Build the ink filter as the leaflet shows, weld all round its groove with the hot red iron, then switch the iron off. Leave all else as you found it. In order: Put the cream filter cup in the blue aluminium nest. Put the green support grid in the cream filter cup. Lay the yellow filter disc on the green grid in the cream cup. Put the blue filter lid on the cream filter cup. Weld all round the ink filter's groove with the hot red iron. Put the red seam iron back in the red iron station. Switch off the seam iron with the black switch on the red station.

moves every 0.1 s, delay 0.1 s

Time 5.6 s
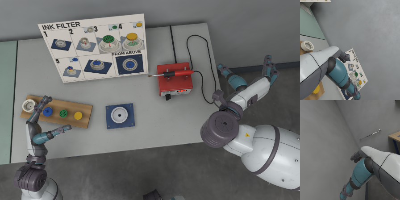C575 R581656323504543590598480506119t521487652i530630654m506630655e648647216 L419696291575485565565496424119t521513652i530370654m506370654e395797166

hold
R500499500 L500499500
R500495500e503505505 L500495500e502496501
R501490499e505507509 L500490500e504491501
R501485499e505505511 L501484500e504486501
R501482499e504499511 L501481499e504482501
R500478500e504496511 L500477499e503479502
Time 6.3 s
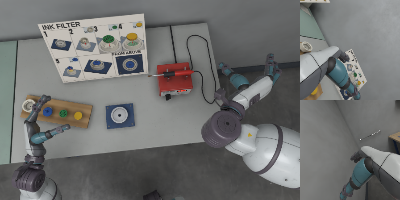C575 R581651322503543590598480506119t521487652i530630654m506630655e650648219 L419691291575485565565496424119t521513652i530370654m506370654e396792167

R500473500501500500500e503494511 L499474500e502477504
R500471500e502494512 L500471500e501476506
R500473500e502492511 L500472500e501476505
R500476500e501490509 L500475500e502477501
R500476500e501488509 L500476500501500500500e502477500
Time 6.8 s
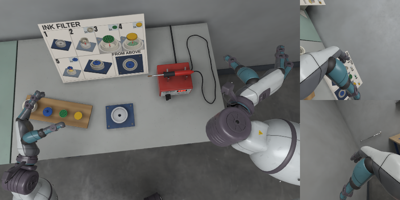C575 R581639322503542591598480506119t521487652i530630654m506630655e651646224 L419679291575485565565496424119t521513652i530370654m506370654e397783169

R500475500e501488508 L500476500e501477500
R500477500e500488507 L500477500e501478500
R500478500e500488507 L499477500e501478501
R500479500e500488507 L499478500e502478501
R500478500e500488506 L500478500e502478500
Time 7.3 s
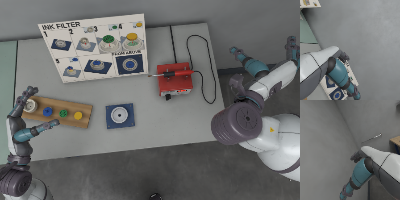C575 R581627322503542591598480506119t521487652i530630654m506630655e652640228 L419667291575484565565497424119t521513652i530370654m506370654e397771170

R500477499e500488506 L500477500e501477500
R500477499e500487506 L500476499e501476499
R500477500e500486506 L500476499500500501500e502476499
R501477500e500484504 L500477500e502476498
R501476499501500501500e500482503 L500476500e502475498
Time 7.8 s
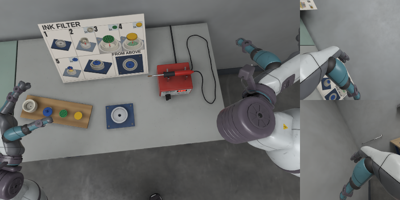C575 R581614322503542591598480506119t521487652i530630654m506630655e652632231 L419654291575485565565497424119t521513652i530370654m506370654e398757170

R500476499e501479501 L500476500e502474497
R500476499e501475500 L500475499e503474496
R500476500e501473500 L500476499e503473495
R500475499e501472499 L500474499e503472495
R500476499e501472498 L500476500500500500500e503472494
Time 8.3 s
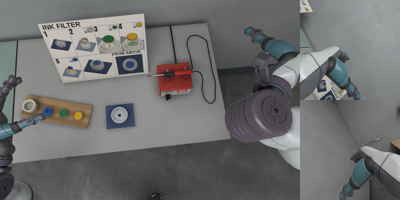C575 R582602322503541591598481505119t521487652i530630654m506630655e652620232 L419641290575485565565498424119t521513652i530370654m506370654e400743168

R500476499e501471498 L500476500e503473494
R500478500e501472498 L500479500e504474492
R500478500e501473498 L500478499e504473492
R500481501e501477500 L500482500e505474490
R499485501e500480501 L500487501e506475488
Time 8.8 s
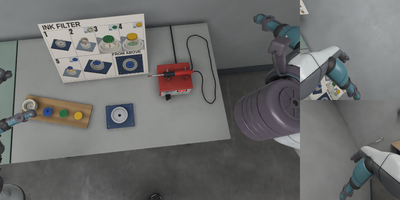C575 R582591322503542591598481505119t521487652i530630654m506630655e653608231 L419631290575484564565498424119t521513652i530370654m506370654e401732165

R498491502499500500500e500483501 L499493502e507480487
R498497503e499488501 L499498502499500499500e505488491
R498502504498500499500e499496502 L499504501e504497496
Re499502503 Le501501500
hold
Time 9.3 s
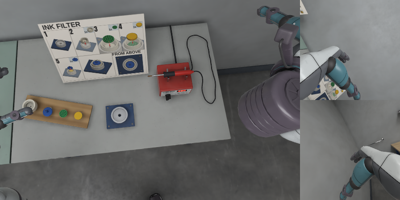C575 R581588323504543590598480505119t521487652i530630654m506630655e652601232 L419629291575484565565496424119t521513652i530370654m506370654e404725160

L500495500
hold
R500499499
Li499500500m500502500
Li497500500m500524498
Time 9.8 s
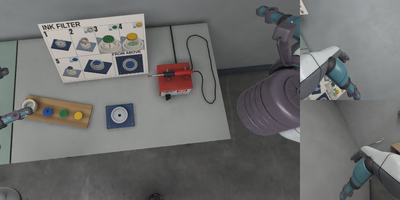C575 R581588323504543590598480505119t521487652i530630654m506630655e652601232 L419628291575484565565496424119t521513652i530370654m506370654e404724160

Li494500500m500554482
Li493500499m502567454
Lm503549448
Lm502521463
Lm501505485
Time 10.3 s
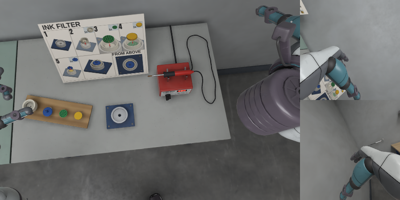C575 R581588323504543590598480505119t521487652i530630654m506630655e652601232 L419628291575484565565496424086t521514652i523374654m507440613e404724160

Lm500502492
Li499501500m500501494
L497504500498499502500t500497501i499504500
L491513501495498504500t500493501i500507500
L484524502491498508500t500490501i500507499
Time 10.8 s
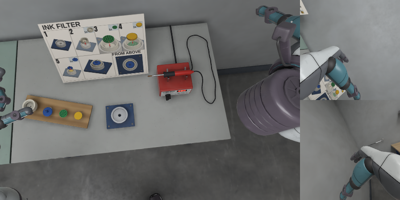C575 R581588323504543590598480505119t521487652i530630654m506630655e652601232 L418630291574487565566496425079t522512652i521381656m508446593e402724159

L477533502488497511500t500489501i500507499
L473538503487496512500t500490500i500507499
L473541503486496513500t500490500i500504500
L474541504486496513500t499500500i500501500
L473540504485496513500t500493500i501509500m500500498
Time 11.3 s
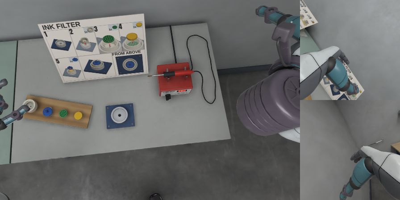C575 R581588323504543590598480505119t521487652i530630654m506630655e652601232 L406649293570515569571494430057t522496653i522390655m508446593e390719151

L474541505485496513500t500499500i500502500m500499500
L473540505486496514500t500497500
L474541505486496514500t500499500m500500501
L474542504485496513500t500498500
L474542504485496513500
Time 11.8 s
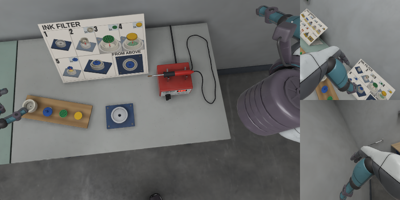C575 R581588323504543590598480505119t521487652i530630654m506630655e652601232 L394669295560543567576494435055t521494654i522392655m508445593e382714147

L474542505485496513500
L474541506486496514500
L475541506486496514500e488488505
L475542506486496514500
L474542506486496513500
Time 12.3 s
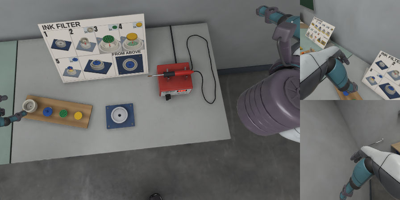C575 R581588323504543590598480505119t521487652i530630654m506630655e652601232 L379694297541573555582497442053t522492653i522392655m508446593e374707149

L475545505489497510500
L474545505493498506500
L476541503
L481532502
L487521501e500501495
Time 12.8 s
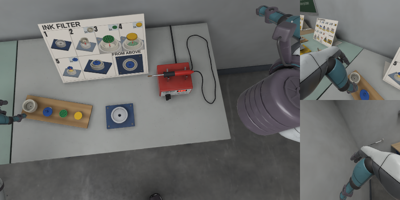C575 R581588323504543590598480505119t521487652i530630654m506630655e652601232 L366717299530584545584499445053t522492653i522392655m508446593e375708149

L493512501
L497505501
hold
hold
hold
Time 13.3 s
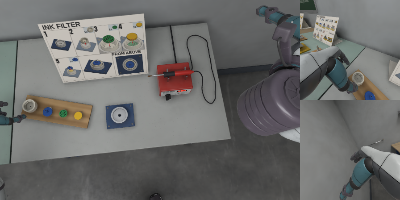C575 R581588323504543590598480505119t521487652i530630654m506630655e652601232 L363721300530584545584500445053t522492653i522392655m508446593e374708148

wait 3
L504506506t500498500i500503500
L508514513t500499500i500502500
L513522520501501500500t500495500i500506500m500500498
L513526522501501500500t500498500i500502500m501500500
L510526516i500502500
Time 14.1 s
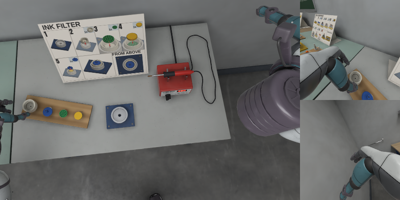C575 R581588323504543590598480505119t521487652i530630654m506630655e652601232 L367727305530584545583500445048t522490654i522396655m508446592e379710153

L504523507t500499500i500499500m500500501
L501518501
L500514499i500502500
L500508499t500497500i500505500
L500505500t500496500
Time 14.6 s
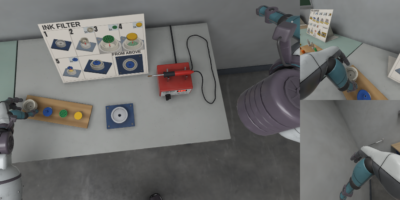C575 R581587323504543590598480505119t521487652i530630654m506630655e652601232 L368737308530584546583500444046t522488653i522397655m508446593e382713154

Lt500496500i500505500
Lt500496500i500505500
Lt500496500i500505500
Lt500496500i500505500
Lt500496500i500505500
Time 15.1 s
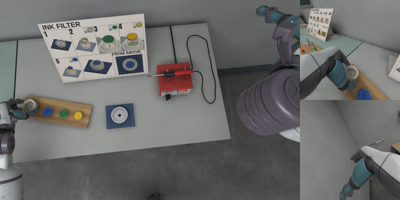C575 R581587323504543590598480505119t521487652i530630654m506630655e652601232 L368738308530584546583500445036t522482654i522405655m508446593e383713154

Lt500500499i500501500
Lt500496499i500504499m500500499
Lt501491499i501509499m500501496
Lt501488499i502511498
L500497500m500500496
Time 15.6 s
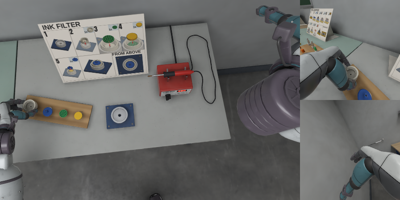C575 R581588323504543590598480505119t521487652i530630654m506630655e652601232 L368738308530584546583500445033t522481653i522407655m508446590e383713154

L501492499t501487499i502512498m500500496
L506485499m500500496e495496500
L513478498i501512499m500500496
L525476497500501500500m500500496
L538480495
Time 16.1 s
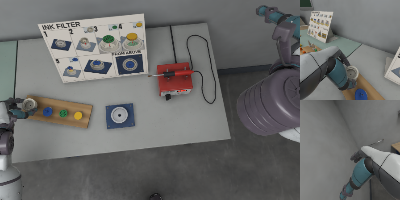C575 R581587323504543590598480505119t521487652i530630654m506630655e652601232 L372731308530584546583500445033t522480653i522407655m509446584e381712154

L549489493m500500496
L555497493499501500500
L556501493499502500500e518513499
L556503493m500498498e518512499
L555503492500502500500
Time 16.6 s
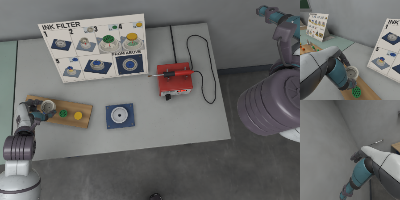C575 R581588323504543590598480505119t521487652i530630654m506630655e652601232 L397727304531584545582500443033t522480653i522407655m509446580e389717154

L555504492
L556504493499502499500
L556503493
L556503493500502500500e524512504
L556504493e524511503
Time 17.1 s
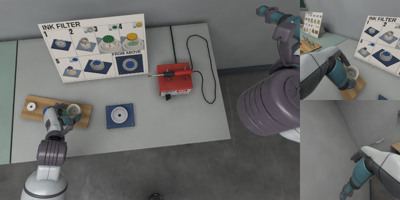C575 R581587323504543590598480505119t521487652i530630654m506630655e652601232 L428728300532584544581500441034t522480653i522407655m508444579e403726154

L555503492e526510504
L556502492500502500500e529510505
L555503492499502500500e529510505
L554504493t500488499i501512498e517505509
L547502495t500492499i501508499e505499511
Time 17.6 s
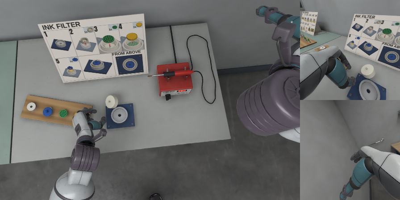C575 R581587323504543590598480505119t521487652i530630654m506630655e652601232 L456730296533584544580500439016t522468652i523420653m508444579e416730157

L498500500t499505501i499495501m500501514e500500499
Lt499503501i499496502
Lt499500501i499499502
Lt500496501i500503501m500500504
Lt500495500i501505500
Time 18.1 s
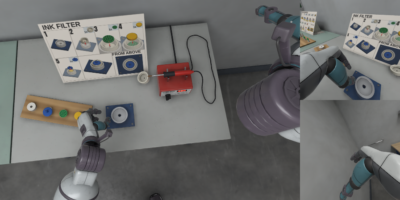C575 R581587323504543590598480505119t521487652i530630654m506630655e652601232 L455730296533584543579500439015t521468653i523419655m509445592e416730157

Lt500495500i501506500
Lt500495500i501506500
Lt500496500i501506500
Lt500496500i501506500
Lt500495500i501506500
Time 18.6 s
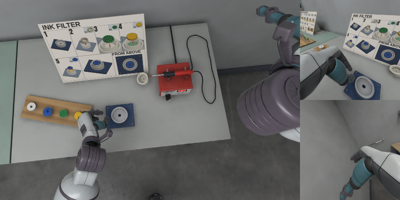C575 R581588323504543590598480505119t521487652i530630654m506630655e652601232 L455730296533584543579500439004t522461653i524427655m509446593e416730157

Li500506500
Lt499495500i500505500
L501500502t499499500i499497500
L507498507501497497500t500503500i499488501e499498508
L516496514503495494500t500508500i498487500e497494517
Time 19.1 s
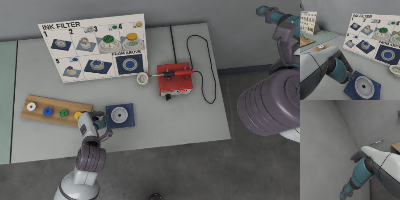C575 R581587323504543590598480505119t521487652i530630654m506630655e652601232 L456729297534583544580499440000t521457653i525433656m509446593e416730158

L525494522504492490500t500511500i498483500e498491526
L531494529505491487500t500512500i499489498e515495528
L534495532505490486500t500512500i498486499e534502525
L536499533505489486500t500511500i498488499e546505522
L537503535505489486500t500511500i499488499e548504522
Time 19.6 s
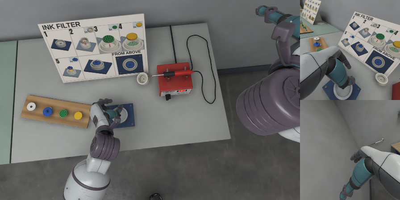C575 R581588323504543590598480505119t521487652i530630654m506630655e652601232 L472726311542571556587486453025t521473653i522410655m509446593e426729170

L536508538505490487500t500511500i499489500e545500522
L534513539505491489500t500512500i500489500e526492528
L531515538504492490500t500511500i500489500e505484533
L524515531503493492500e495482531
L518512523502495493500e495486524
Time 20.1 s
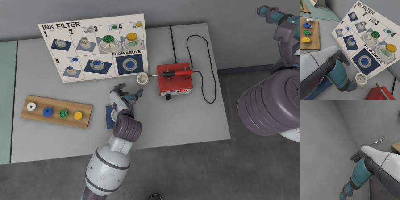C575 R581588323504543590598480505119t521487652i530630654m506630655e652601232 L489732330546558567589471465049t521489653i521394655m509446593e437724185

L511507514502497496500e495490516
L505504507t500501500e494493510
Le495496504
L500500500
hold
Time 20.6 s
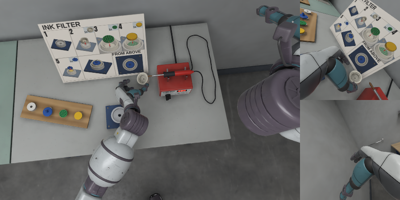C575 R581587323504543590598480505119t521487652i530630654m506630655e652601232 L492733334546556570589469466051t521491653i521393655m509446593e435721189

hold
hold
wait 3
L506506507t500497500i500503500e497494510
L511511514m500500499e495487518
L512514517t500499500i500501500m500499500e494483523
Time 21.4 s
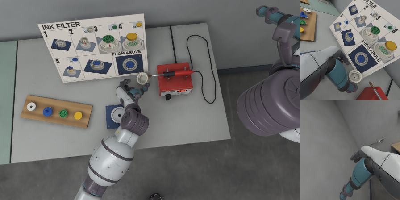C575 R581587323504543590598480505119t521487652i530630654m506630655e652601232 L494736337546555570589469466049t521489653i521395655m509446593e434719193

L510512515t500499500i500501500m500499500e494483521
L508511511t500495500i500506500m500500499e495486517
L506508508t500499500i500501500m500501500e497489514
L504505505t500497500i500503500e496491510
L502503502500500499500t500496500i500505500m500500501e495493507
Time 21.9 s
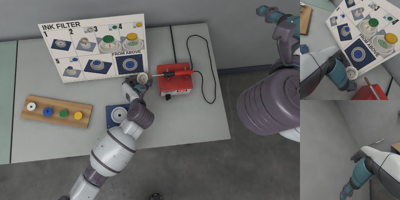C575 R581587323504543590598480505119t521487652i530630654m506630655e652601232 L498741342546556569589469466044t521487653i521398655m509446593e432712201

Li500505500e495496504
Lt500496500i500505500
Lt500496500i500505500
Lt500496500i500505500
Lt500496500i500505500
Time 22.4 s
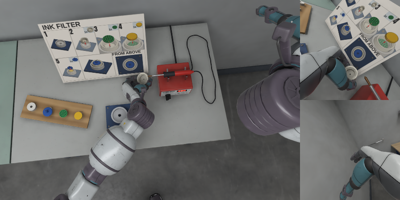C575 R581587323504543590598480505119t521487652i530630654m506630655e652601232 L498741342546555570589468466036t521482653i521405655m509446593e431711202

Lt500498500i500503500
Lt501493499i501507499m500500497
Lt502488498i502512498m500501496
Li502513498
L499498499t501486498i502514498m500500496
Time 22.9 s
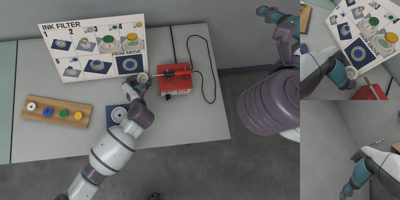C575 R581588323504543590598480505119t521487652i530630654m506630655e652601232 L498741342546555570589468466033t522480653i522407655m509446590e431711202

L497494498m500500496e492495503
L494487494m500500496e484494502
L489480488m500500496e480496498
L484476480499501501500e475500491
L479474473499503503500m500500496e469499487
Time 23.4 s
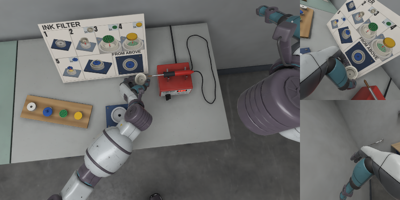C575 R581588323504543590598480505119t521487652i530630654m506630655e652601232 L494734337546556569589469467033t522480653i522407655m509446584e423710200

L478476468498505507500e464497486
L479485465497508510500m500499497e461494486
L480492464496511513500e460491486
L481495464495512514500e460489486
L480495464495512514500m500499498e461487486
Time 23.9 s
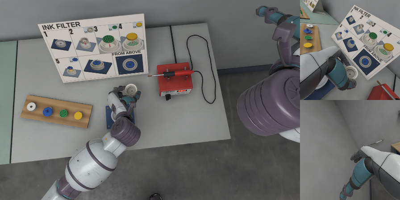C575 R581587323504543590598480505119t521487652i530630654m506630655e652601232 L484727322544565562588481457033t521480653i522407655m509445580e408708194

L480497463495512514500e462487485
L478498462496511513500e462487482
L477501459496510511500e463488478
L478504462496508509500e467491476
L482504470497506507500e475492480
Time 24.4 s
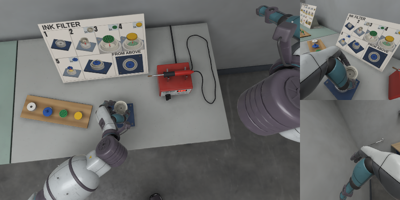C575 R581588323504543590598480506119t521487652i530630654m506630655e652601232 L472728300537579549581497442034t521480653i522407655m509444578e386701183

L488503481498504504500e483494487
L494502489499502502500
L497502495499501501500
hold
hold
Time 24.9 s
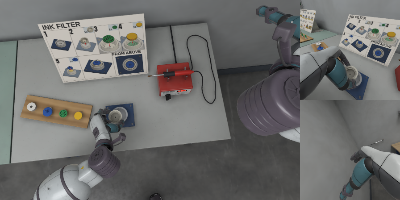C575 R581587323504543590598480505119t521487652i530630654m506630655e652601232 L468729294536581546579500439034t521480653i522407655m509444578e381700179

hold
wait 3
L503504505500500498500
L506508510501500496500
L508513511501500496500
L506514509501500497500
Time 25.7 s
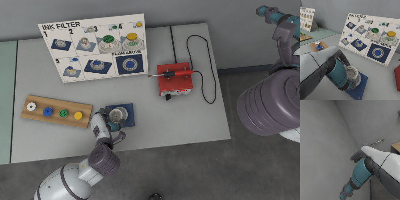C575 R581587323504543590598480505119t521487652i530630654m506630655e652601232 L470731297539580546579497439034t522480653i522407655m509444578e383702179

L503514505500500498500e504503499
L500512501e501501498
L500510500e500502497
L500509499e501503497
L500506500
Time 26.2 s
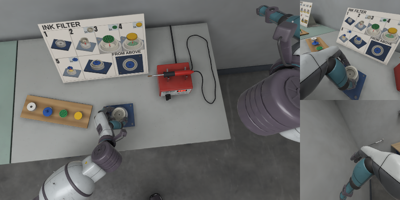C575 R581587323504543590598480505119t521487652i530630654m506630655e652601232 L471736298540579547579496439034t521480653i522408654m509444578e384703179

hold
hold
hold
hold
Lt501487499i500510499
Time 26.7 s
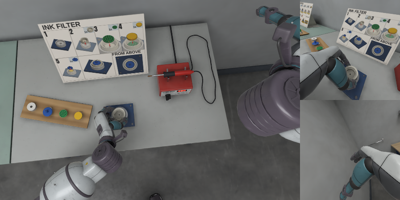C575 R581588323504543590598480505119t521487652i530630654m506630655e652601232 L471737298540579547579497439034t521480653i523408654m509444578e385703179

Lt501497501i499498502m500500502
Lt500512502i498485502m500501507
Lt500524501i498468500
Lt500526499i499466497m500502510
Lm500500509
Lt500512497i501492498
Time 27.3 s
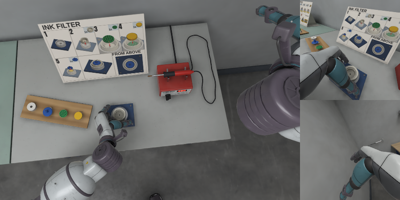C575 R581588323504543590598480505119t521487652i530630654m506630655e652601232 L471738299540579547579496439076t522506654i521373654m509446590e385703179

hold
hold
hold
L500499500i500501500
L499490500t500497501i500504501
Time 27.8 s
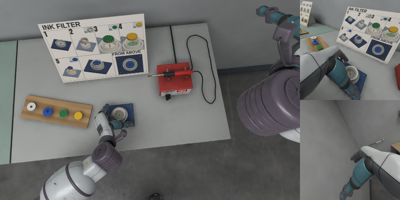C575 R581587323504543590598480505119t521487652i530630654m506630655e652601232 L471738298540579546579496439084t521514652i522373654m509445593e385703179

L496480500t500493502i500506501
L483476500497500503500t500490501i499506500e487484507
L469480500493501506500t500489501i499506499e480476508
L457488501490501509500t500490500i500504498e476473506
L451498502489501510500t500490500i500502498e477474502
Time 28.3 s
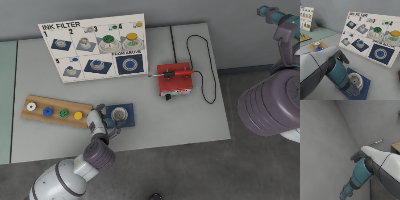C575 R581587323504543590598480505119t521487652i530630654m506630655e652601232 L460729298535585540579497439063t522500654i521388656m509445593e378695181

L448504502488501510500t500490500i500503499e478476500
L448503501488501510500t500491499i500506499e479476500
L449503501488501510500t500491496i500510496e481477501
L449503501489501510500t501491490i501510491e483477501
L448504501489500510500t502490484i502510486e485478501
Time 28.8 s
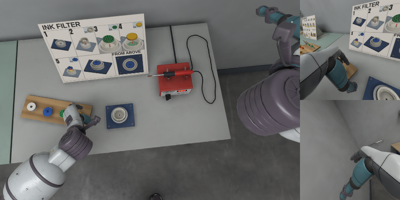C575 R581587323504543590598480505119t521487652i530630654m506630655e652601232 L433731298519596522578498438042t522485650i522399651m509445593e368684181

L448505501488500510500t502491484i503509485e487479501
L450505501488501510500t501495490i501503492e490481503
L454504501489501509500t500497495i500500499e491483503
L463503501492500508500i500501498e493487503
L473502501494500506500t501499499
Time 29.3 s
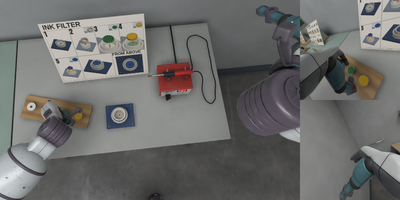C575 R581588323504543590598480505119t521487652i530630654m506630655e652601232 L409734298504600504578499438029t524475634i524406638m509445593e362675182

L484501501
L491501500498500502500t500501500
Lt499500500
hold
hold
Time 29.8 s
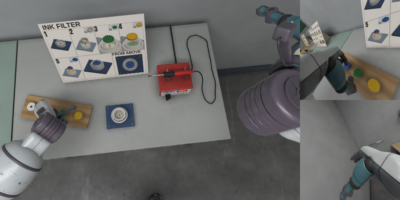C575 R581587323504543590598480505119t521487652i530630654m506630655e652601232 L404734298500600500578500437027t524475633i525408635m509445593e362673182

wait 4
L503508503
L505516507
L506521507
L504518506
L503516503
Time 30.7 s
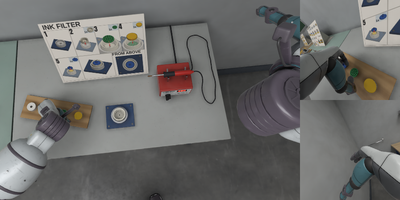C575 R581588323504543590598480505119t521487652i530630654m506630655e652601232 L406740300500600500578500437027t524475633i525408635m509445593e365677184

L501513502t500498500i500502500e503502502
L500508500t501495500i501505500
hold
Lt500496500i500505500
Li500505500
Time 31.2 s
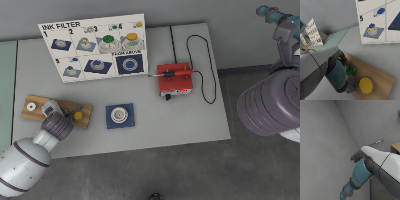C575 R581587323504543590598480505119t521487652i530630654m506630655e652601232 L406745301500600500578500437021t524471633i525413635m509445593e366677184

Lt500498500i501505500
Lt500498500i501505500
Lt500497500i501505500
Lt500501500i500501500
L500501500t500499499i500502499m500500499
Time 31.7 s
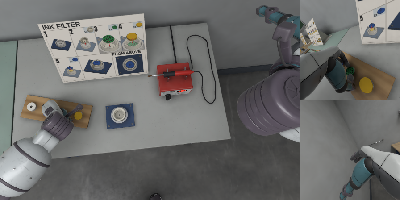C575 R581587323504543590598480505119t521487652i530630654m506630655e652601232 L406744301500600500578500437016t524468634i526419636m509445593e366677184

Lt500497498i500503498m500501496
hold
L500498500t501496499i501505499m500500496
L500493500t500497499m500500496
L503484500i501506498m500500496
L507475500m500500496
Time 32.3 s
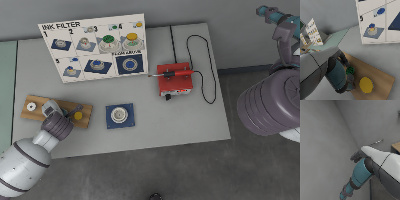C575 R581588323504543590598480505119t521487652i530630654m506630655e652601232 L406743301500600500578500437015t525468634i526418636m509446587e365677184

L517471500
L530474499t500496498m500500496e507494515
L544482498e514499520
L552492498m500500496e520505523
L555500497e525510524
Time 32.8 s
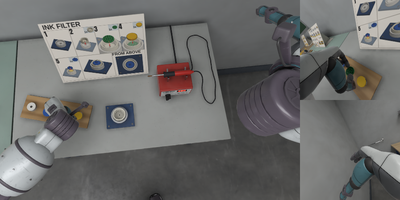C575 R581587323504543590598480505119t521487652i530630654m506630655e652601232 L420731300500600501578500437015t525468634i526419636m509446581e370675192

L556503497m500499498e528512524
L555502498e530511524
L556502497499501500500e532511524
L554503497e533510523
L553502497e533510522
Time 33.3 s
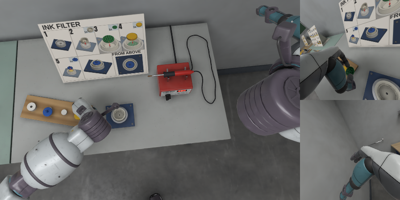C575 R581587323504543590598480505119t521487652i530630654m506630655e652601232 L448732298500600500578500437016t525468634i526419636m509445579e385681203

L546502498e531508519
L537502498499500500500e525507515
L523501499e517503510
L513501499
L505500500
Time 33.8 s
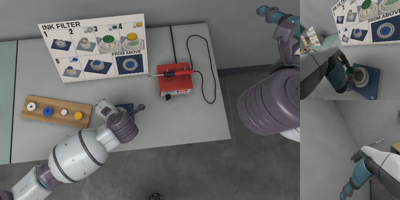C575 R581588323504543590598480505119t521487652i530630654m506630655e652601232 L467733297500600499578500437016t525468634i526419636m509445579e395684210

hold
hold
hold
hold
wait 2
L507506502
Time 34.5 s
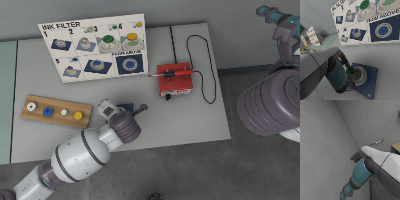C575 R581587323504543590598480505119t521487652i530630654m506630655e652601232 L467733297500600499578500437016t525468634i526419636m509445579e396684210

L513512504501500500500
L513515504
L506512502
L501507500
L500503500t500497498i501504498
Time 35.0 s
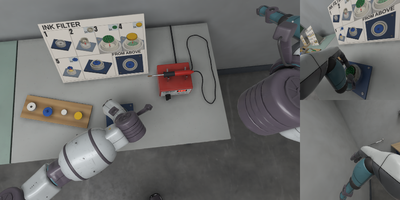C575 R581588323504543590598480505119t521487652i530630654m506630655e652601232 L472738299500600500578500437016t525468634i526419636m509445579e400687211

Lt500499500i500501500
L500500500t500501500i500499500
hold
Lt500502500i500499500
Li500498500
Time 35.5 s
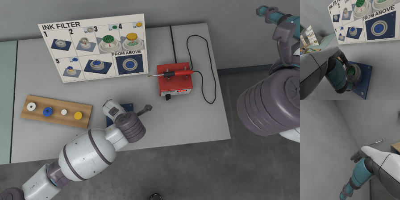C575 R581588323504543590598480505119t521487652i530630654m506630655e652601232 L471738299500600500578500437017t524469634i526418635m509445579e400687211

Lt500503500i499496500
Lt500506500i499490500m500501504
Li499490500m500501508
Lt500502499i499491499m500501510
Lm500500508
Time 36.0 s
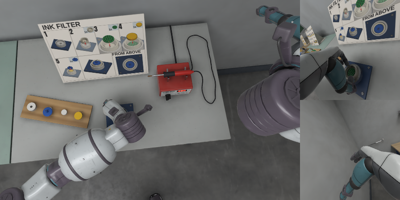C575 R581587323504543590598480505119t521487652i530630654m506630655e652601232 L471738299500600500578500437028t524475634i525407635m509446586e400687211

L499495500t500500499i499498500m500500506
L497484500t500501500i500502501e495491504
L486478499
L468482498500501500500i500503500m500499501
L453492496499502500500
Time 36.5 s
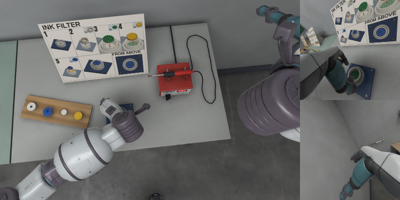C575 R581587323504543590598480505119t521487652i530630654m506630655e652601232 L468732298500600501578500437028t524475633i524407635m509446592e397684211

L446497497500503500500e460489476
L444502497500503500500e460488474
L444504496500503500500e461489472
L446505496499503500500e465491470
L448503497500503500500e468490471
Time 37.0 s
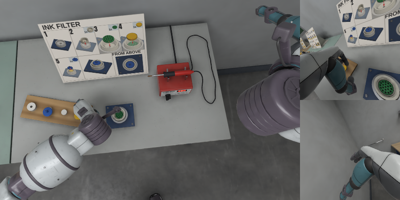C575 R581588323504543590598480506119t521487652i530630654m506630655e652601232 L438732296500600500574500433028t524475633i525408635m509445593e375678196

L454502498e473490474
L464503497500501500500
L476502498500501500500
L486500500
L494501500
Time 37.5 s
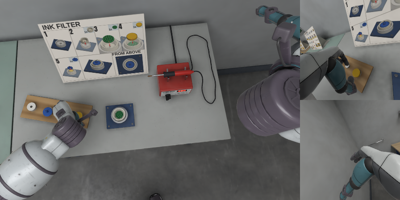C575 R581587323504543590598480505119t521487652i530630654m506630655e652601232 L422733296500600500572500431028t524475633i525408635m509445593e366675187

hold
hold
hold
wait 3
L503507502500501500500
L505515505
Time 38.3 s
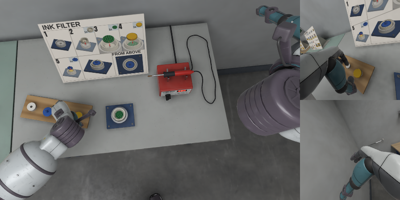C575 R581587323504543590598480505119t521487652i530630654m506630655e652601232 L422734296500600500572500430028t524475633i525408635m509445593e366675187

L506520506
L505518505501500499500
L503516503e504505501
L501513501t500498500i500502500
L500507500t500495500i501505500
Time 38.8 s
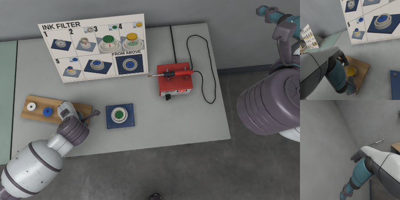C575 R581587323504543590598480505119t521487652i530630654m506630655e652601232 L424743298500600500572500430028t524475633i525409635m509445593e369679188

L500504499t500495500
L500501500t500496500i501505500
Lt500497500i501505500
Li500505500
Lt500498500i500505500
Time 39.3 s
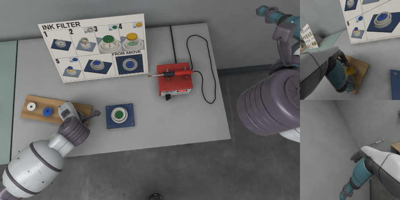C575 R581587323504543590598480505119t521487652i530630654m506630655e652601232 L424744298500600500571500430017t524469633i526417635m509445593e369679188

Lt499497500i500505500
Lt499500500i500501500
Lt500499499i500502499m500500499
L500498500t501498498i501503498m500501496
L501492500
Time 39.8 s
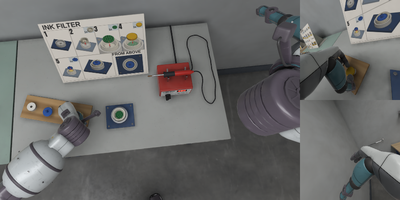C575 R581588323504543590598480505119t521487652i530630654m506630655e652601232 L424744298500600500571500430016t524469633i526419635m509445591e369679188

L503483500t500496499i500504499m500500496
L507473500i500504499m500500496
L519471501m500500496e504490514
L537477501m500500496
L551490500
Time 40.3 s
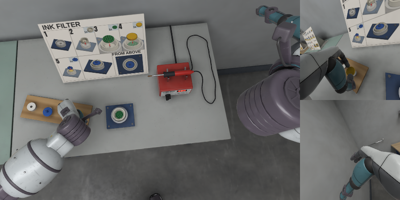C575 R581587323504543590598480505119t521487652i530630654m506630655e652601232 L429733298500600501572500430015t525468634i526419636m509446585e369677190

L557498500499500501500m500500497e532510529
L558502501499500501500e535509530
L557503501i501505498m500499498e537509528
L551503500499500500500e534509523
L540502500e528507518
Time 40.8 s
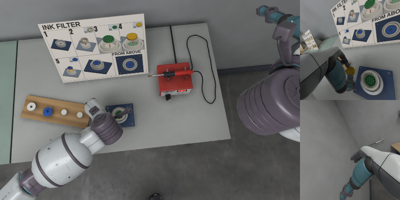C575 R581588323504543590598480505119t521487652i530630654m506630655e652601232 L459732298500600500572500430015t525468634i526419636m509445581e388681206

L527502500e519505512
L515501500
L507500500
hold
hold
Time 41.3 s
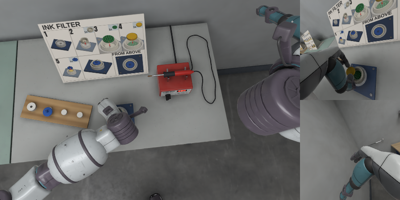C575 R581587323504543590598480505119t521487652i530630654m506630655e652601232 L467733298500600500572500430015t525468634i526419636m509445581e393683209

hold
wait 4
L503504500502500499500
L507507500505500497500
L509510500506500496500
L507508500505500497500
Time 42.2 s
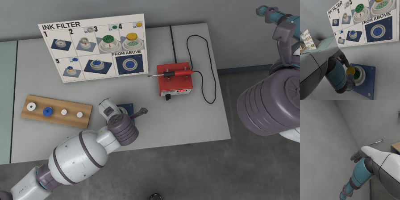C575 R581588323504543590598480505119t521487652i530630654m506630655e652601232 L469735298502600504572501430015t525468634i526419636m509445581e393685207

L504509500
L502508500
L501506501
Lt500498499i501503499
Lt500499500i500501500
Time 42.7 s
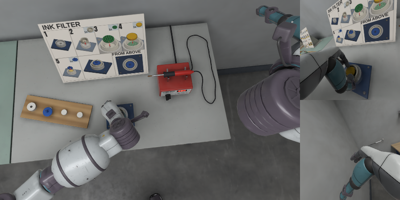C575 R581587323504543590598480505119t521487652i530630654m506630655e652601232 L471738299504600507572502430015t525468634i526419636m509445581e394688206

Lt500501500i500499500
hold
Lt500502500i500498500
Lt500504500i499495500m500501505
Lt500507499i499492499m500500507
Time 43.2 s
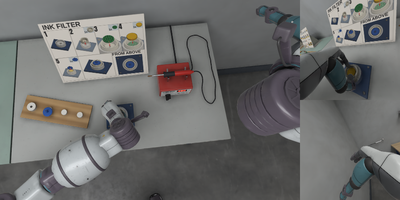C575 R581587323504543590598480505119t521487652i530630654m506630655e652601232 L471738299504600507572502430017t525469634i526418636m509445581e394688206

Lm500501509
Lm500500507
Lt499500500
hold
Lm500500501
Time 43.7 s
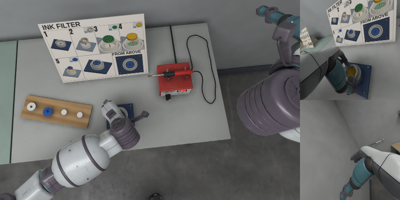C575 R581587323504543590598480505119t521487652i530630654m506630655e652601232 L471738299504600507572502430027t524475633i525410635m509446592e394688206

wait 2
L497488500t500497500i500503500e496493502
L492478500501499499500t500495500i500505500e491489501
L476476500504497498500e479490491
L460487498505495496500t500496500i500504500e470496477
L447495497506494495500e463500467
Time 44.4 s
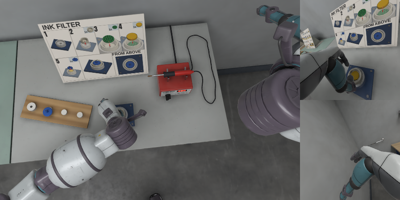C575 R581588323504543590598480505119t521487652i530630654m506630655e652601232 L465731299506599510573503432020t524470633i525414635m509446593e387684203

L443498498507493494500t500498500e463499463
L442503497508493495500t500502500i500501500e465500461
L443502498508493495500t501497499i501505499m500500498e467499461
L444503498508493495500t500499500i500500501m500500501e470498461
L444503498508493495500t500497499i500502499m500500499e473498461
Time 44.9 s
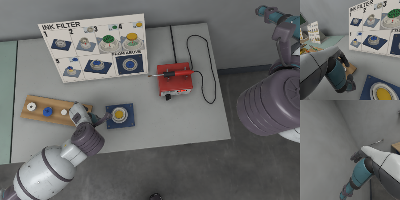C575 R581587323504543590598480506119t521487652i530630654m506630655e652601232 L437731298513596523581503442015t524468633i526418634m509446592e369684183

L444502498508493495500t500500501i500498501m500500501e475497461
L443503498507494494500e477496462
L443504498507494494500i500498501e479496463
L443502498508493495500e481495465
L446503498508493495500e484495467
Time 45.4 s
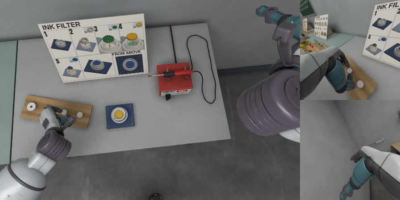C575 R581587323504543590598480506119t521487652i530630654m506630655e652601232 L409732298519591537587501451015t524467634i526417635m509446593e358682165

L448502498508493496500e487495470
L457501499506495496500
L468502498504496497500
L481501499503497498500
L490500500
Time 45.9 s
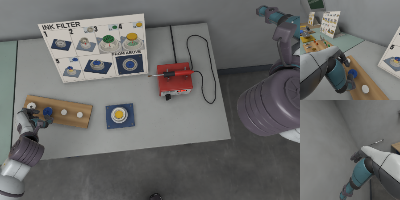C575 R581587323504543590598480505119t521487652i530630654m506630655e652601232 L387733298521585547592499460016t524467634i526416636m509446593e354680154

hold
hold
hold
hold
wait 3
L503507506t500499499i500501499
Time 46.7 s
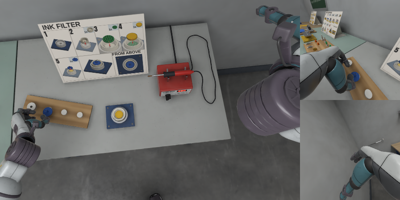C575 R581587323504543590598480505119t521487652i530630654m506630655e652601232 L386733298521585548592500461016t524467634i526416636m509446593e354680154

L506514512t500497499i500503499m500500499
L508518515t500498500i500502500m499500500
L507517514t500499500i500501500e508507513
L504515509t500498499i500502499m500500498
L502513504t500501500i500501500m500500501
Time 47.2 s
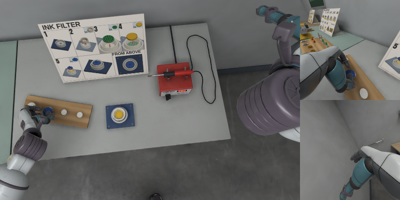C575 R581588323504543590598480505119t521487652i530630654m506630655e652601232 L389741304521585548592500460012t524465633i526419635m508446592e358684160

L500508500t500497500i501504500
Li500504501
L499501500t499496500i500504500
Li500504500
Lt500498500i501505500
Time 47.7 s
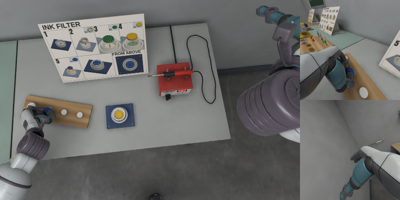C575 R581587323504543590598480505119t521487652i530630654m506630655e652601232 L389743304521585548592500460006t524461633i526424635m508446593e358685159

Lt500498500
Lt500497500i500505500
Lt500496500i500505500
Lt500496500i500505500
Lt500500499i500501499
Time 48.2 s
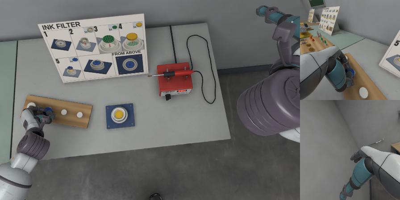C575 R581587323504543590598480505119t521487652i530630654m506630655e652601232 L389743304521585548592500460000t524458634i527430636m508446593e358685159

Lt501498498i501502498m500500498
Lt501496498i501504497m501501496
Lt501495498
L501497500t501495498i501505498m500500496
L502492500m500500496
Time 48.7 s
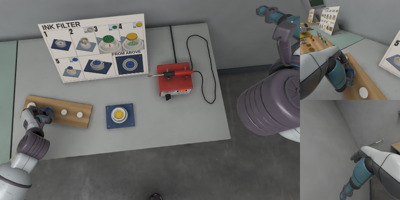C575 R581588323504543590598480505119t521487652i530630654m506630655e652601232 L389743304521585548592500460000t524458632i527430635m509447589e358685159

L505483500m500500496
L509473499500501500500t500495499m500500496
L521470498500502500500m500500496e497492506
L537475497500503500500e501496510
L550485497500504500500t501495498m500500496e507503514
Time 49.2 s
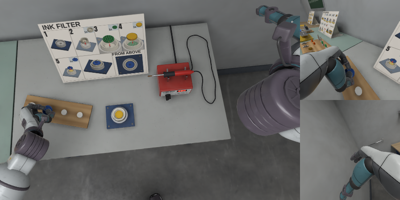C575 R581587323504543590598480505119t521487652i530630654m506630655e652601232 L397731303522585548591500459000t524457633i528430635m509446583e357682161

L556494497500505500500e512509516
L557500497499506500500e515512517
L558503496499506500500m500498498e517513517
L557502497500506500500e518513518
L558502497500506500500e519513519
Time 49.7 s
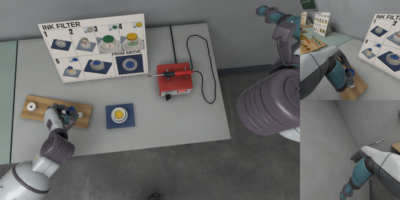C575 R581587323504543590598480505119t521487652i530630654m506630655e652601232 L426730301526585546587500450000t524457633i528430635m509445579e365688170

L558503496500506500500e521513520
L558502496500506500500e522513520
L557502496500506500500e524512521
L557504496499506500500e525513521
L550502497500505500500e524511519
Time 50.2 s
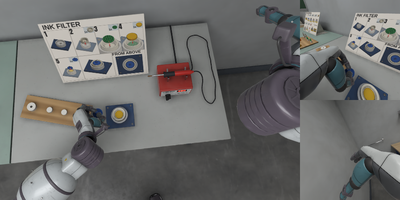C575 R581588323504543590598480505119t521487652i530630654m506630655e652601232 L455731299530585543581501442000t524457633i528430635m509444579e376695180

L540501498500504499500e519508515
L527500498500503499500
L516500499
L507501499
L502500500
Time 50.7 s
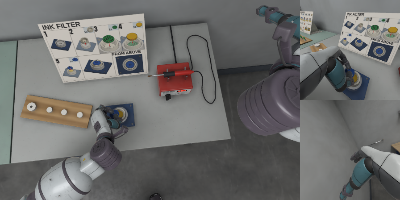C575 R581587323504543590598480505119t521487652i530630654m506630655e652601232 L468731298533585542579500438000t524457633i528430635m509444579e383698185

hold
hold
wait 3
L505507503500500501500
L510513505
L511516504
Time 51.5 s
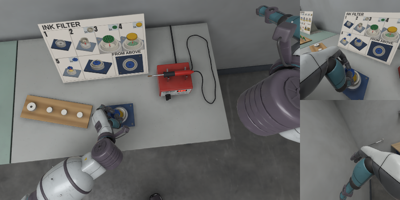C575 R581587323504543590598480505119t521487652i530630654m506630655e652601232 L469733299532585542579501438000t524457633i528430635m509444579e383698185

L506513503e506503502
L502510501
L500507500
L500506499
L500506500
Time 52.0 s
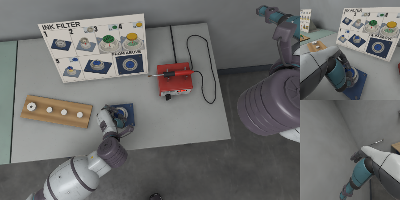C575 R581587323504543590598480505119t521487652i530630654m506630655e652601232 L472738300532585542579501438000t524457633i528430635m509444579e387700186

L500508500
L500509500
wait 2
Lt500498500i500503499
L500506500t499500500i500501500
L500505500t500501500i500499500
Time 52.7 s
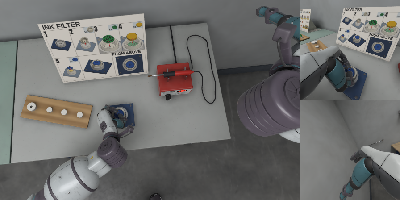C575 R581588323504543590598480505119t521487652i530630654m506630655e652601232 L472739300532585542578501438000t525457632i528430635m509444579e387700185

L500503500
L500502500t500502500i500498500
L500501500
L500499500t499507502i499494501m500500501
L500498500t499511502i498487501m500501506
L500497500t498512503i497485501m500502509
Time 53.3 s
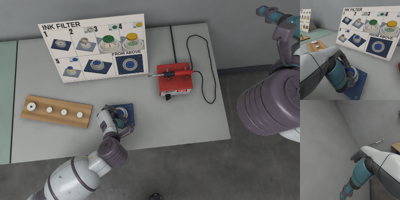C575 R581587323504543590598480505119t521487652i530630654m506630655e652601232 L472738300532585542579501438006t525461632i528426635m509444579e387701185

L500495500t498512503i498492500m500502509
L500489501t499503500i499499500m500500507e497494505
L502481502t500501499i500499500m500499505e498492509
L509474505t501503499i500495500m500499504e503491515
L518470509t500507504i499491502e511492521
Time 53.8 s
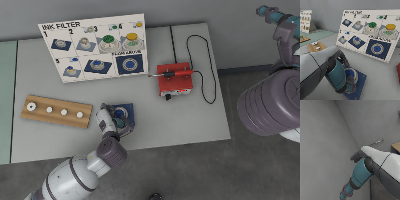C575 R581587323504543590598480505119t521487652i530630654m506630655e652601232 L472733300532585542579501438021t524472633i525415635m509446591e387698189

L526464515t496510510i498491506e519490529
L531461518500500501500t496510515i497492511e524489534
L536462521t498509515i497489517e529488537
L538467521500501501500t502510510i498490512e532488537
L536475521501504505500t502510504i499489506e528485534
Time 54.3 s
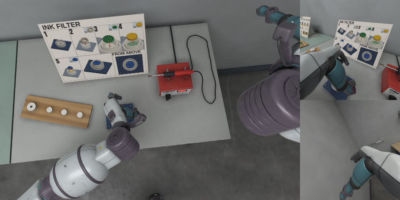C575 R581587323504543590598480505119t521487652i530630654m506630655e652601232 L485716307532585542579501438042t520485649i522400648m509446593e396694202

L532483518502508509500t502510501i500490501e522482530
L530490516502511512500t502512500i500489500e518480526
L530494516503512513500t502513500i500489500e517480524
L531497517503513514500t498513500e519480523
L531500517503513514500t498511499i501493500e520482521
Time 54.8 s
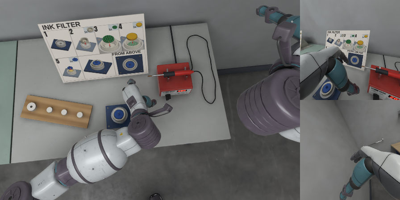C575 R581587323504543590598480505119t521487652i530630654m506630655e652601232 L503708317522589541566517427072t524505653i521380654m509446593e410683219

L532500517503513514500t498507498i501491498e521482521
L532502517503512513500t499503499e522482520
L532502517503512513500i500497499e523482519
L531501517503513514500e523481517
L532501516503513514500e524482516
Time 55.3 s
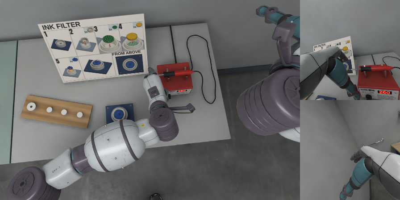C575 R581587323504543590598480505119t521487652i530630654m506630655e652601232 L518708326509591542543534416084t521514652i522373654m509446593e421673230

L532502516503513513500e524483515
L531503516503512512500e525489512
L528502515503511512500e525501505
L523502512502509510500e521505502
L516501508502507506500e513501502
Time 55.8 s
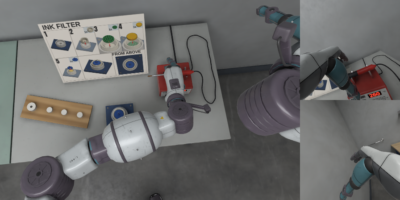C575 R581588323504543590598480505119t521487652i530630654m506630655e652601232 L533709334496589545515545412085t521514652i522371653m509446593e435669235

L508501504501504503500
hold
hold
hold
hold
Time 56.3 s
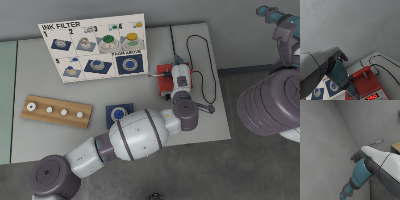C575 R581587323504543590598480505119t521487652i530630654m506630655e652601232 L536709336494588546509547412085t521514652i522371653m509446593e436668235

Li501499500m500500501
L500500500i504499500m499499514
Li508499501m498482542
Li508499501m499455556
Li508500501m501429544
Lm502450521
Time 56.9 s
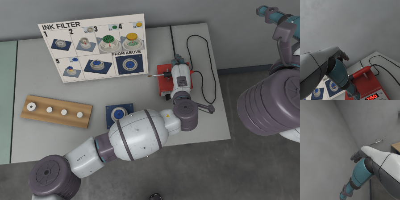C575 R581587323504543590598480505119t521487652i530630654m506630655e652601232 L536709336494588546509547412099t521514652i530370654m507418645e436668235

Lm502471502
Lm501487499
hold
L500503501t500497501i500503500m500506500
L499507503t500493501i500507500m500512500
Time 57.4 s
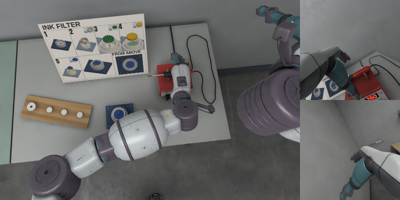C575 R581587323504543590598480505119t521487652i530630654m506630655e652601232 L536709336494588546509547412119t521514652i533372654m509371654e436669235

L499512505501500499500t500490501i500509500m500512500
L499513506t500489501i500507499m500509500e503513495
L499512505t500490500i500507499m500509500e504516493
L499509505t500490500i500508500m500510500e504515493
L499507503t500489500i500510500m500511500e503511495
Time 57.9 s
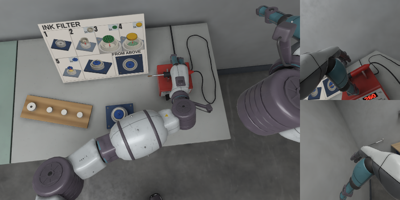C575 R581588323504543590598480505119t521487652i530630654m506630655e652601232 L535715338495588547510547412091t521499653i533386655m509389654e438674233

L499506503t500489500i500510500m500511500
L500506503t500489500i500511500m500511500
L500506504t500490500i500511500m500511500
L500505502t500490500i500511500m500511500
L500502501t500491500i500511500m500511500
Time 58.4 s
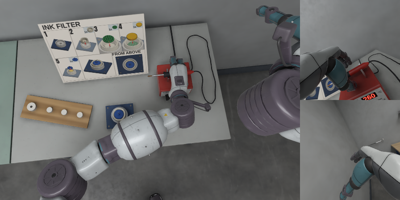C575 R581587323504543590598480505119t521487652i530630654m506630655e652601232 L535717340495588547510547412061t521484653i533401655m509405654e439676232

Lt500491500i500511500m500505500
L500500500t500497500i500506500m500505500
Lt500497500i500506500m500505500
Lt500496500i500506500
Lt500495500m500505500
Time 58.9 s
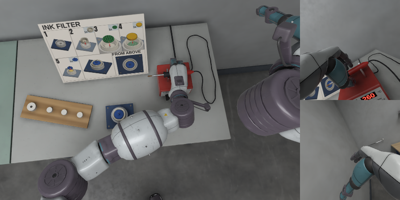C575 R581587323504543590598480505119t521487652i530630654m506630655e652601232 L535718340495588547510547412037t521474653i533415655m509417655e439677232

Lt500494500i500506500m500505500
Lt500494500i500506500m500505500
Lt500494500i500506500m500505500
Lt500494500i500506500m500502500
Lt500494500i500501500m500500499
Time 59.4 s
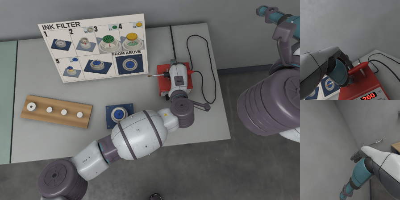C575 R581587323504543590598480505119t521487652i530630654m506630655e652601232 L535718340495588547510547412021t521465654i533424655m509423655e439676232

Lt500494499i500500499m500499499
Lt500498500i500504499m500502500
Lt501490497i499510497m500507498
Lt502481494i498515496m499512496
Lt503473490i497517494m499514494
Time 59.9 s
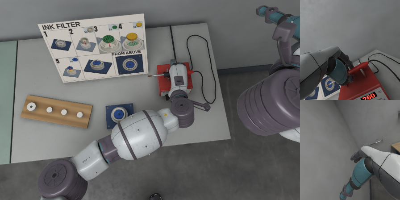C575 R581588323504543590598480505119t521487652i530630654m506630655e652601232 L535718340495588547510547412016t522461653i534425655m509425654e439677232

hold
hold
L500492497
L500484494
L498474486500500499500
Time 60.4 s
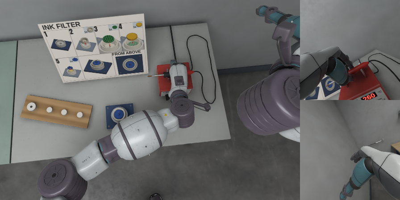C575 R581588323504543590598480505119t521487652i530630654m506630655e652601232 L535716339495588547510547412015t521461653i534426655m509425654e439677232

L494471480499501497500e479494499
L486477480498503491500e466499493
L478486485498504485500e457507485
L471495489497505482500e452514478
L469496490497506481500e451515475
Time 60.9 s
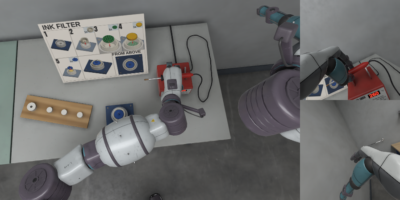C575 R581588323504543590598480506119t521487652i530630654m506630655e652601232 L529706331513589545513543411015t521461653i534426655m509425654e421678227

L468496490497506481500e452514472
L469496489497506480500e454514470
L469496489498506480500e456513469
L469497489498506481500e459511468
L469498489497506481500e462509468
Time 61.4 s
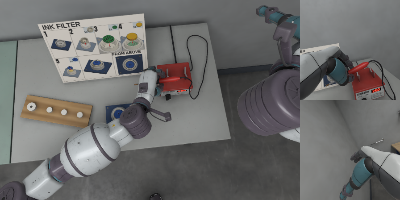C575 R581588323504543590598480506119t521487652i530630654m506630655e652601232 L516704326542582538516535408015t521461653i534426655m509425654e403683216

L469497490497506480500e464506468
L469498489497506480500e465504469
L469499489498506481500e466501471
L469498490498506481500e468497473
L470498490497506480500e469492475
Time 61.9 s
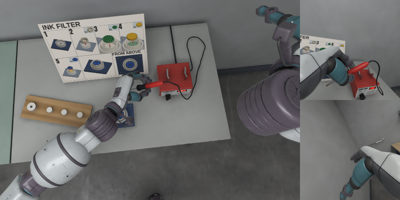C575 R581588323504543590598480506119t521487652i530630654m506630655e652601232 L501702319572563528516524404015t521461653i534426655m509425654e382685198

L470497490497506480500e470485479
L471498490497506480500e469478484
L471499490498506481500e469469490
L471499490498506481500
L471498491497506480500
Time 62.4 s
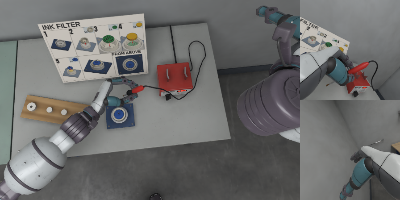C575 R581587323504543590598480505119t521487652i530630654m506630655e652601232 L488700313591537517512515402015t521461653i533426655m509425654e368674190

L470498491497506480500
L470499491497506481500
L471500490497506481500
L472500490497506481500
L473501490497506482500
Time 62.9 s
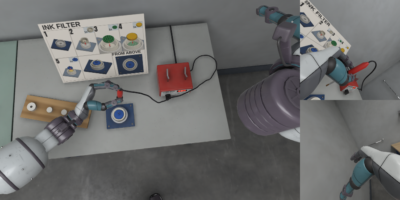C575 R581588323504543590598480505119t521487652i530630654m506630655e652601232 L473698308600505507507507400015t521461653i533426655m509425654e361656193

L476502491498506483500
L481506493498506485500
L488513495498504490500
L493517497e506508503
L497516499500500499500e505506502
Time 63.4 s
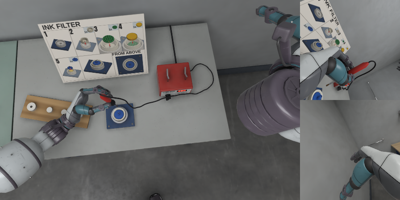C575 R581588323504543590598480505119t521487652i530630654m506630655e652601232 L465702304599485500500503400015t521461653i533426655m509425654e362658194

L499508500
L501505500
hold
hold
hold
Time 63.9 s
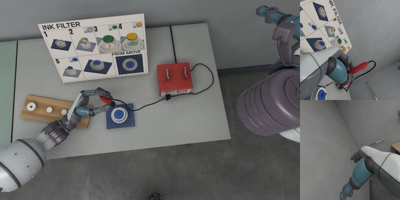C575 R581587323504543590598480505119t521487652i530630654m506630655e652601232 L465704304599484500500503400015t521461653i533426655m509425654e363659194

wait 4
L501505497
L502511495
L502513496
L501509499
L500505500
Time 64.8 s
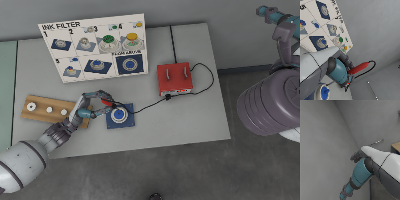C575 R581587323504543590598480505119t521487652i530630654m506630655e652601232 L465708303599484500500503400015t521461653i533426655m509425654e364662194

L500505500
L500503500
hold
hold
hold
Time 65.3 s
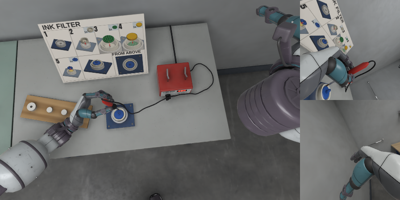C575 R581587323504543590598480505119t521487652i530630654m506630655e652601232 L465709303599484500500503400015t521461653i534426655m509425654e364662194

L499501499
L497501497501499501500
L497501496502499501500
L498501496503499501500
L499501497503500501500
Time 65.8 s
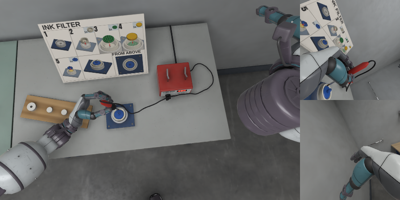C575 R581588323504543590598480505119t521487652i530630654m506630655e652601232 L464709302599485501501506400015t521461653i534426655m509425654e364663192

L499501497502500501500
L499501498502500501500
L499501497502500501500
L499500497502500501500
L499500497502500501500
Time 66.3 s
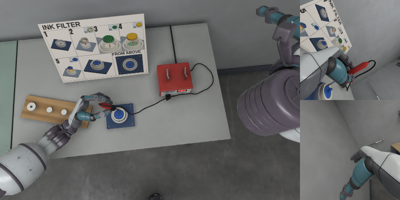C575 R581588323504543590598480505119t521487652i530630654m506630655e652601232 L464710300599486500501510400015t521461653i534426655m509425655e363664191

L499500497502499502500t505474491
hold
L499500498501500501500
L499500498501500501500
L499500498501500501500
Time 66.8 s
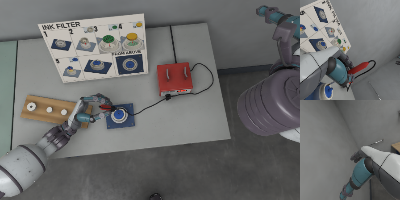C575 R581587323504543590598480505119t521487652i530630654m506630655e652601232 L464710299599488500502513401015t521461653i534426655m509425655e362664190

L500500498501500501500
L500500498501500501500
L500500498501500501500
L500500498501500502500
L500500498
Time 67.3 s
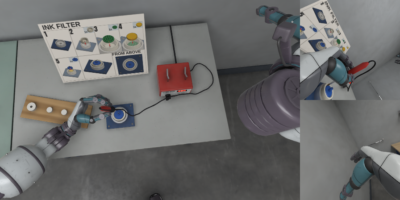C575 R581587323504543590598480505119t521487652i530630654m506630655e652601232 L464710298599490500502515401015t521461653i534426655m509425655e362664189

L500500498
L500501498501500501500
L500501498m499514493
L500500498501500501500
L500500498500500502500
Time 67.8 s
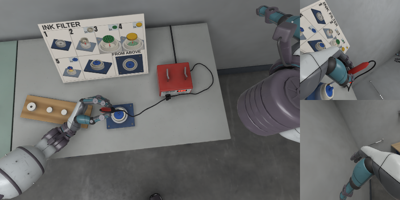C575 R581587323504543590598480505119t521487652i530630654m506630655e652601232 L464710297600491500502517401015t521461653i534426655m509425655e361664189

L500500498
L500500498500500501500
L500501497501499501500
L500500498501499502500
L500500498
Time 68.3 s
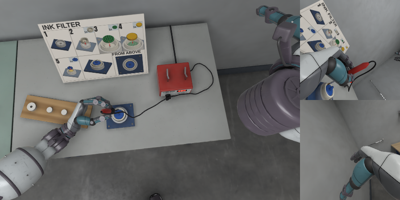C575 R581588323504543590598480505119t521487652i530630654m506630655e652601232 L464710296600493501502518402015t521461653i534426655m510425655e360664187

L500500499500500501500
L501500498500500501500
L501500498501500502500
L500500498
L500500498
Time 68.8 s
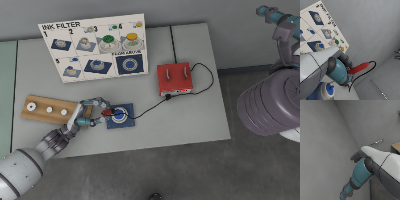C575 R581588323504543590598480505119t521487652i530630654m506630655e652601232 L464710295600496501502520402015t521461653i534427655m510425655e360664187

L501500498500500501500
L501500498500500502500t507474491m498515493
L501500498500500502500
L500500498500500502500
L501500498
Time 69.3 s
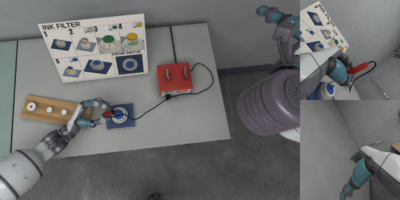C575 R581587323504543590598480505119t521487652i530630654m506630655e652601232 L465710294600498501501521402015t521461653i534427655m509424655e359663186

L501500498500500502500
hold
L501500499500500502500
L501500498e498496501
L501500498500500502500e498496500
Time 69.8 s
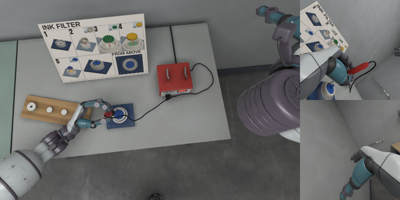C575 R581587323504543590598480505119t521487652i530630654m506630655e652601232 L465710293600500501501522402015t521461653i534427655m509425655e359662186

Le498497499
L501500499500499502500
L501501498
L501500498500500501500
L501500499500500501500
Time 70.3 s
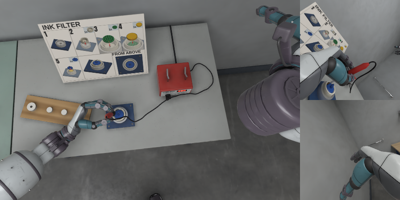C575 R581587323504543590598480505119t521487652i530630654m506630655e652601232 L466710292600503502501523403015t521461653i534427655m509425655e358662185

L501500499499500502500
L501500498
L501500498499500502500
hold
L501500499500500502500
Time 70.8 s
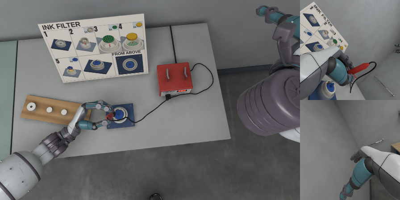C575 R581587323504543590598480505119t521487652i530630654m506630655e652601232 L467710291600505502501522403015t521461653i534427655m509425655e357661184

L502500499
L502500499
L502500499499500501500
L502500498499499502500
hold
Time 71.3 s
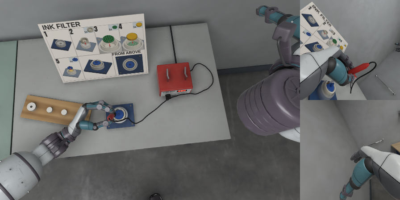C575 R581588323504543590598480505119t521487652i530630654m506630655e652601232 L467710291600508502500523403015t521461653i534427655m509425655e357661184

L501501498499500501500
L500500500
hold
hold
hold
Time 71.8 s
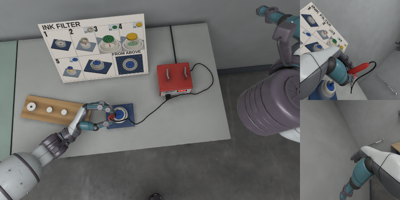C575 R581588323504543590598480505119t521487652i530630654m506630655e652601232 L468710291600509502500523403015t521461653i534427655m509425654e356661183

hold
hold
L501500499499500501500
L502500499
L502500499499500502500
L502500499
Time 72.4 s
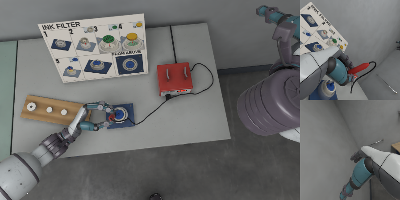C575 R581588323504543590598480505119t521487652i530630654m506630655e652601232 L468710290599510502500522402015t521461653i534427655m509425654e356660183

L501500499t508474491
L502501498499499501500
L502500499499499502500
L502500499
L501500499499500501500
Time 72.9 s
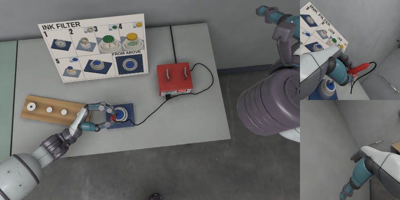C575 R581588323504543590598480505119t521487652i530630654m506630655e652601232 L469710290599513503500522402015t521461653i534427655m509425654e356660183

L502501499499500501500
L502500499499500502500
L502500499
L501500499499500501500
L502500499499500501500
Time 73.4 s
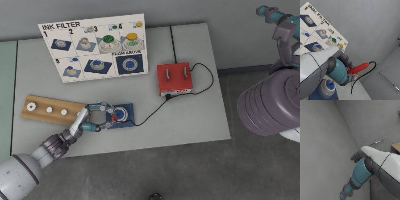C575 R581588323504543590598480505119t521487652i530630654m506630655e652601232 L470710290599515503500521402015t521461653i534427655m509425654e355659183

L502500499498500501500
L502500499498500501500
L502500500
L502500500499500501500
L502500500499499502500
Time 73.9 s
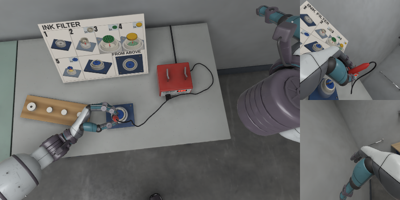C575 R581588323504543590598480505119t521487652i530630654m506630655e652601232 L471710289598517503499520402015t521461653i534427655m509425654e355658183

L502500500
L502500499498500501500
L502500499
L502500500498500501500
L502501500
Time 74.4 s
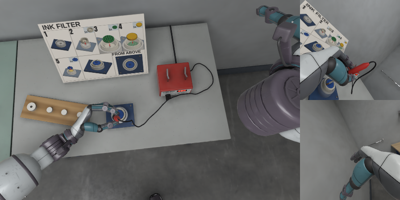C575 R581587323504543590598480505119t521487652i530630654m506630655e652601232 L472710289598520503499518402015t522461653i534427655m509425654e355658183

L502500500499500501500
L502500500499500501500
L502500500498499501500
L502500500498499501500
L502500500498500501500
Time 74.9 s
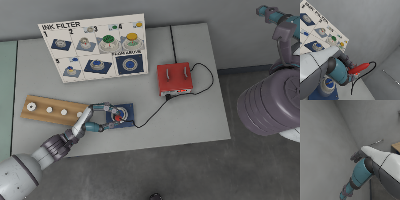C575 R581588323504543590598480505119t521487652i530630654m506630655e652601232 L473710289598522503500517401015t522461653i534427655m509425654e355658182

L502500500
L502500500498500501500
L502501500
L502500500
L502501500498500501500
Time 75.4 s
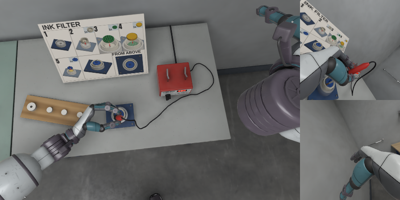C575 R581587323504543590598480505119t521487652i530630654m506630655e652601232 L474710290597523503499515401015t522461653i534426655m509425654e355657183

L502500500
L502500500498499501500
L502500500
L502500500498500501500
L502500501
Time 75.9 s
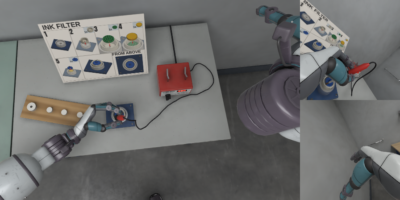C575 R581587323504543590598480505119t521487652i530630654m506630655e652601232 L475710290597525503499513401015t522461653i534427655m509425654e355656184

L502500501498500501500
hold
L501500501498499500500
L502500501498499500500
L502500501498500501500
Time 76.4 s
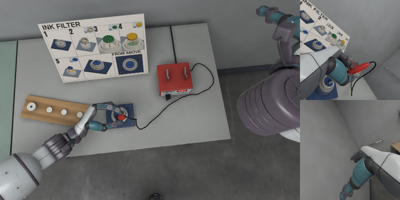C575 R581588323504543590598480505119t521487652i530630654m506630655e652601232 L476710290596526503500511401015t522461653i534426655m509425654e355656184

L502500500
L502500501498500500500
hold
L502500501498499501500
hold
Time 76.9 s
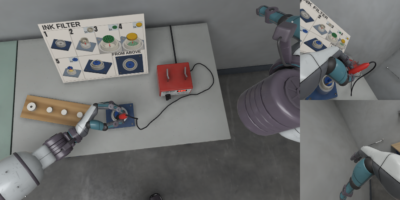C575 R581587323504543590598480505119t521487652i530630654m506630655e652601232 L477710291596528502500509400015t522461653i534426655m509425654e355655185

L502500500498500500500
L502500501498500500500
L502500502498500500500
L502500501498500500500t506474491
L502500501498500500500
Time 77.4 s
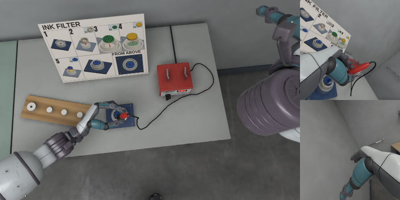C575 R581588323504543590598480505119t521487652i530630654m506630655e652601232 L478710291596529501500506400015t522461653i534426655m509425654e356653186

hold
L502500501498499500500
hold
L502500501498500500500
L502500501498500500500
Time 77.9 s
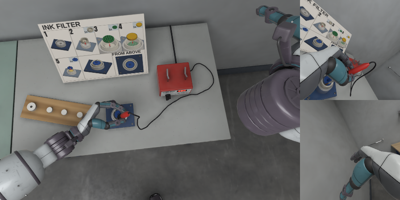C575 R581587323504543590598480505119t521487652i530630654m506630655e652601232 L478710291596529501500504400015t522461653i534426655m509425654e356653187

hold
hold
hold
L500500501499500500500
hold
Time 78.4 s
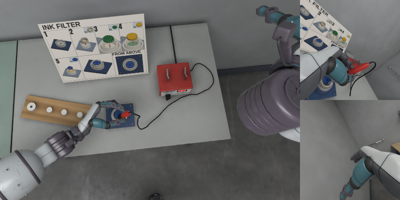C575 R581587323504543590598480505119t521487652i530630654m506630655e652601232 L479710292596529501500502400015t522461653i534426655m509425654e356652188

L501500502498500500500
L502500501
L502500502498500500500
Lt505474491
L501500501498499500500
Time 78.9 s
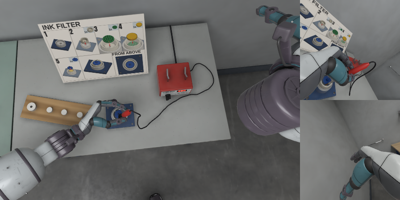C575 R581587323504543590598480505119t521487652i530630654m506630655e652601232 L479710293596530500500500400015t522461653i533426655m509425654e357651190

L501500501
L501500502498500499500
L501500502498500499500
L502500502
L502500501498500500500
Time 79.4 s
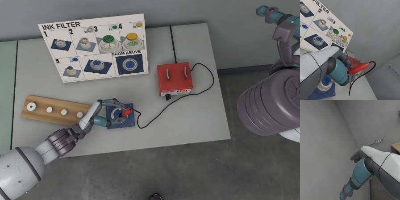C575 R581588323504543590598480505119t521487652i530630654m506630655e652601232 L480710293596529500501497400015t522461653i533426655m509425654e357650191

L501500502
L501500502498500500500
L501501502498499499500
hold
L500500501499500499500
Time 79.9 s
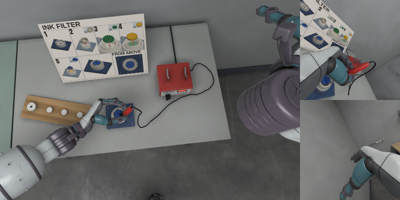C575 R581588323504543590598480505119t521487652i530630654m506630655e652601232 L481710294596529500501495400015t522461653i533426655m509425654e358649192

L500500502498500500500
L501500502t504474491m499513494
L501500502498500499500
L501500502
L501500502499499499500
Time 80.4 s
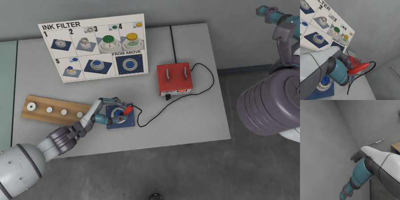C575 R581587323504543590598480505119t521487652i530630654m506630655e652601232 L481710295596528499501492400015t522461653i533426655m508426654e359646194

L501500502
L501500501498500499500
L500499502
L501500502498500499500
L501501502
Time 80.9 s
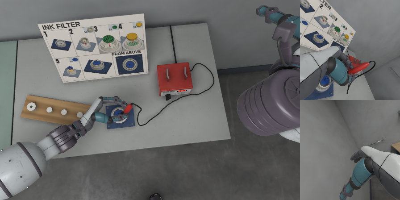C575 R581587323504543590598480505119t521487652i530630654m506630655e652601232 L481710296596527499501490401015t522461653i533426655m508426654e359646195

hold
L500500502499500499500
L500500502498500499500
L500500503t503474491
L500500502499499499500
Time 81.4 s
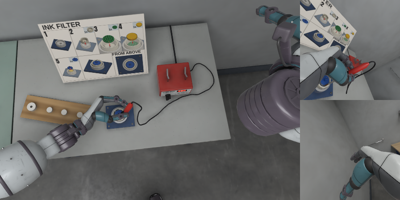C575 R581587323504543590598480505119t521487652i530630654m506630655e652601232 L481710297597526498501488401015t522461653i533426655m508426654e360644197

L501500502
L500500502499500499500
L500500502499500499500
L500500502499500499500
L501501501499500499500
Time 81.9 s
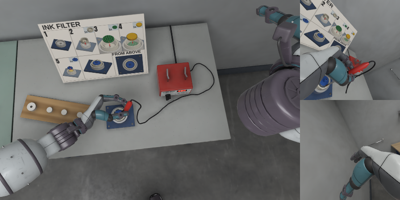C575 R581588323504543590598480505119t521487652i530630654m506630655e652601232 L482710298597524498502486401015t522461653i533426655m508426654e361644198

L499500502499500499500
L500500502
L500500502499500499500
L500500502499500499500
L499500502499499499500
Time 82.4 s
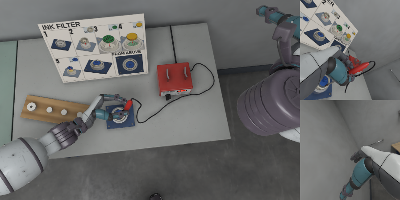C575 R581587323504543590598480505119t521487652i530630654m506630655e652601232 L481710299597523498502484401014t522461653i533426655m508426654e362642200

L499500503499499499500
L500500502499500498500
L500500502t502474491m500512495
L500500502499500499500
L499500502499500499500
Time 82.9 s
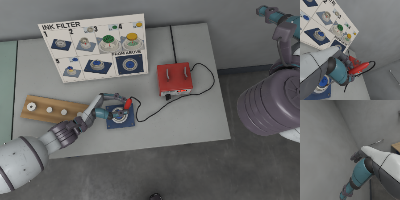C575 R581588323504543590598480505119t521487652i530630654m506630655e652601232 L481710300598521498502482402015t522461653i533426655m509426654e362642201

L499500502499500499500
L499501502499500499500
L500501502499500499500
L500500502500500498500
L500500502500499498500
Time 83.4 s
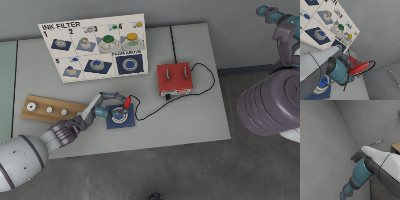C575 R581587323504543590598480505119t521487652i530630654m506630655e652601232 L481710301598519498501481402015t522461653i533426655m509426654e363641202

L499501502
L499500502499500499500
L499500502499500499500
L499500502499500498500
L499501501
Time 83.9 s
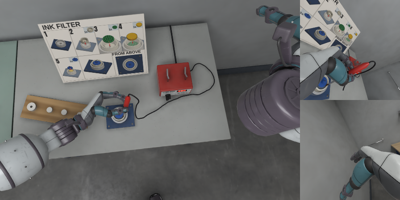C575 R581587323504543590598480505119t521487652i530630654m506630655e652601232 L481710302599517498502479402015t522461653i533426655m510426654e363641202

L498501502500500499500
L498501502500500499500
hold
L500500501500500499500
hold
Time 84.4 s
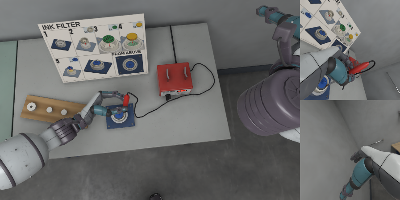C575 R581587323504543590598480505119t521487652i530630654m506630655e652601232 L480710303599515498501479402015t522461653i533426655m510426654e364641203

Lt501474491
hold
hold
L499500500500500499500
L499500501
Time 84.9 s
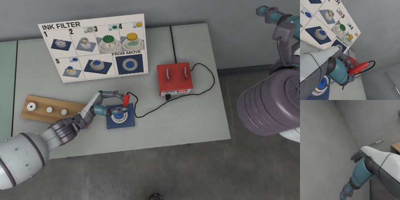C575 R581587323504543590598480505119t521487652i530630654m506630655e652601232 L480710303599514498501478402015t522461653i533426655m510426654e364641203

L499501502500499499500
L499501502500499498500
L498501502
L498501502500500499500e503496504
L499501502500500499500e503496504
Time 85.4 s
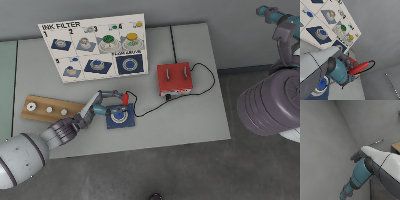C575 R581587323504543590598480505119t521487652i530630654m506630655e652601232 L479710304599512499501478402014t523461653i533426655m509426654e365641204

L499500501500500498500e502499503
L499501501e500502501
L498501501500500499500e500502500
L498501501500500499500e501502500
L498501501500500498500t499474491i498515495e501502500
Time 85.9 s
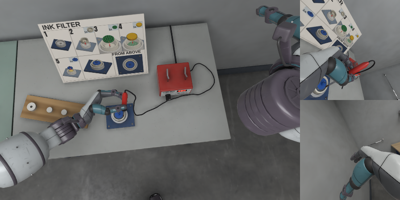C575 R581587323504543590598480505119t521487652i530630654m506630655e652601232 L479710305600509499501478403014t523461653i533426655m509426654e365641204

L499501502500500498500e501503501
L499501502
L498500502500500499500
hold
L498500501501500498500
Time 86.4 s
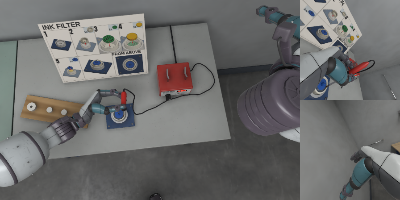C575 R581588323504543590598480505119t521487652i530630654m506630655e652601232 L478710305600507499500477403015t523461653i534426655m509426654e365641205

L498500501501500498500
L498501502
L498501502500499499500
L498500501501499498500
L498500501
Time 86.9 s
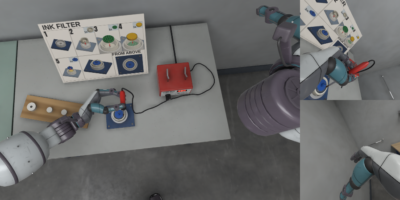C575 R581588323504543590598480505119t521487652i530630654m506630655e652601232 L477710306600504500501477403015t523461653i534426655m509426654e365643204

L498500501501500499500
L498500502501500499500
L498501501501500498500
L498501501
L498501501500500499500
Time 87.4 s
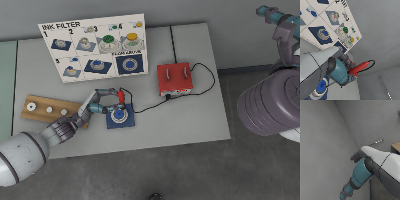C575 R581587323504543590598480505119t521487652i530630654m506630655e652601232 L476710306600501500500478402015t523461653i534426655m510426654e366644204

L498500501501500499500
L498500501501500498500
L498501501
L498501501501500499500
L498501500501500499500
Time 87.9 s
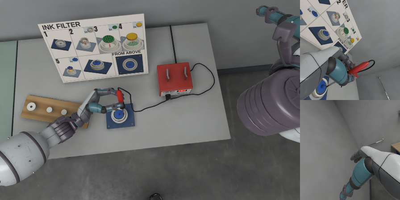C575 R581587323504543590598480505119t521487652i530630654m506630655e652601232 L475710307600499500500478402015t522461653i534426655m510426654e366645204

L498501500
L497501501501500499500
L497501501501499498500
hold
L498500501501500499500
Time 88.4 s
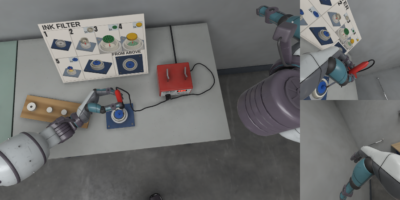C575 R581588323504543590598480505119t521487652i530630654m506630655e652601232 L474710307600496501500479402015t523461653i534426655m510426654e366647203

L498500501502500499500
L498500501
L498501500501500499500
L498500500501500499500
L498500500
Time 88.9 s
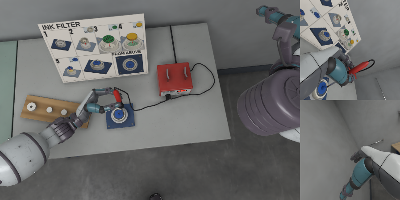C575 R581587323504543590598480505119t521487652i530630654m506630655e652601232 L473710307600494500499481402015t523461653i534426655m510426654e366648203

L498500500502500499500
L497500501502500499500
hold
L498501501501500499500
L498501500
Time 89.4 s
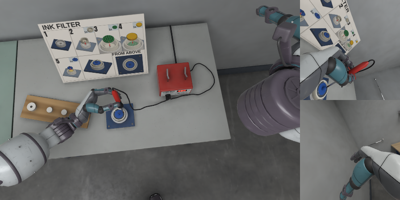C575 R581587323504543590598480505119t521487652i530630654m506630655e652601232 L473710307600492500499482402015t522461653i534426655m510426654e366649203

L497501500501499499500
L497500500502499499500
hold
L498500500502500499500
L498501500
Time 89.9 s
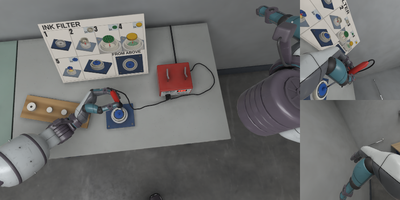C575 R581587323504543590598480505119t521487652i530630654m506630655e652601232 L471710307600490501500484401014t522461653i534426655m510426654e366651202

L498502499501500499500
L498501499501500499500
L498501499
L498501500502500500500
L498501500502500500500
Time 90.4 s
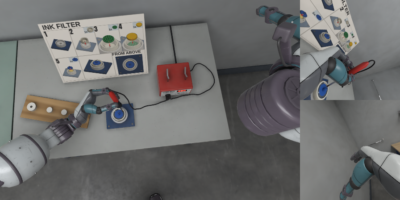C575 R581587323504543590598480505119t521487652i530630654m506630655e652601232 L470710307599489501499486401014t522461653i534426655m510426654e366652201

L498501500502500499500
L497501500
hold
L498501500501500500500
hold
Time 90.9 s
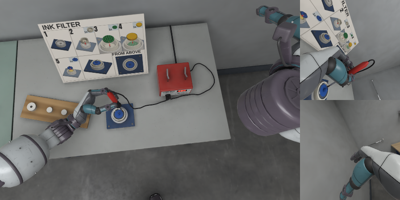C575 R581587323504543590598480505119t521487652i530630654m506630655e652601232 L470710307599487501499488401015t522461653i534426655m510426654e366653201

hold
L500500500
hold
Lt498474491
L498500500501499500500
hold
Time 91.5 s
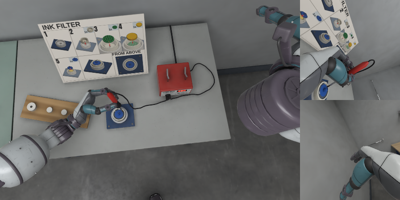C575 R581587323504543590598480505119t521487652i530630654m506630655e652601232 L469710306599487501499488401015t522461653i534426655m510426654e366654201

L498500499502500500500
L498500500502500500500
L497501499502500499500
hold
L498501499502500500500
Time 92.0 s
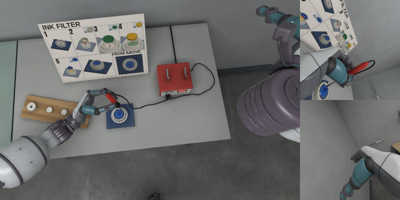C575 R581587323504543590598480505119t521487652i530630654m506630655e652601232 L468710306599486501499491400014t521461653i534426655m510426654e365655200

L498501499502500500500
L498501499
L498501499502499500500
hold
L498501499502500500500
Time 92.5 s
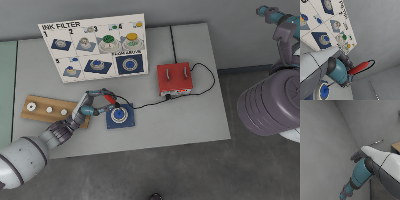C575 R581587323504543590598480505119t521487652i530630654m506630655e652601232 L468710306599485501500493400015t522461653i534426655m510426654e365656199

L498500499
L498500499502500500500
L498500499
L498501499502500500500
L498501499502500500500
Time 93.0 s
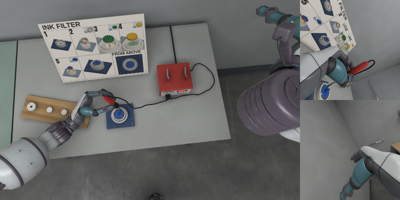C575 R581587323504543590598480505119t521487652i530630654m506630655e652601232 L467710305599485501500496400015t521461653i534427655m510426655e365657198

hold
L498500499502499500500
L498500499
L498501499502500500500
L499501499
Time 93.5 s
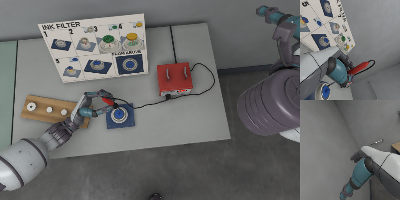C575 R581587323504543590598480505119t521487652i530630654m506630655e652601232 L466710304599484501500498400015t521461653i534427655m510426655e365658197

L499501499502500500500t500474491
L498500499e500498500
L498500499
L498500499502500501500
L499501498
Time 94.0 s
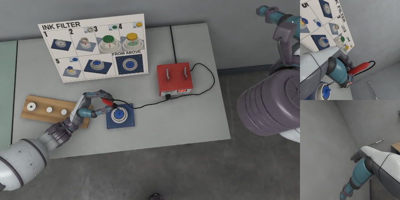C575 R581587323504543590598480505119t521487652i530630654m506630655e652601232 L465710303599484500500501400014t521461653i534427655m510426654e365658197

L499501498502499500500
hold
L499501499502500500500
L499501499502500501500
L499501498
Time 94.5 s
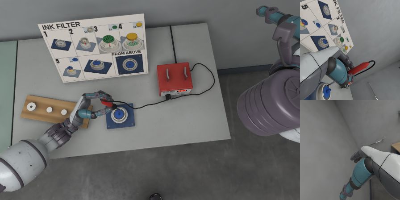C575 R581587323504543590598480505119t521487652i530630654m506630655e652601232 L465710303599484500501504400014t521461653i534427655m510426655e365659196

L499501498501500501500
L499501498
L499501499502500501500
L499501499
L498500498t501474491
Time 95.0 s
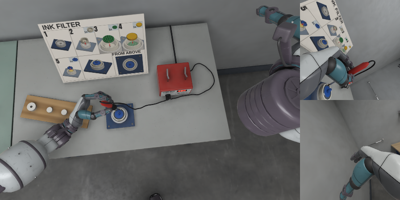C575 R581587323504543590598480505119t521487652i530630654m506630655e652601232 L465710302599485500501506400014t521461653i534427655m510426655e364659196

L498500498501499500500
L499500498502499501500
hold
hold
L499501500
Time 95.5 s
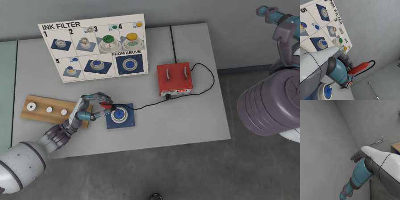C575 R581587323504543590598480505119t521487652i530630654m506630655e652601232 L464710301599486501502508400014t521461653i534427655m510425655e364660195

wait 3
L500500499501500500500
hold
L499500498501500501500t502474491
L499500498502500501500
L499500498502500501500
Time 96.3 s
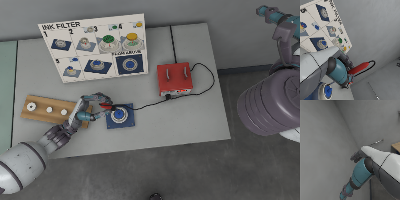C575 R581587323504543590598480505119t521487652i530630654m506630655e652601232 L464710300599486500502509400014t521461653i534427655m510425655e363660194

L500501498501500501500
L500500499501500501500
L500500498501500501500
L500500498501500501500
L499500498501500501500
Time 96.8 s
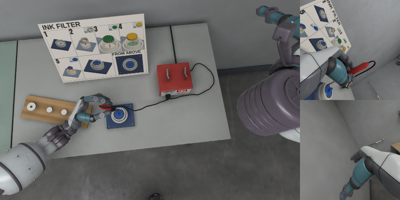C575 R581588323504543590598480505119t521487652i530630654m506630655e652601232 L464710299599487500502511401014t521461653i534427655m510425655e363660193

hold
hold
Lt503474491m498513494
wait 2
L501491501500500501500
L503482503499500503500
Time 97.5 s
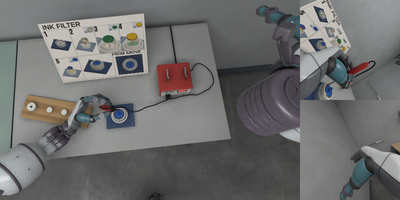C575 R581588323504543590598480505119t521487652i530630654m506630655e652601232 L464709299599488500501512401014t521461653i534427655m509425655e362660193

L508479507495500507500
L512485510492500511500e494466508
L513490510492500512500
L510493509493500510500
L506497505495500507500
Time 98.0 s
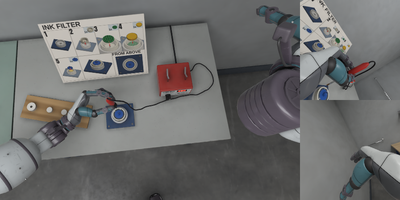C575 R581588323504543590598480505119t521487652i530630654m506630655e652601232 L469703303600503501501502400014t521461653i534427655m509425655e360646196

L503497503t504473491
hold
L500499500500500501500
hold
L500500500
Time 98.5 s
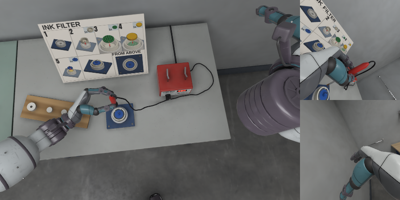C575 R581587323504543590598480505119t521487652i530630654m506630655e652601232 L469702304600507501501500400014t521461653i534427655m509425655e360644197

hold
hold
hold
hold
hold
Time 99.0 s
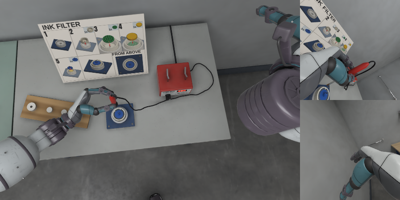C575 R581587323504543590598480505119t521487652i530630654m506630655e652601232 L469702304600507501501500400014t521461653i534427655m509425655e360644197

hold
L499503501499500496500
L497507501498500492500
L496512502498500489500
L495512503498500487500
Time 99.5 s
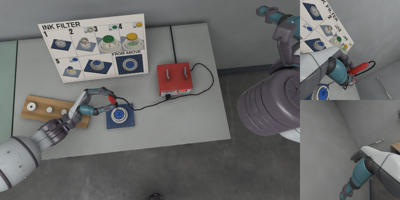C575 R581588323504543590598480505119t521487652i530630654m506630655e652601232 L469704304600501500500498400014t521461653i534427655m509425655e361646197

L496511502497500488500
L496508502498500491500
L498504501499500495500
L500502500499500497500
L500501500
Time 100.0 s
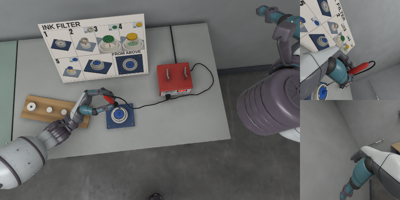C575 R581587323504543590598480505119t521487652i530630654m506630655e652601232 L467707305599485500499495400014t521461653i534427655m509425655e364654199

hold
hold
Lt505473491i497516494
hold
hold
hold
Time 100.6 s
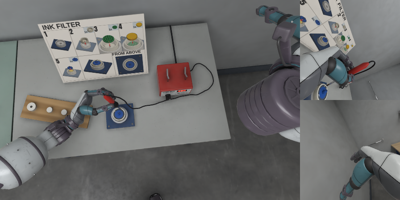C575 R581587323504543590598480505119t521487652i530630654m506630655e652601232 L467707305599485501500494400014t521461653i534427655m509426654e365655199

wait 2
L499502500
L499503499501500501500
L499504499
L500503500
L500503500
L500502500
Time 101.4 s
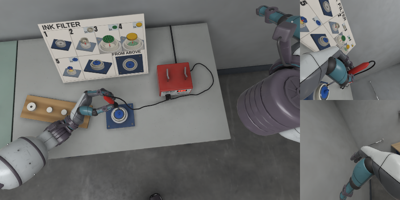C575 R581587323504543590598480505119t521487652i530630654m506630655e652601232 L467709305599485500500495400014t521461653i534427655m509426654e365656199

L499501499
L498501499501500499500
L498501498502500499500
L498501498503499500500
L498501498502499500500
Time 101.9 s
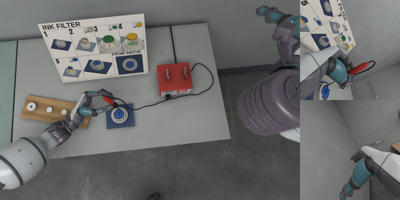C575 R581587323504543590598480505119t521487652i530630654m506630655e652601232 L466709305599485500500497400014t522461653i534427655m509426654e365657198

L497501498502500500500
L498501498502500500500
L498501498502500500500
L498500498502500500500e500500500
L498500498502500500500e500499500
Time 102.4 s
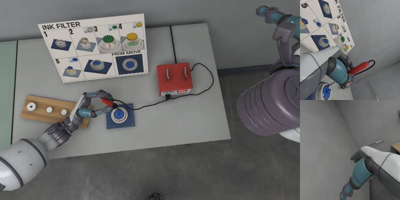C575 R581588323504543590598480505119t521487652i530630654m506630655e652601232 L465710304599484500500500400014t522461653i534427655m509426654e365658197

L498500498502500500500e499500500
Le499501499
L499500499501500501500
L500500500
hold
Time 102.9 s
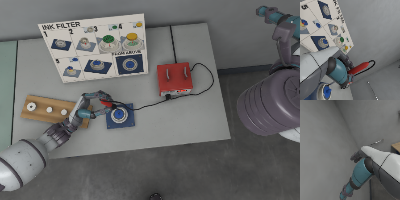C575 R581587323504543590598480505119t521487652i530630654m506630655e652601232 L464710303599485500500503400014t522461653i534427655m509426654e364658197

hold
L500496498501500501500
L499492495503499502500
L498491490506499504500
L498495486509499505500
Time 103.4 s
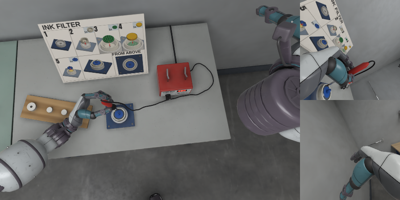C575 R581588323504543590598480505119t521487652i530630654m506630655e652601232 L464708302599487500501506400014t522461653i534427655m509426654e362658195

L498499485509499505500
L499500488507499504500
L498499494504500503500
L500499497502500501500
L500500498501500500500
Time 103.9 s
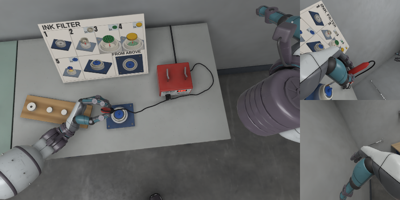C575 R581587323504543590598480505119t521487652i530630654m506630655e652601232 L463707296600494500501518402014t522461653i534427655m509426654e360658190

hold
hold
L500500500
hold
hold
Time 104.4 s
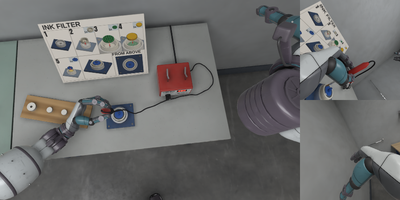C575 R581587323504543590598480505119t521487652i530630654m506630655e652601232 L464707296600494501502519402014t522461653i534427655m509426654e360659190

hold
hold
hold
L500501500
L499503500
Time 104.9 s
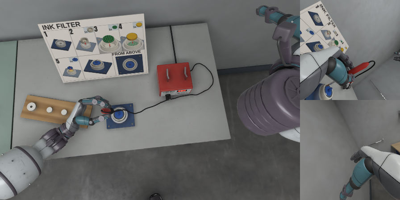C575 R581587323504543590598480505119t521487652i530630654m506630655e652601232 L464707296600494501502519402014t522461653i534427655m508426654e360659190

L499504500
L500504500
hold
L500502500
L500501499
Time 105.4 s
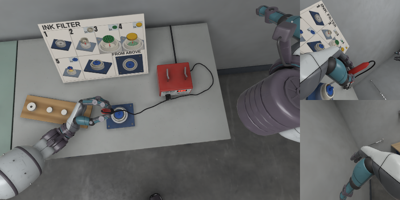C575 R581588323504543590598480505119t521487652i530630654m506630655e652601232 L463709296600494501502519402014t522461653i534427655m509426654e360660190

L500501498501500501500
L501500497501500502500e499495500
L501500497501500502500
L501500497501500502500
L501501497501500502500
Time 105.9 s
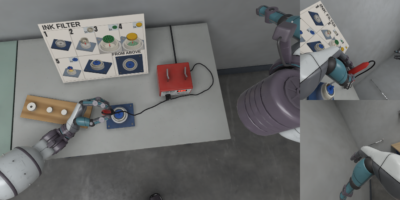C575 R581587323504543590598480505119t521487652i530630654m506630655e652601232 L464709295600496500501520402014t522461653i534427655m509426654e360658190

L501500497501500502500
L501500498501500502500
L501500498500500502500
L501500498500500503500
L501500497
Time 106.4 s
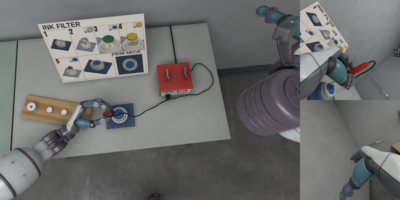C575 R581588323504543590598480505119t521487652i530630654m506630655e652601232 L464710293600499501501521402014t521461653i534427655m509425654e359658189

hold
L501500499500500501500
hold
L500500500
hold
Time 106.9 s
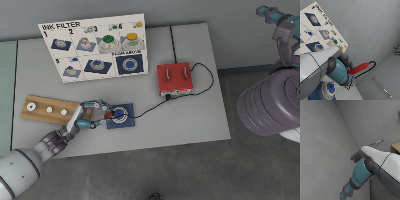C575 R581588323504543590598480505119t521487652i530630654m506630655e652601232 L465710293600501501500522402014t521461653i534427655m509425655e359657189

hold
L501490502499500500500
L503481505497500500500
L506479515492500502500
L510486522487500504500
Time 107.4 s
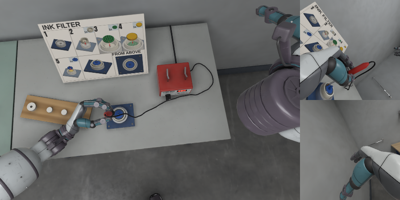C575 R581587323504543590598480505119t521487652i530630654m506630655e652601232 L465706294600501501500521402014t521461653i534427655m508426654e358655189

L511491524486500504500
L509494520488500503500
L506497513493500502500
L503498507496499501500
L500499502
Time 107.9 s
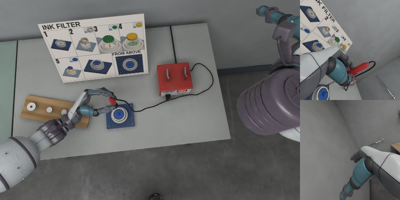C575 R581588323504543590598480505119t521487652i530630654m506630655e652601232 L470702304600507500500501400014t521461653i534427655m508426654e360644197

hold
hold
hold
hold
hold
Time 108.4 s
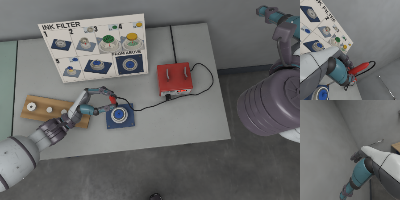C575 R581588323504543590598480505119t521487652i530630654m506630655e652601232 L470702304600507500500500400014t521461653i534427655m508426654e360644197

hold
hold
L508492503
L516485507500500501500e504493508
L522485508502499507500e503494507
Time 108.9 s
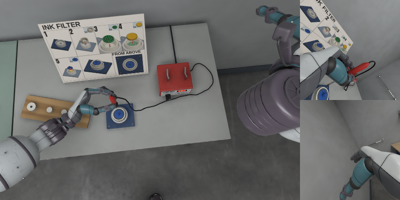C575 R581587323504543590598480505119t521487652i530630654m506630655e652601232 L470701304600507501501500400014t521461653i534427655m508426654e360644197

L524492507503496513500e500503500
L526497504503495516500e499519492
L526499503503495517500
L524502502503495517500
L523504501503495516500i497516494m500512495
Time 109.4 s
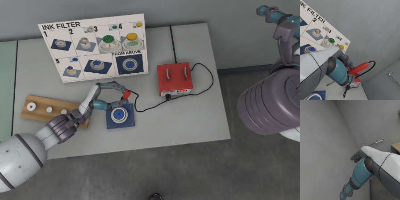C575 R581587323504543590598480505119t521487652i530630654m506630655e652601232 L484698308595530507506505400014t521461653i534427655m508426654e362655195

L522503502504495516500e520572482
L524502504504495517500e526559492
L526502505504494517500e530545501
L528504504504494517500
L528503504504494517500
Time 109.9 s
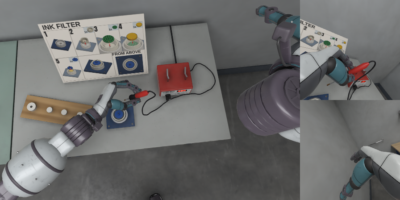C575 R581588323504543590598480505119t521487652i530630654m506630655e652601232 L496701310582555517512514402014t522461653i534427655m510426654e374681192

L529504504504494518500
L530504503504494518500
L531503503504494518500
L530504504504495518500e531501527
L531504504504495518500e532497529
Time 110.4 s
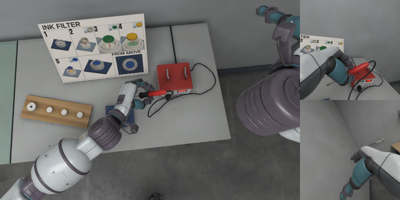C575 R581587323504543590598480505119t521487652i530630654m506630655e652601232 L509703312559575529515525404014t522461653i534427655m510426654e390687203

L530504504504495518500e534495530
L531505503504494518500e538496529
L531505504503494519500e539493530
L531505504503495519500e542491529
L530505504503495519500e542490528
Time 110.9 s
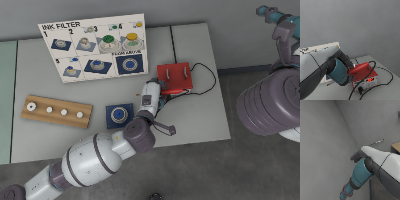C575 R581587323504543590598480505119t521487652i530630654m506630655e652600232 L522705315531587539515536408014t522461653i534427655m510426654e408684217

L529505505504495518500e543489526
L526505507504495518500e543487525
L522505510504495518500e544492519
L517505521503496514500e541495514
L513507536501498508500e535495512
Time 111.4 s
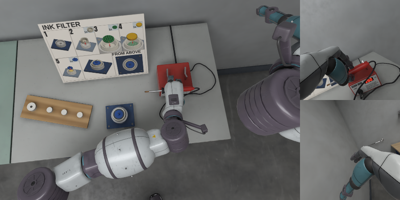C575 R581587323504543590598480505119t521487652i530630654m506630655e652600232 L534708319499589546510546412014t522461653i534427655m510426654e429680228

L506507546e526491511
L500507547500500500500e519490509
L497510535e512495505
L497516519e507502500
L499520506e503507497
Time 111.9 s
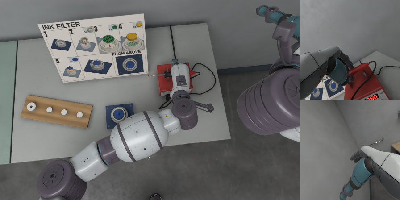C575 R581588323504543590598480505119t521487652i530630654m506630655e652601232 L535712339494589546509546412014t522461653i534427655m510426654e439677232

L500515502
L500510500
L500506500t504474491i497515494m499511495
Lt502487497i499508498m499505498
Lt499500500i500501500m500499500
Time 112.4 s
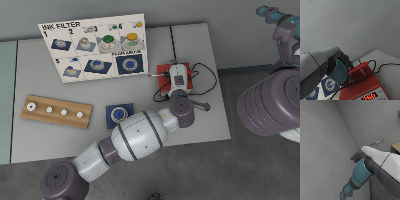C575 R581587323504543590598480505119t521487652i530630654m506630655e652601232 L535717340495588547509547412014t522461653i534427655m510426655e440679230

Lt499501500i500500499
Lt499501500i500500499
Lt500501500m500500499
Lt500502500i499500500m500499500
Lt500506500i499496500m500494500
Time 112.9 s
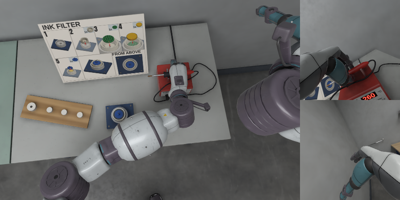C575 R581588323504543590598480505119t521487652i530630654m506630655e652601232 L535718340495588547509547412019t522463653i535424655m510423655e440679230

Lt500508500i500489500m500490500
Lt500510500i499487499m499488500
Lt500506500m499493500
Lt500502500i500497500
hold
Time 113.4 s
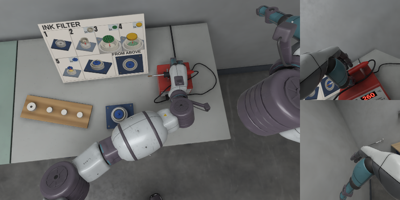C575 R581587323504543590598480505119t521487652i530630654m506630655e652601232 L535718340495588547509547412042t522473653i533411654m509411655e440679230

hold
hold
L500493496t500501500i500499500m500499500
L501484491t500505500i500495500m500496500
L501473484e491493502
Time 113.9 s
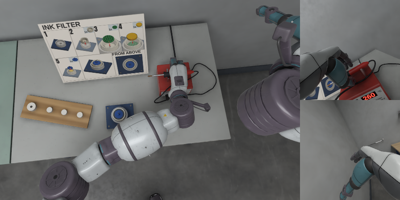C575 R581588323504543590598480505119t521487652i530630654m506630655e652601232 L535715338495588547509547412043t522474653i534410655m509410655e439679230

L501470476501500500500m500497500e488493502
L499479462505500501500t500501500e482502496
L498495450509499502500e480514488
L497511446511499502500e483533477
L496521450511500502500e490552463
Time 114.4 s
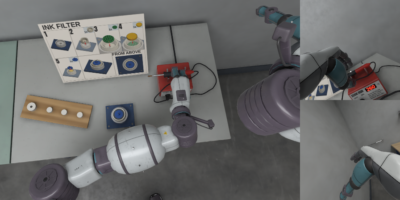C575 R581587323504543590598480505119t521487652i530630654m506630655e652601232 L535707320494582556509557418050t522477653i534407655m509407655e430683226

L494537464507500501500e496556458
L494545481503499501500e500541467
L495540494e503528475
L497531497e505525477
L498516499e503517484
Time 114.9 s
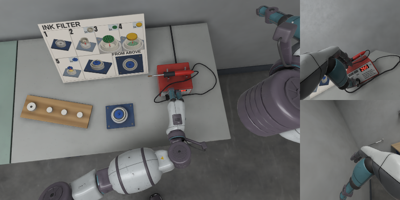C575 R581588323504543590598480505119t521487652i530630654m506630655e652601232 L532725310493579561509562422050t521477653i534407655m509407655e430703210

Le501507493
hold
L500500500
L500501500
hold
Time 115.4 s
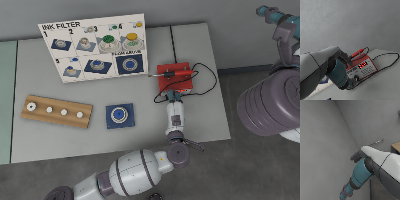C575 R581587323504543590598480505119t521487652i530630654m506630655e652601232 L532726310493579561509562422050t522477653i534407655m509407655e430705209

hold
Lt519493501i501488500m500494501
Lt551467491i502461494m500468503
Lt564441472i503434479m499440496
Lt546422452i502436470m498422478
Lt501421444i502455471m497444476
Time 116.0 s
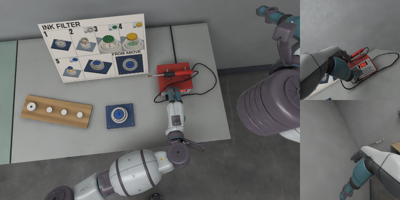C575 R581587323504543590598480505119t521487652i530630654m506630655e652601232 L532726310493579561509562422057t571449646i536368650m509375658e430705209

Lt482448462m498465476
Lt486480487i500495495m499492493
Lt497502503i495513513m499508506
Lt498519513i488549532m499553523
Lt485534516i489587534m500607502
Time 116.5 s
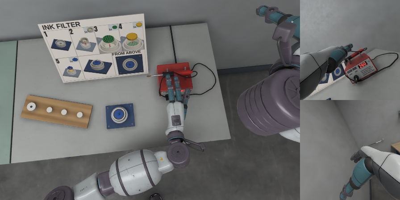C575 R581587323504543590598480505119t521487652i530630654m506630655e652601232 L532726310493579561509562422030t579378596i535331629m506324639e430705209

Lt466547510i494596518m502611457
Lt450550493i499565502m503571444
Lt455548494i501535495
Lt454548495i501514497m501504488
Lt459546491m500501493
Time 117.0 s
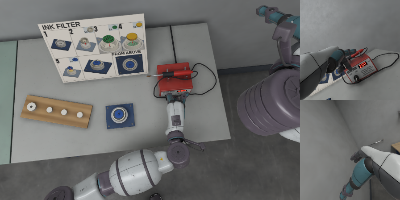C575 R581587323504543590598480505119t521487652i530630654m506630655e652601232 L532726310493579561509562422000t573396612i524429657m509445600e430705209

Lt458548488i501509498m500500494
L501501501t459546490
L504506507t461546488
L507512515t461545488
L509517520t458547488
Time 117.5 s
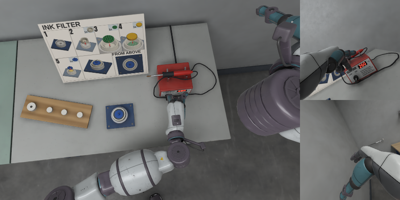C575 R581587323504543590598480505119t521487652i530630654m506630655e652601232 L533728311493579561509562422000t573397613i524427657m509445593e433705209

L509521520t460545490
L505523515t458547488e510500503
L499522508t460545489
L493514504t458547488i502509498
L490508502t460545489i502510497
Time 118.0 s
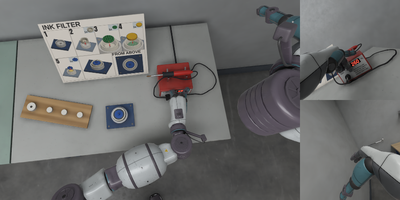C575 R581587323504543590598480505119t521487652i530630654m506630655e652601232 L536737318493579561509562422000t573397613i524431656m509445593e437706210

L488502502t460545489i502511497
L489500500t459547488i502513496
L490498499t460545489i502513496
L488498499500500500500t459547488
L487498500t460545489
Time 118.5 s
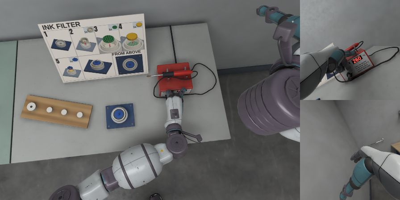C575 R582588323504543590598480505119t521487652i530630654m506630655e652601232 L532738318494579561508562422000t572397613i525434656m509445593e434706209

L488499500t460545490i503515495
Lt458547488i503517494
L495502501t459545489i503517494
Lt459547488i503518494
Lt460545489i503519493
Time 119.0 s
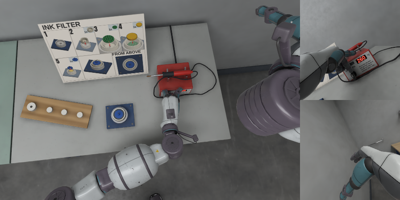C575 R581588323504543590598480505119t521487652i530630654m506630655e652601232 L528736318494579562509562422000t573397613i525435655m509445593e431706208

Lt460545489i503518493
L501500498t458547488e499497502
L505495494t459545490i503519493
L509487489t458546488i504520492
L511479484t460545489i503516494
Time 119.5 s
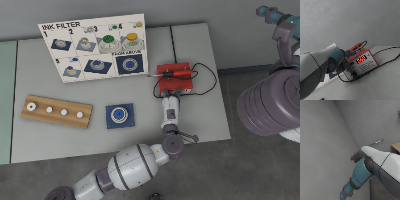C575 R581588323504543590598480505119t521487652i530630654m506630655e652601232 L529735317494579561509562422000t574397613i525438654m509445593e431705209

L509476483t459545490i501506498
L507480484t458547488i500501500e499497502
L504487490t459545489i500503499
L502493496t458547488i501504499
Lt459545490i501504499
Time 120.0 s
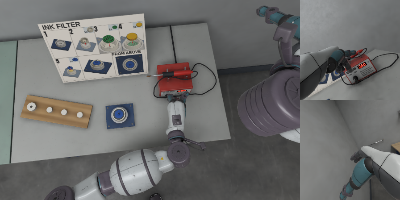C575 R581587323504543590598480505119t521487652i530630654m506630655e652601232 L533725310494579561509562422000t573397613i524432656m509445593e431705209

Lt460545489i501505499
Lt459547487
L500502501t460545489
L503510504502500500500t459547488
L506520508503500501500t460545490
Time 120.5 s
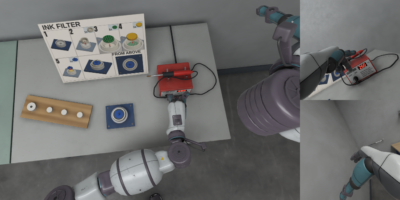C575 R581587323504543590598480505119t521487652i530630654m506630655e652601232 L533726310494579561509562422000t573397613i524430656m509445593e432705209

L507528510503500501500t460545489e512506498
L505529511503500501500t458547488e514511492
L501526508502500500500t460545489e512517485
L497520504t458547488e506514485
L492511500t460545489
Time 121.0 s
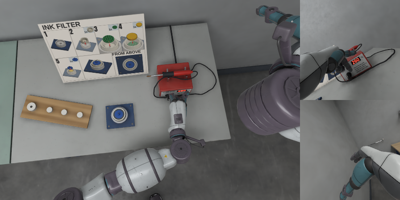C575 R581588323504543590598480505119t521487652i530630654m506630655e652601232 L535738315492576565508565424000t573397613i524430656m509445593e438711204

L488503500t460545489
L489500499t459547487
L490499499t460545489
L491497499t459547488i501507498
L489497499t460545489i501508498
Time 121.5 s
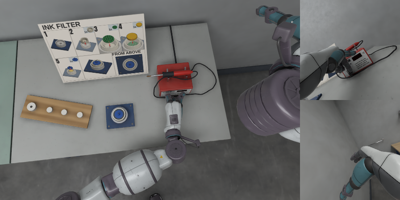C575 R581588323504543590598480505119t521487652i530630654m506630655e652601232 L531739315493576565508565425000t573397613i524430656m509445593e433711203

Lt460545489i502510497
Lt459547487i502511497
Lt460545489i502512497
Lt459547488i502514496
L495503500t460545489
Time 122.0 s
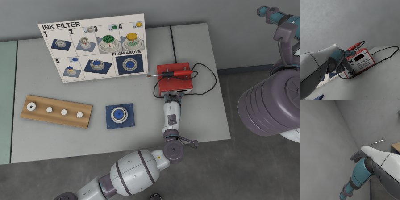C575 R581588323504543590598480505119t521487652i530630654m506630655e652601232 L530738314494575565508566425000t573397613i525431656m509445593e432711202

L497500498t460545489i502515495
L501495494t458547488i502516495
L504488489499498499500t459545489i502517495e502500501
L505480484497497496500t459547488i503515495e502501500
L506471480495496493500t460544489i501507498e503503497
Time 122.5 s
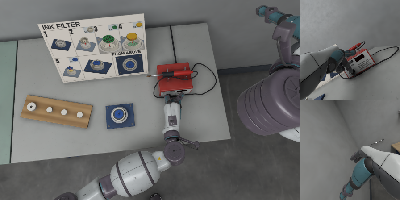C575 R581588323504543590598480505119t521487652i530630654m506630655e652601232 L530735312493576565509565425000t573397613i525434655m509445593e432711202

L505465474492495491500t459545489e506506495
L505460471491494490500t458547488i501505499e503498503
L504458470491493489500t459545489i501508498e502491511
L504459472492493490500t458547488e502487515
L504462472491494490500t459545490e502483519
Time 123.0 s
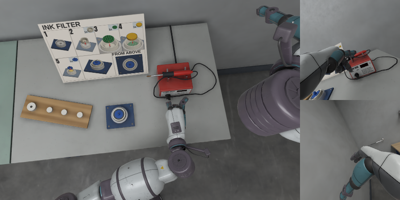C575 R581587323504543590598480505119t521487652i530630654m506630655e652601232 L533719299501583555525553419000t573397613i524432656m509445593e433711203

L504467477492495492500t460545489e499479523
L502474483494496494500t460545489e500481520
L501486489496497497500t458547488e502491511
Lt460545489
Lt458547488
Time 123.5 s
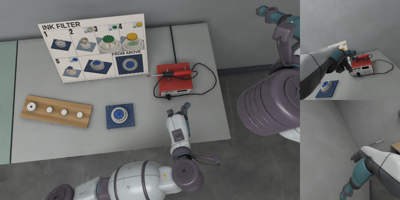C575 R581588323504543590598480505119t521487652i530630654m506630655e652601232 L534705288509588546538540416000t573397613i525433656m509445593e432704210

Lt460545489
Lt460545489
Lt461543490i501504499
Lt460544501i500494502m500500505
Lt459554523i499480503m499496524
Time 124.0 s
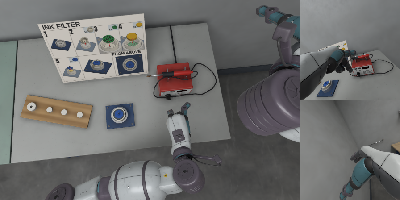C575 R581587323504543590598480505119t521487652i530630654m506630655e652601232 L534705288508589546538540416000t573397613i524431656m509445593e433704211

Lt455579538i501456501m497470550
Lt453605544i503456498m497442553
Lt446616549i504466496m499431534
Lt445619551i503480495m500452511
Lt439623551i503488497m500476501
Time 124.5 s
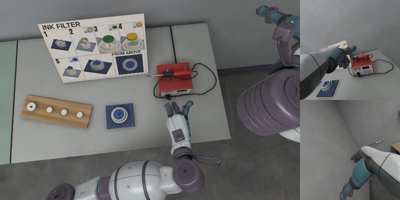C575 R581587323504543590598480505119t521487652i530630654m506630655e652601232 L534705288508589546538540416000t582392602i527380656m506383655e433704211

Lt444620550
Lt441625547i502496499
Lt446620549
Lt442620547
Lt447619546
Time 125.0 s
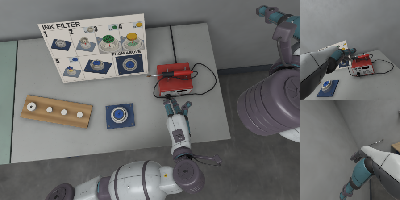C575 R581587323504543590598480505119t521487652i530630654m506630655e652601232 L534705288508589546538540416002t578393607i530373654m505370655e433704211

Lt448620546
Lt447619544
Lt446621545
Lt446619547
Lt449622544
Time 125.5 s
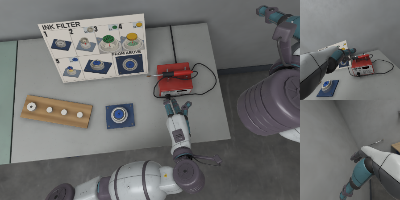C575 R581587323504543590598480505119t521487652i530630654m506630655e652601232 L534705288508589546538540416001t577393608i530374655m505370655e433704211

Lt446623544
Lt445624544
Lt448619547
Lt451619545
Lt447619545
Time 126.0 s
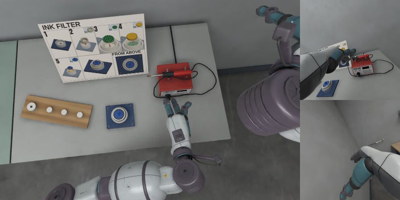C575 R581587323504543590598480505119t521487652i530630654m506630655e652601232 L534705288508589546538540416001t578393606i530374655m505370655e433704211

Lt445622546
Lt445624546
Lt446621546
Lt447618546
Lt447620545
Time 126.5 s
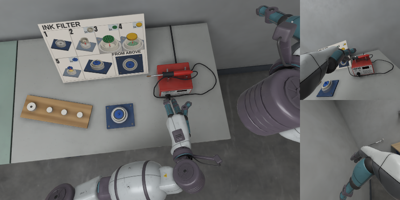C575 R581587323504543590598480505119t521487652i530630654m506630655e652601232 L534705288508589546538540416001t577393607i530374655m505370655e433704211

Lt447622545
Lt446623544
Lt449618546
Lt446620546
Lt444621545
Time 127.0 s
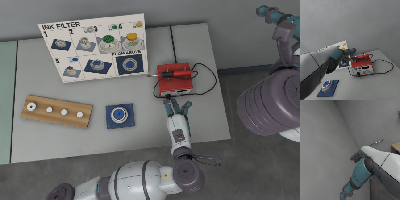C575 R581587323504543590598480505119t521487652i530630654m506630655e652601232 L534705288508589546538540416001t578393606i530374655m505370655e433704211

Lt445619547
Lt451618546
Lt446618544
Lt446624544
Lt446619547
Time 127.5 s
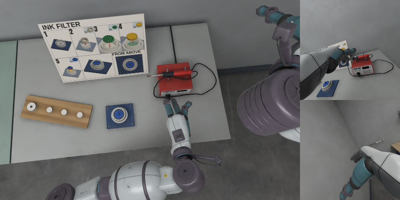C575 R581587323504543590598480505119t521487652i530630654m506630655e652601232 L534705288508589546538540416001t577393608i530373655m505370655e433704211

Lt449620544
Lt448622543
Lt446623544
Lt445624544
Lt449618546
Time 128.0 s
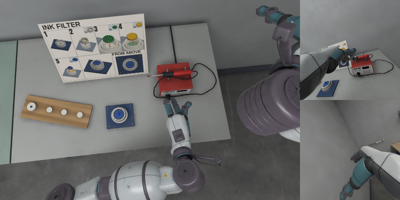C575 R581587323504543590598480505119t521487652i530630654m506630655e652601232 L534705288508589546538540416002t577393608i530373655m505370655e433704211

Lt451619544
Lt447619545
Lt445622546
Lt445624546
Lt446620545
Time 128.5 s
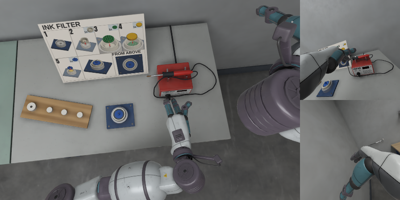C575 R581587323504543590598480505119t521487652i530630654m506630655e652601232 L534705288508589546538540416001t577393607i530373655m505370655e433704211

Lt447618546
Lt448620545
Lt447622544
Lt446623544
Lt445624544
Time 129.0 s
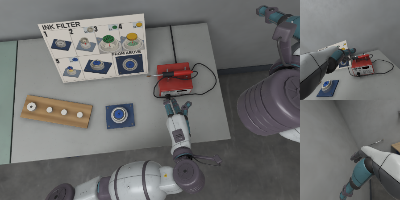C575 R581587323504543590598480505119t521487652i530630654m506630655e652601232 L534705288508589546538540416001t577393607i530373654m505370655e433704211

Lt450618546
Lt451619545
Lt447619545
Lt445622547
Lt445624546
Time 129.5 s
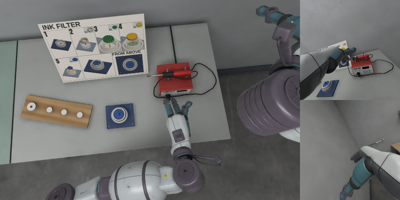C575 R581587323504543590598480505119t521487652i530630654m506630655e652601232 L534705288508589546538540416001t578393606i530373654m505370655e433704211

Lt446621546
Lt447618546
Lt449617546
Lt445624544
Lt449619546
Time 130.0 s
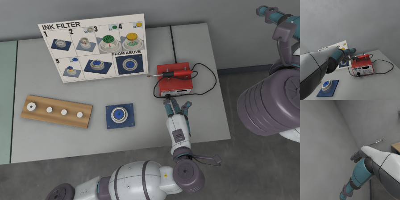C575 R581587323504543590598480505119t521487652i530630654m506630655e652601232 L534705288508589546538540416001t578393606i530373654m505370655e433704211

Lt448620546
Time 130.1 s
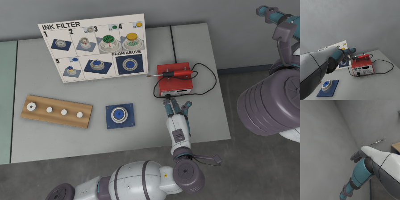C575 R581587323504543590598480505119t521487652i530630654m506630655e652601232 L534705288508589546538540416002t577393607i530373654m505370655e433704211

Lt447622544
Lt444620547
Lt445621547
Lt448620545
Lt447620544
Lt446622544
Lt450618546
Lt448619545
Lt450618546
Lt445621546
Lt444622546
Lt445620547
Lt451619545
Lt448620544
Lt445624544
Lt445621546
Lt451617546
Lt448616545
Lt446621545
Lt445621546
Lt447621545
Lt450620544
Lt448620544
Lt451618546
Lt449621546
Lt450619547
Lt447619548
Lt445620548
Lt447620548
Lt445624546
Lt448622546
Lt445620547
Lt448621546
Lt445623545
Lt446619546
Lt448621546
Lt446620545
Lt445621545
Lt450618547
Lt450621544
Lt448619545
Lt445620547
Lt447621547
Lt446620546
Lt447620545
Lt447621545
Lt449620545
Lt450621545
Lt444620546
Lt444625545
Lt446619547
Lt449620544
Lt449622543
Lt447623543
Lt446624544
Lt450619546
Lt451620545
Lt447621545
Lt444624546
Lt445621547
Lt445620545
Lt446623543
Lt451618545
Lt451619543
Lt448623543
Lt446619547
Lt449622546
Lt447621545
Lt445624544
Lt445621546
Lt446620545
Lt448620544
Lt447621543
Lt452620544
Lt453617545
Lt446624543
Lt448620548
Lt443621547
Lt449618546
Lt447621546
Lt450622544
Lt446621546
Lt450618547
Lt445622545
Lt448619546
Lt444624545
Lt450619546
Lt451620545
Lt447621545
Lt444621547
Lt449621547
Lt450620545
Lt447619545
Lt447621547
Lt445619547
Lt445621545
Lt446619546
Lt451619545
Lt448620543
Lt446624543
Lt446621546
Lt451617546
Lt448616545
Lt446621545
Lt446621546
Lt448621544
Lt450620544
Lt448620545
Lt451619546
Lt449618547
Lt451619547
Lt449619548
Lt444624546
Lt447622548
Lt445621547
Lt448621546
Lt445620546
Lt449618547
Lt450621546
Lt450618546
Lt449622546
Lt448619548
Lt444620548
Lt447623547
Lt446620547
Lt446621545
Lt447621546
Lt446621545
Lt447622544
Lt451618546
Lt448619545
Lt450619546
Lt448618547
Lt446622545
Lt445624546
Lt445620547
Lt447621545
done
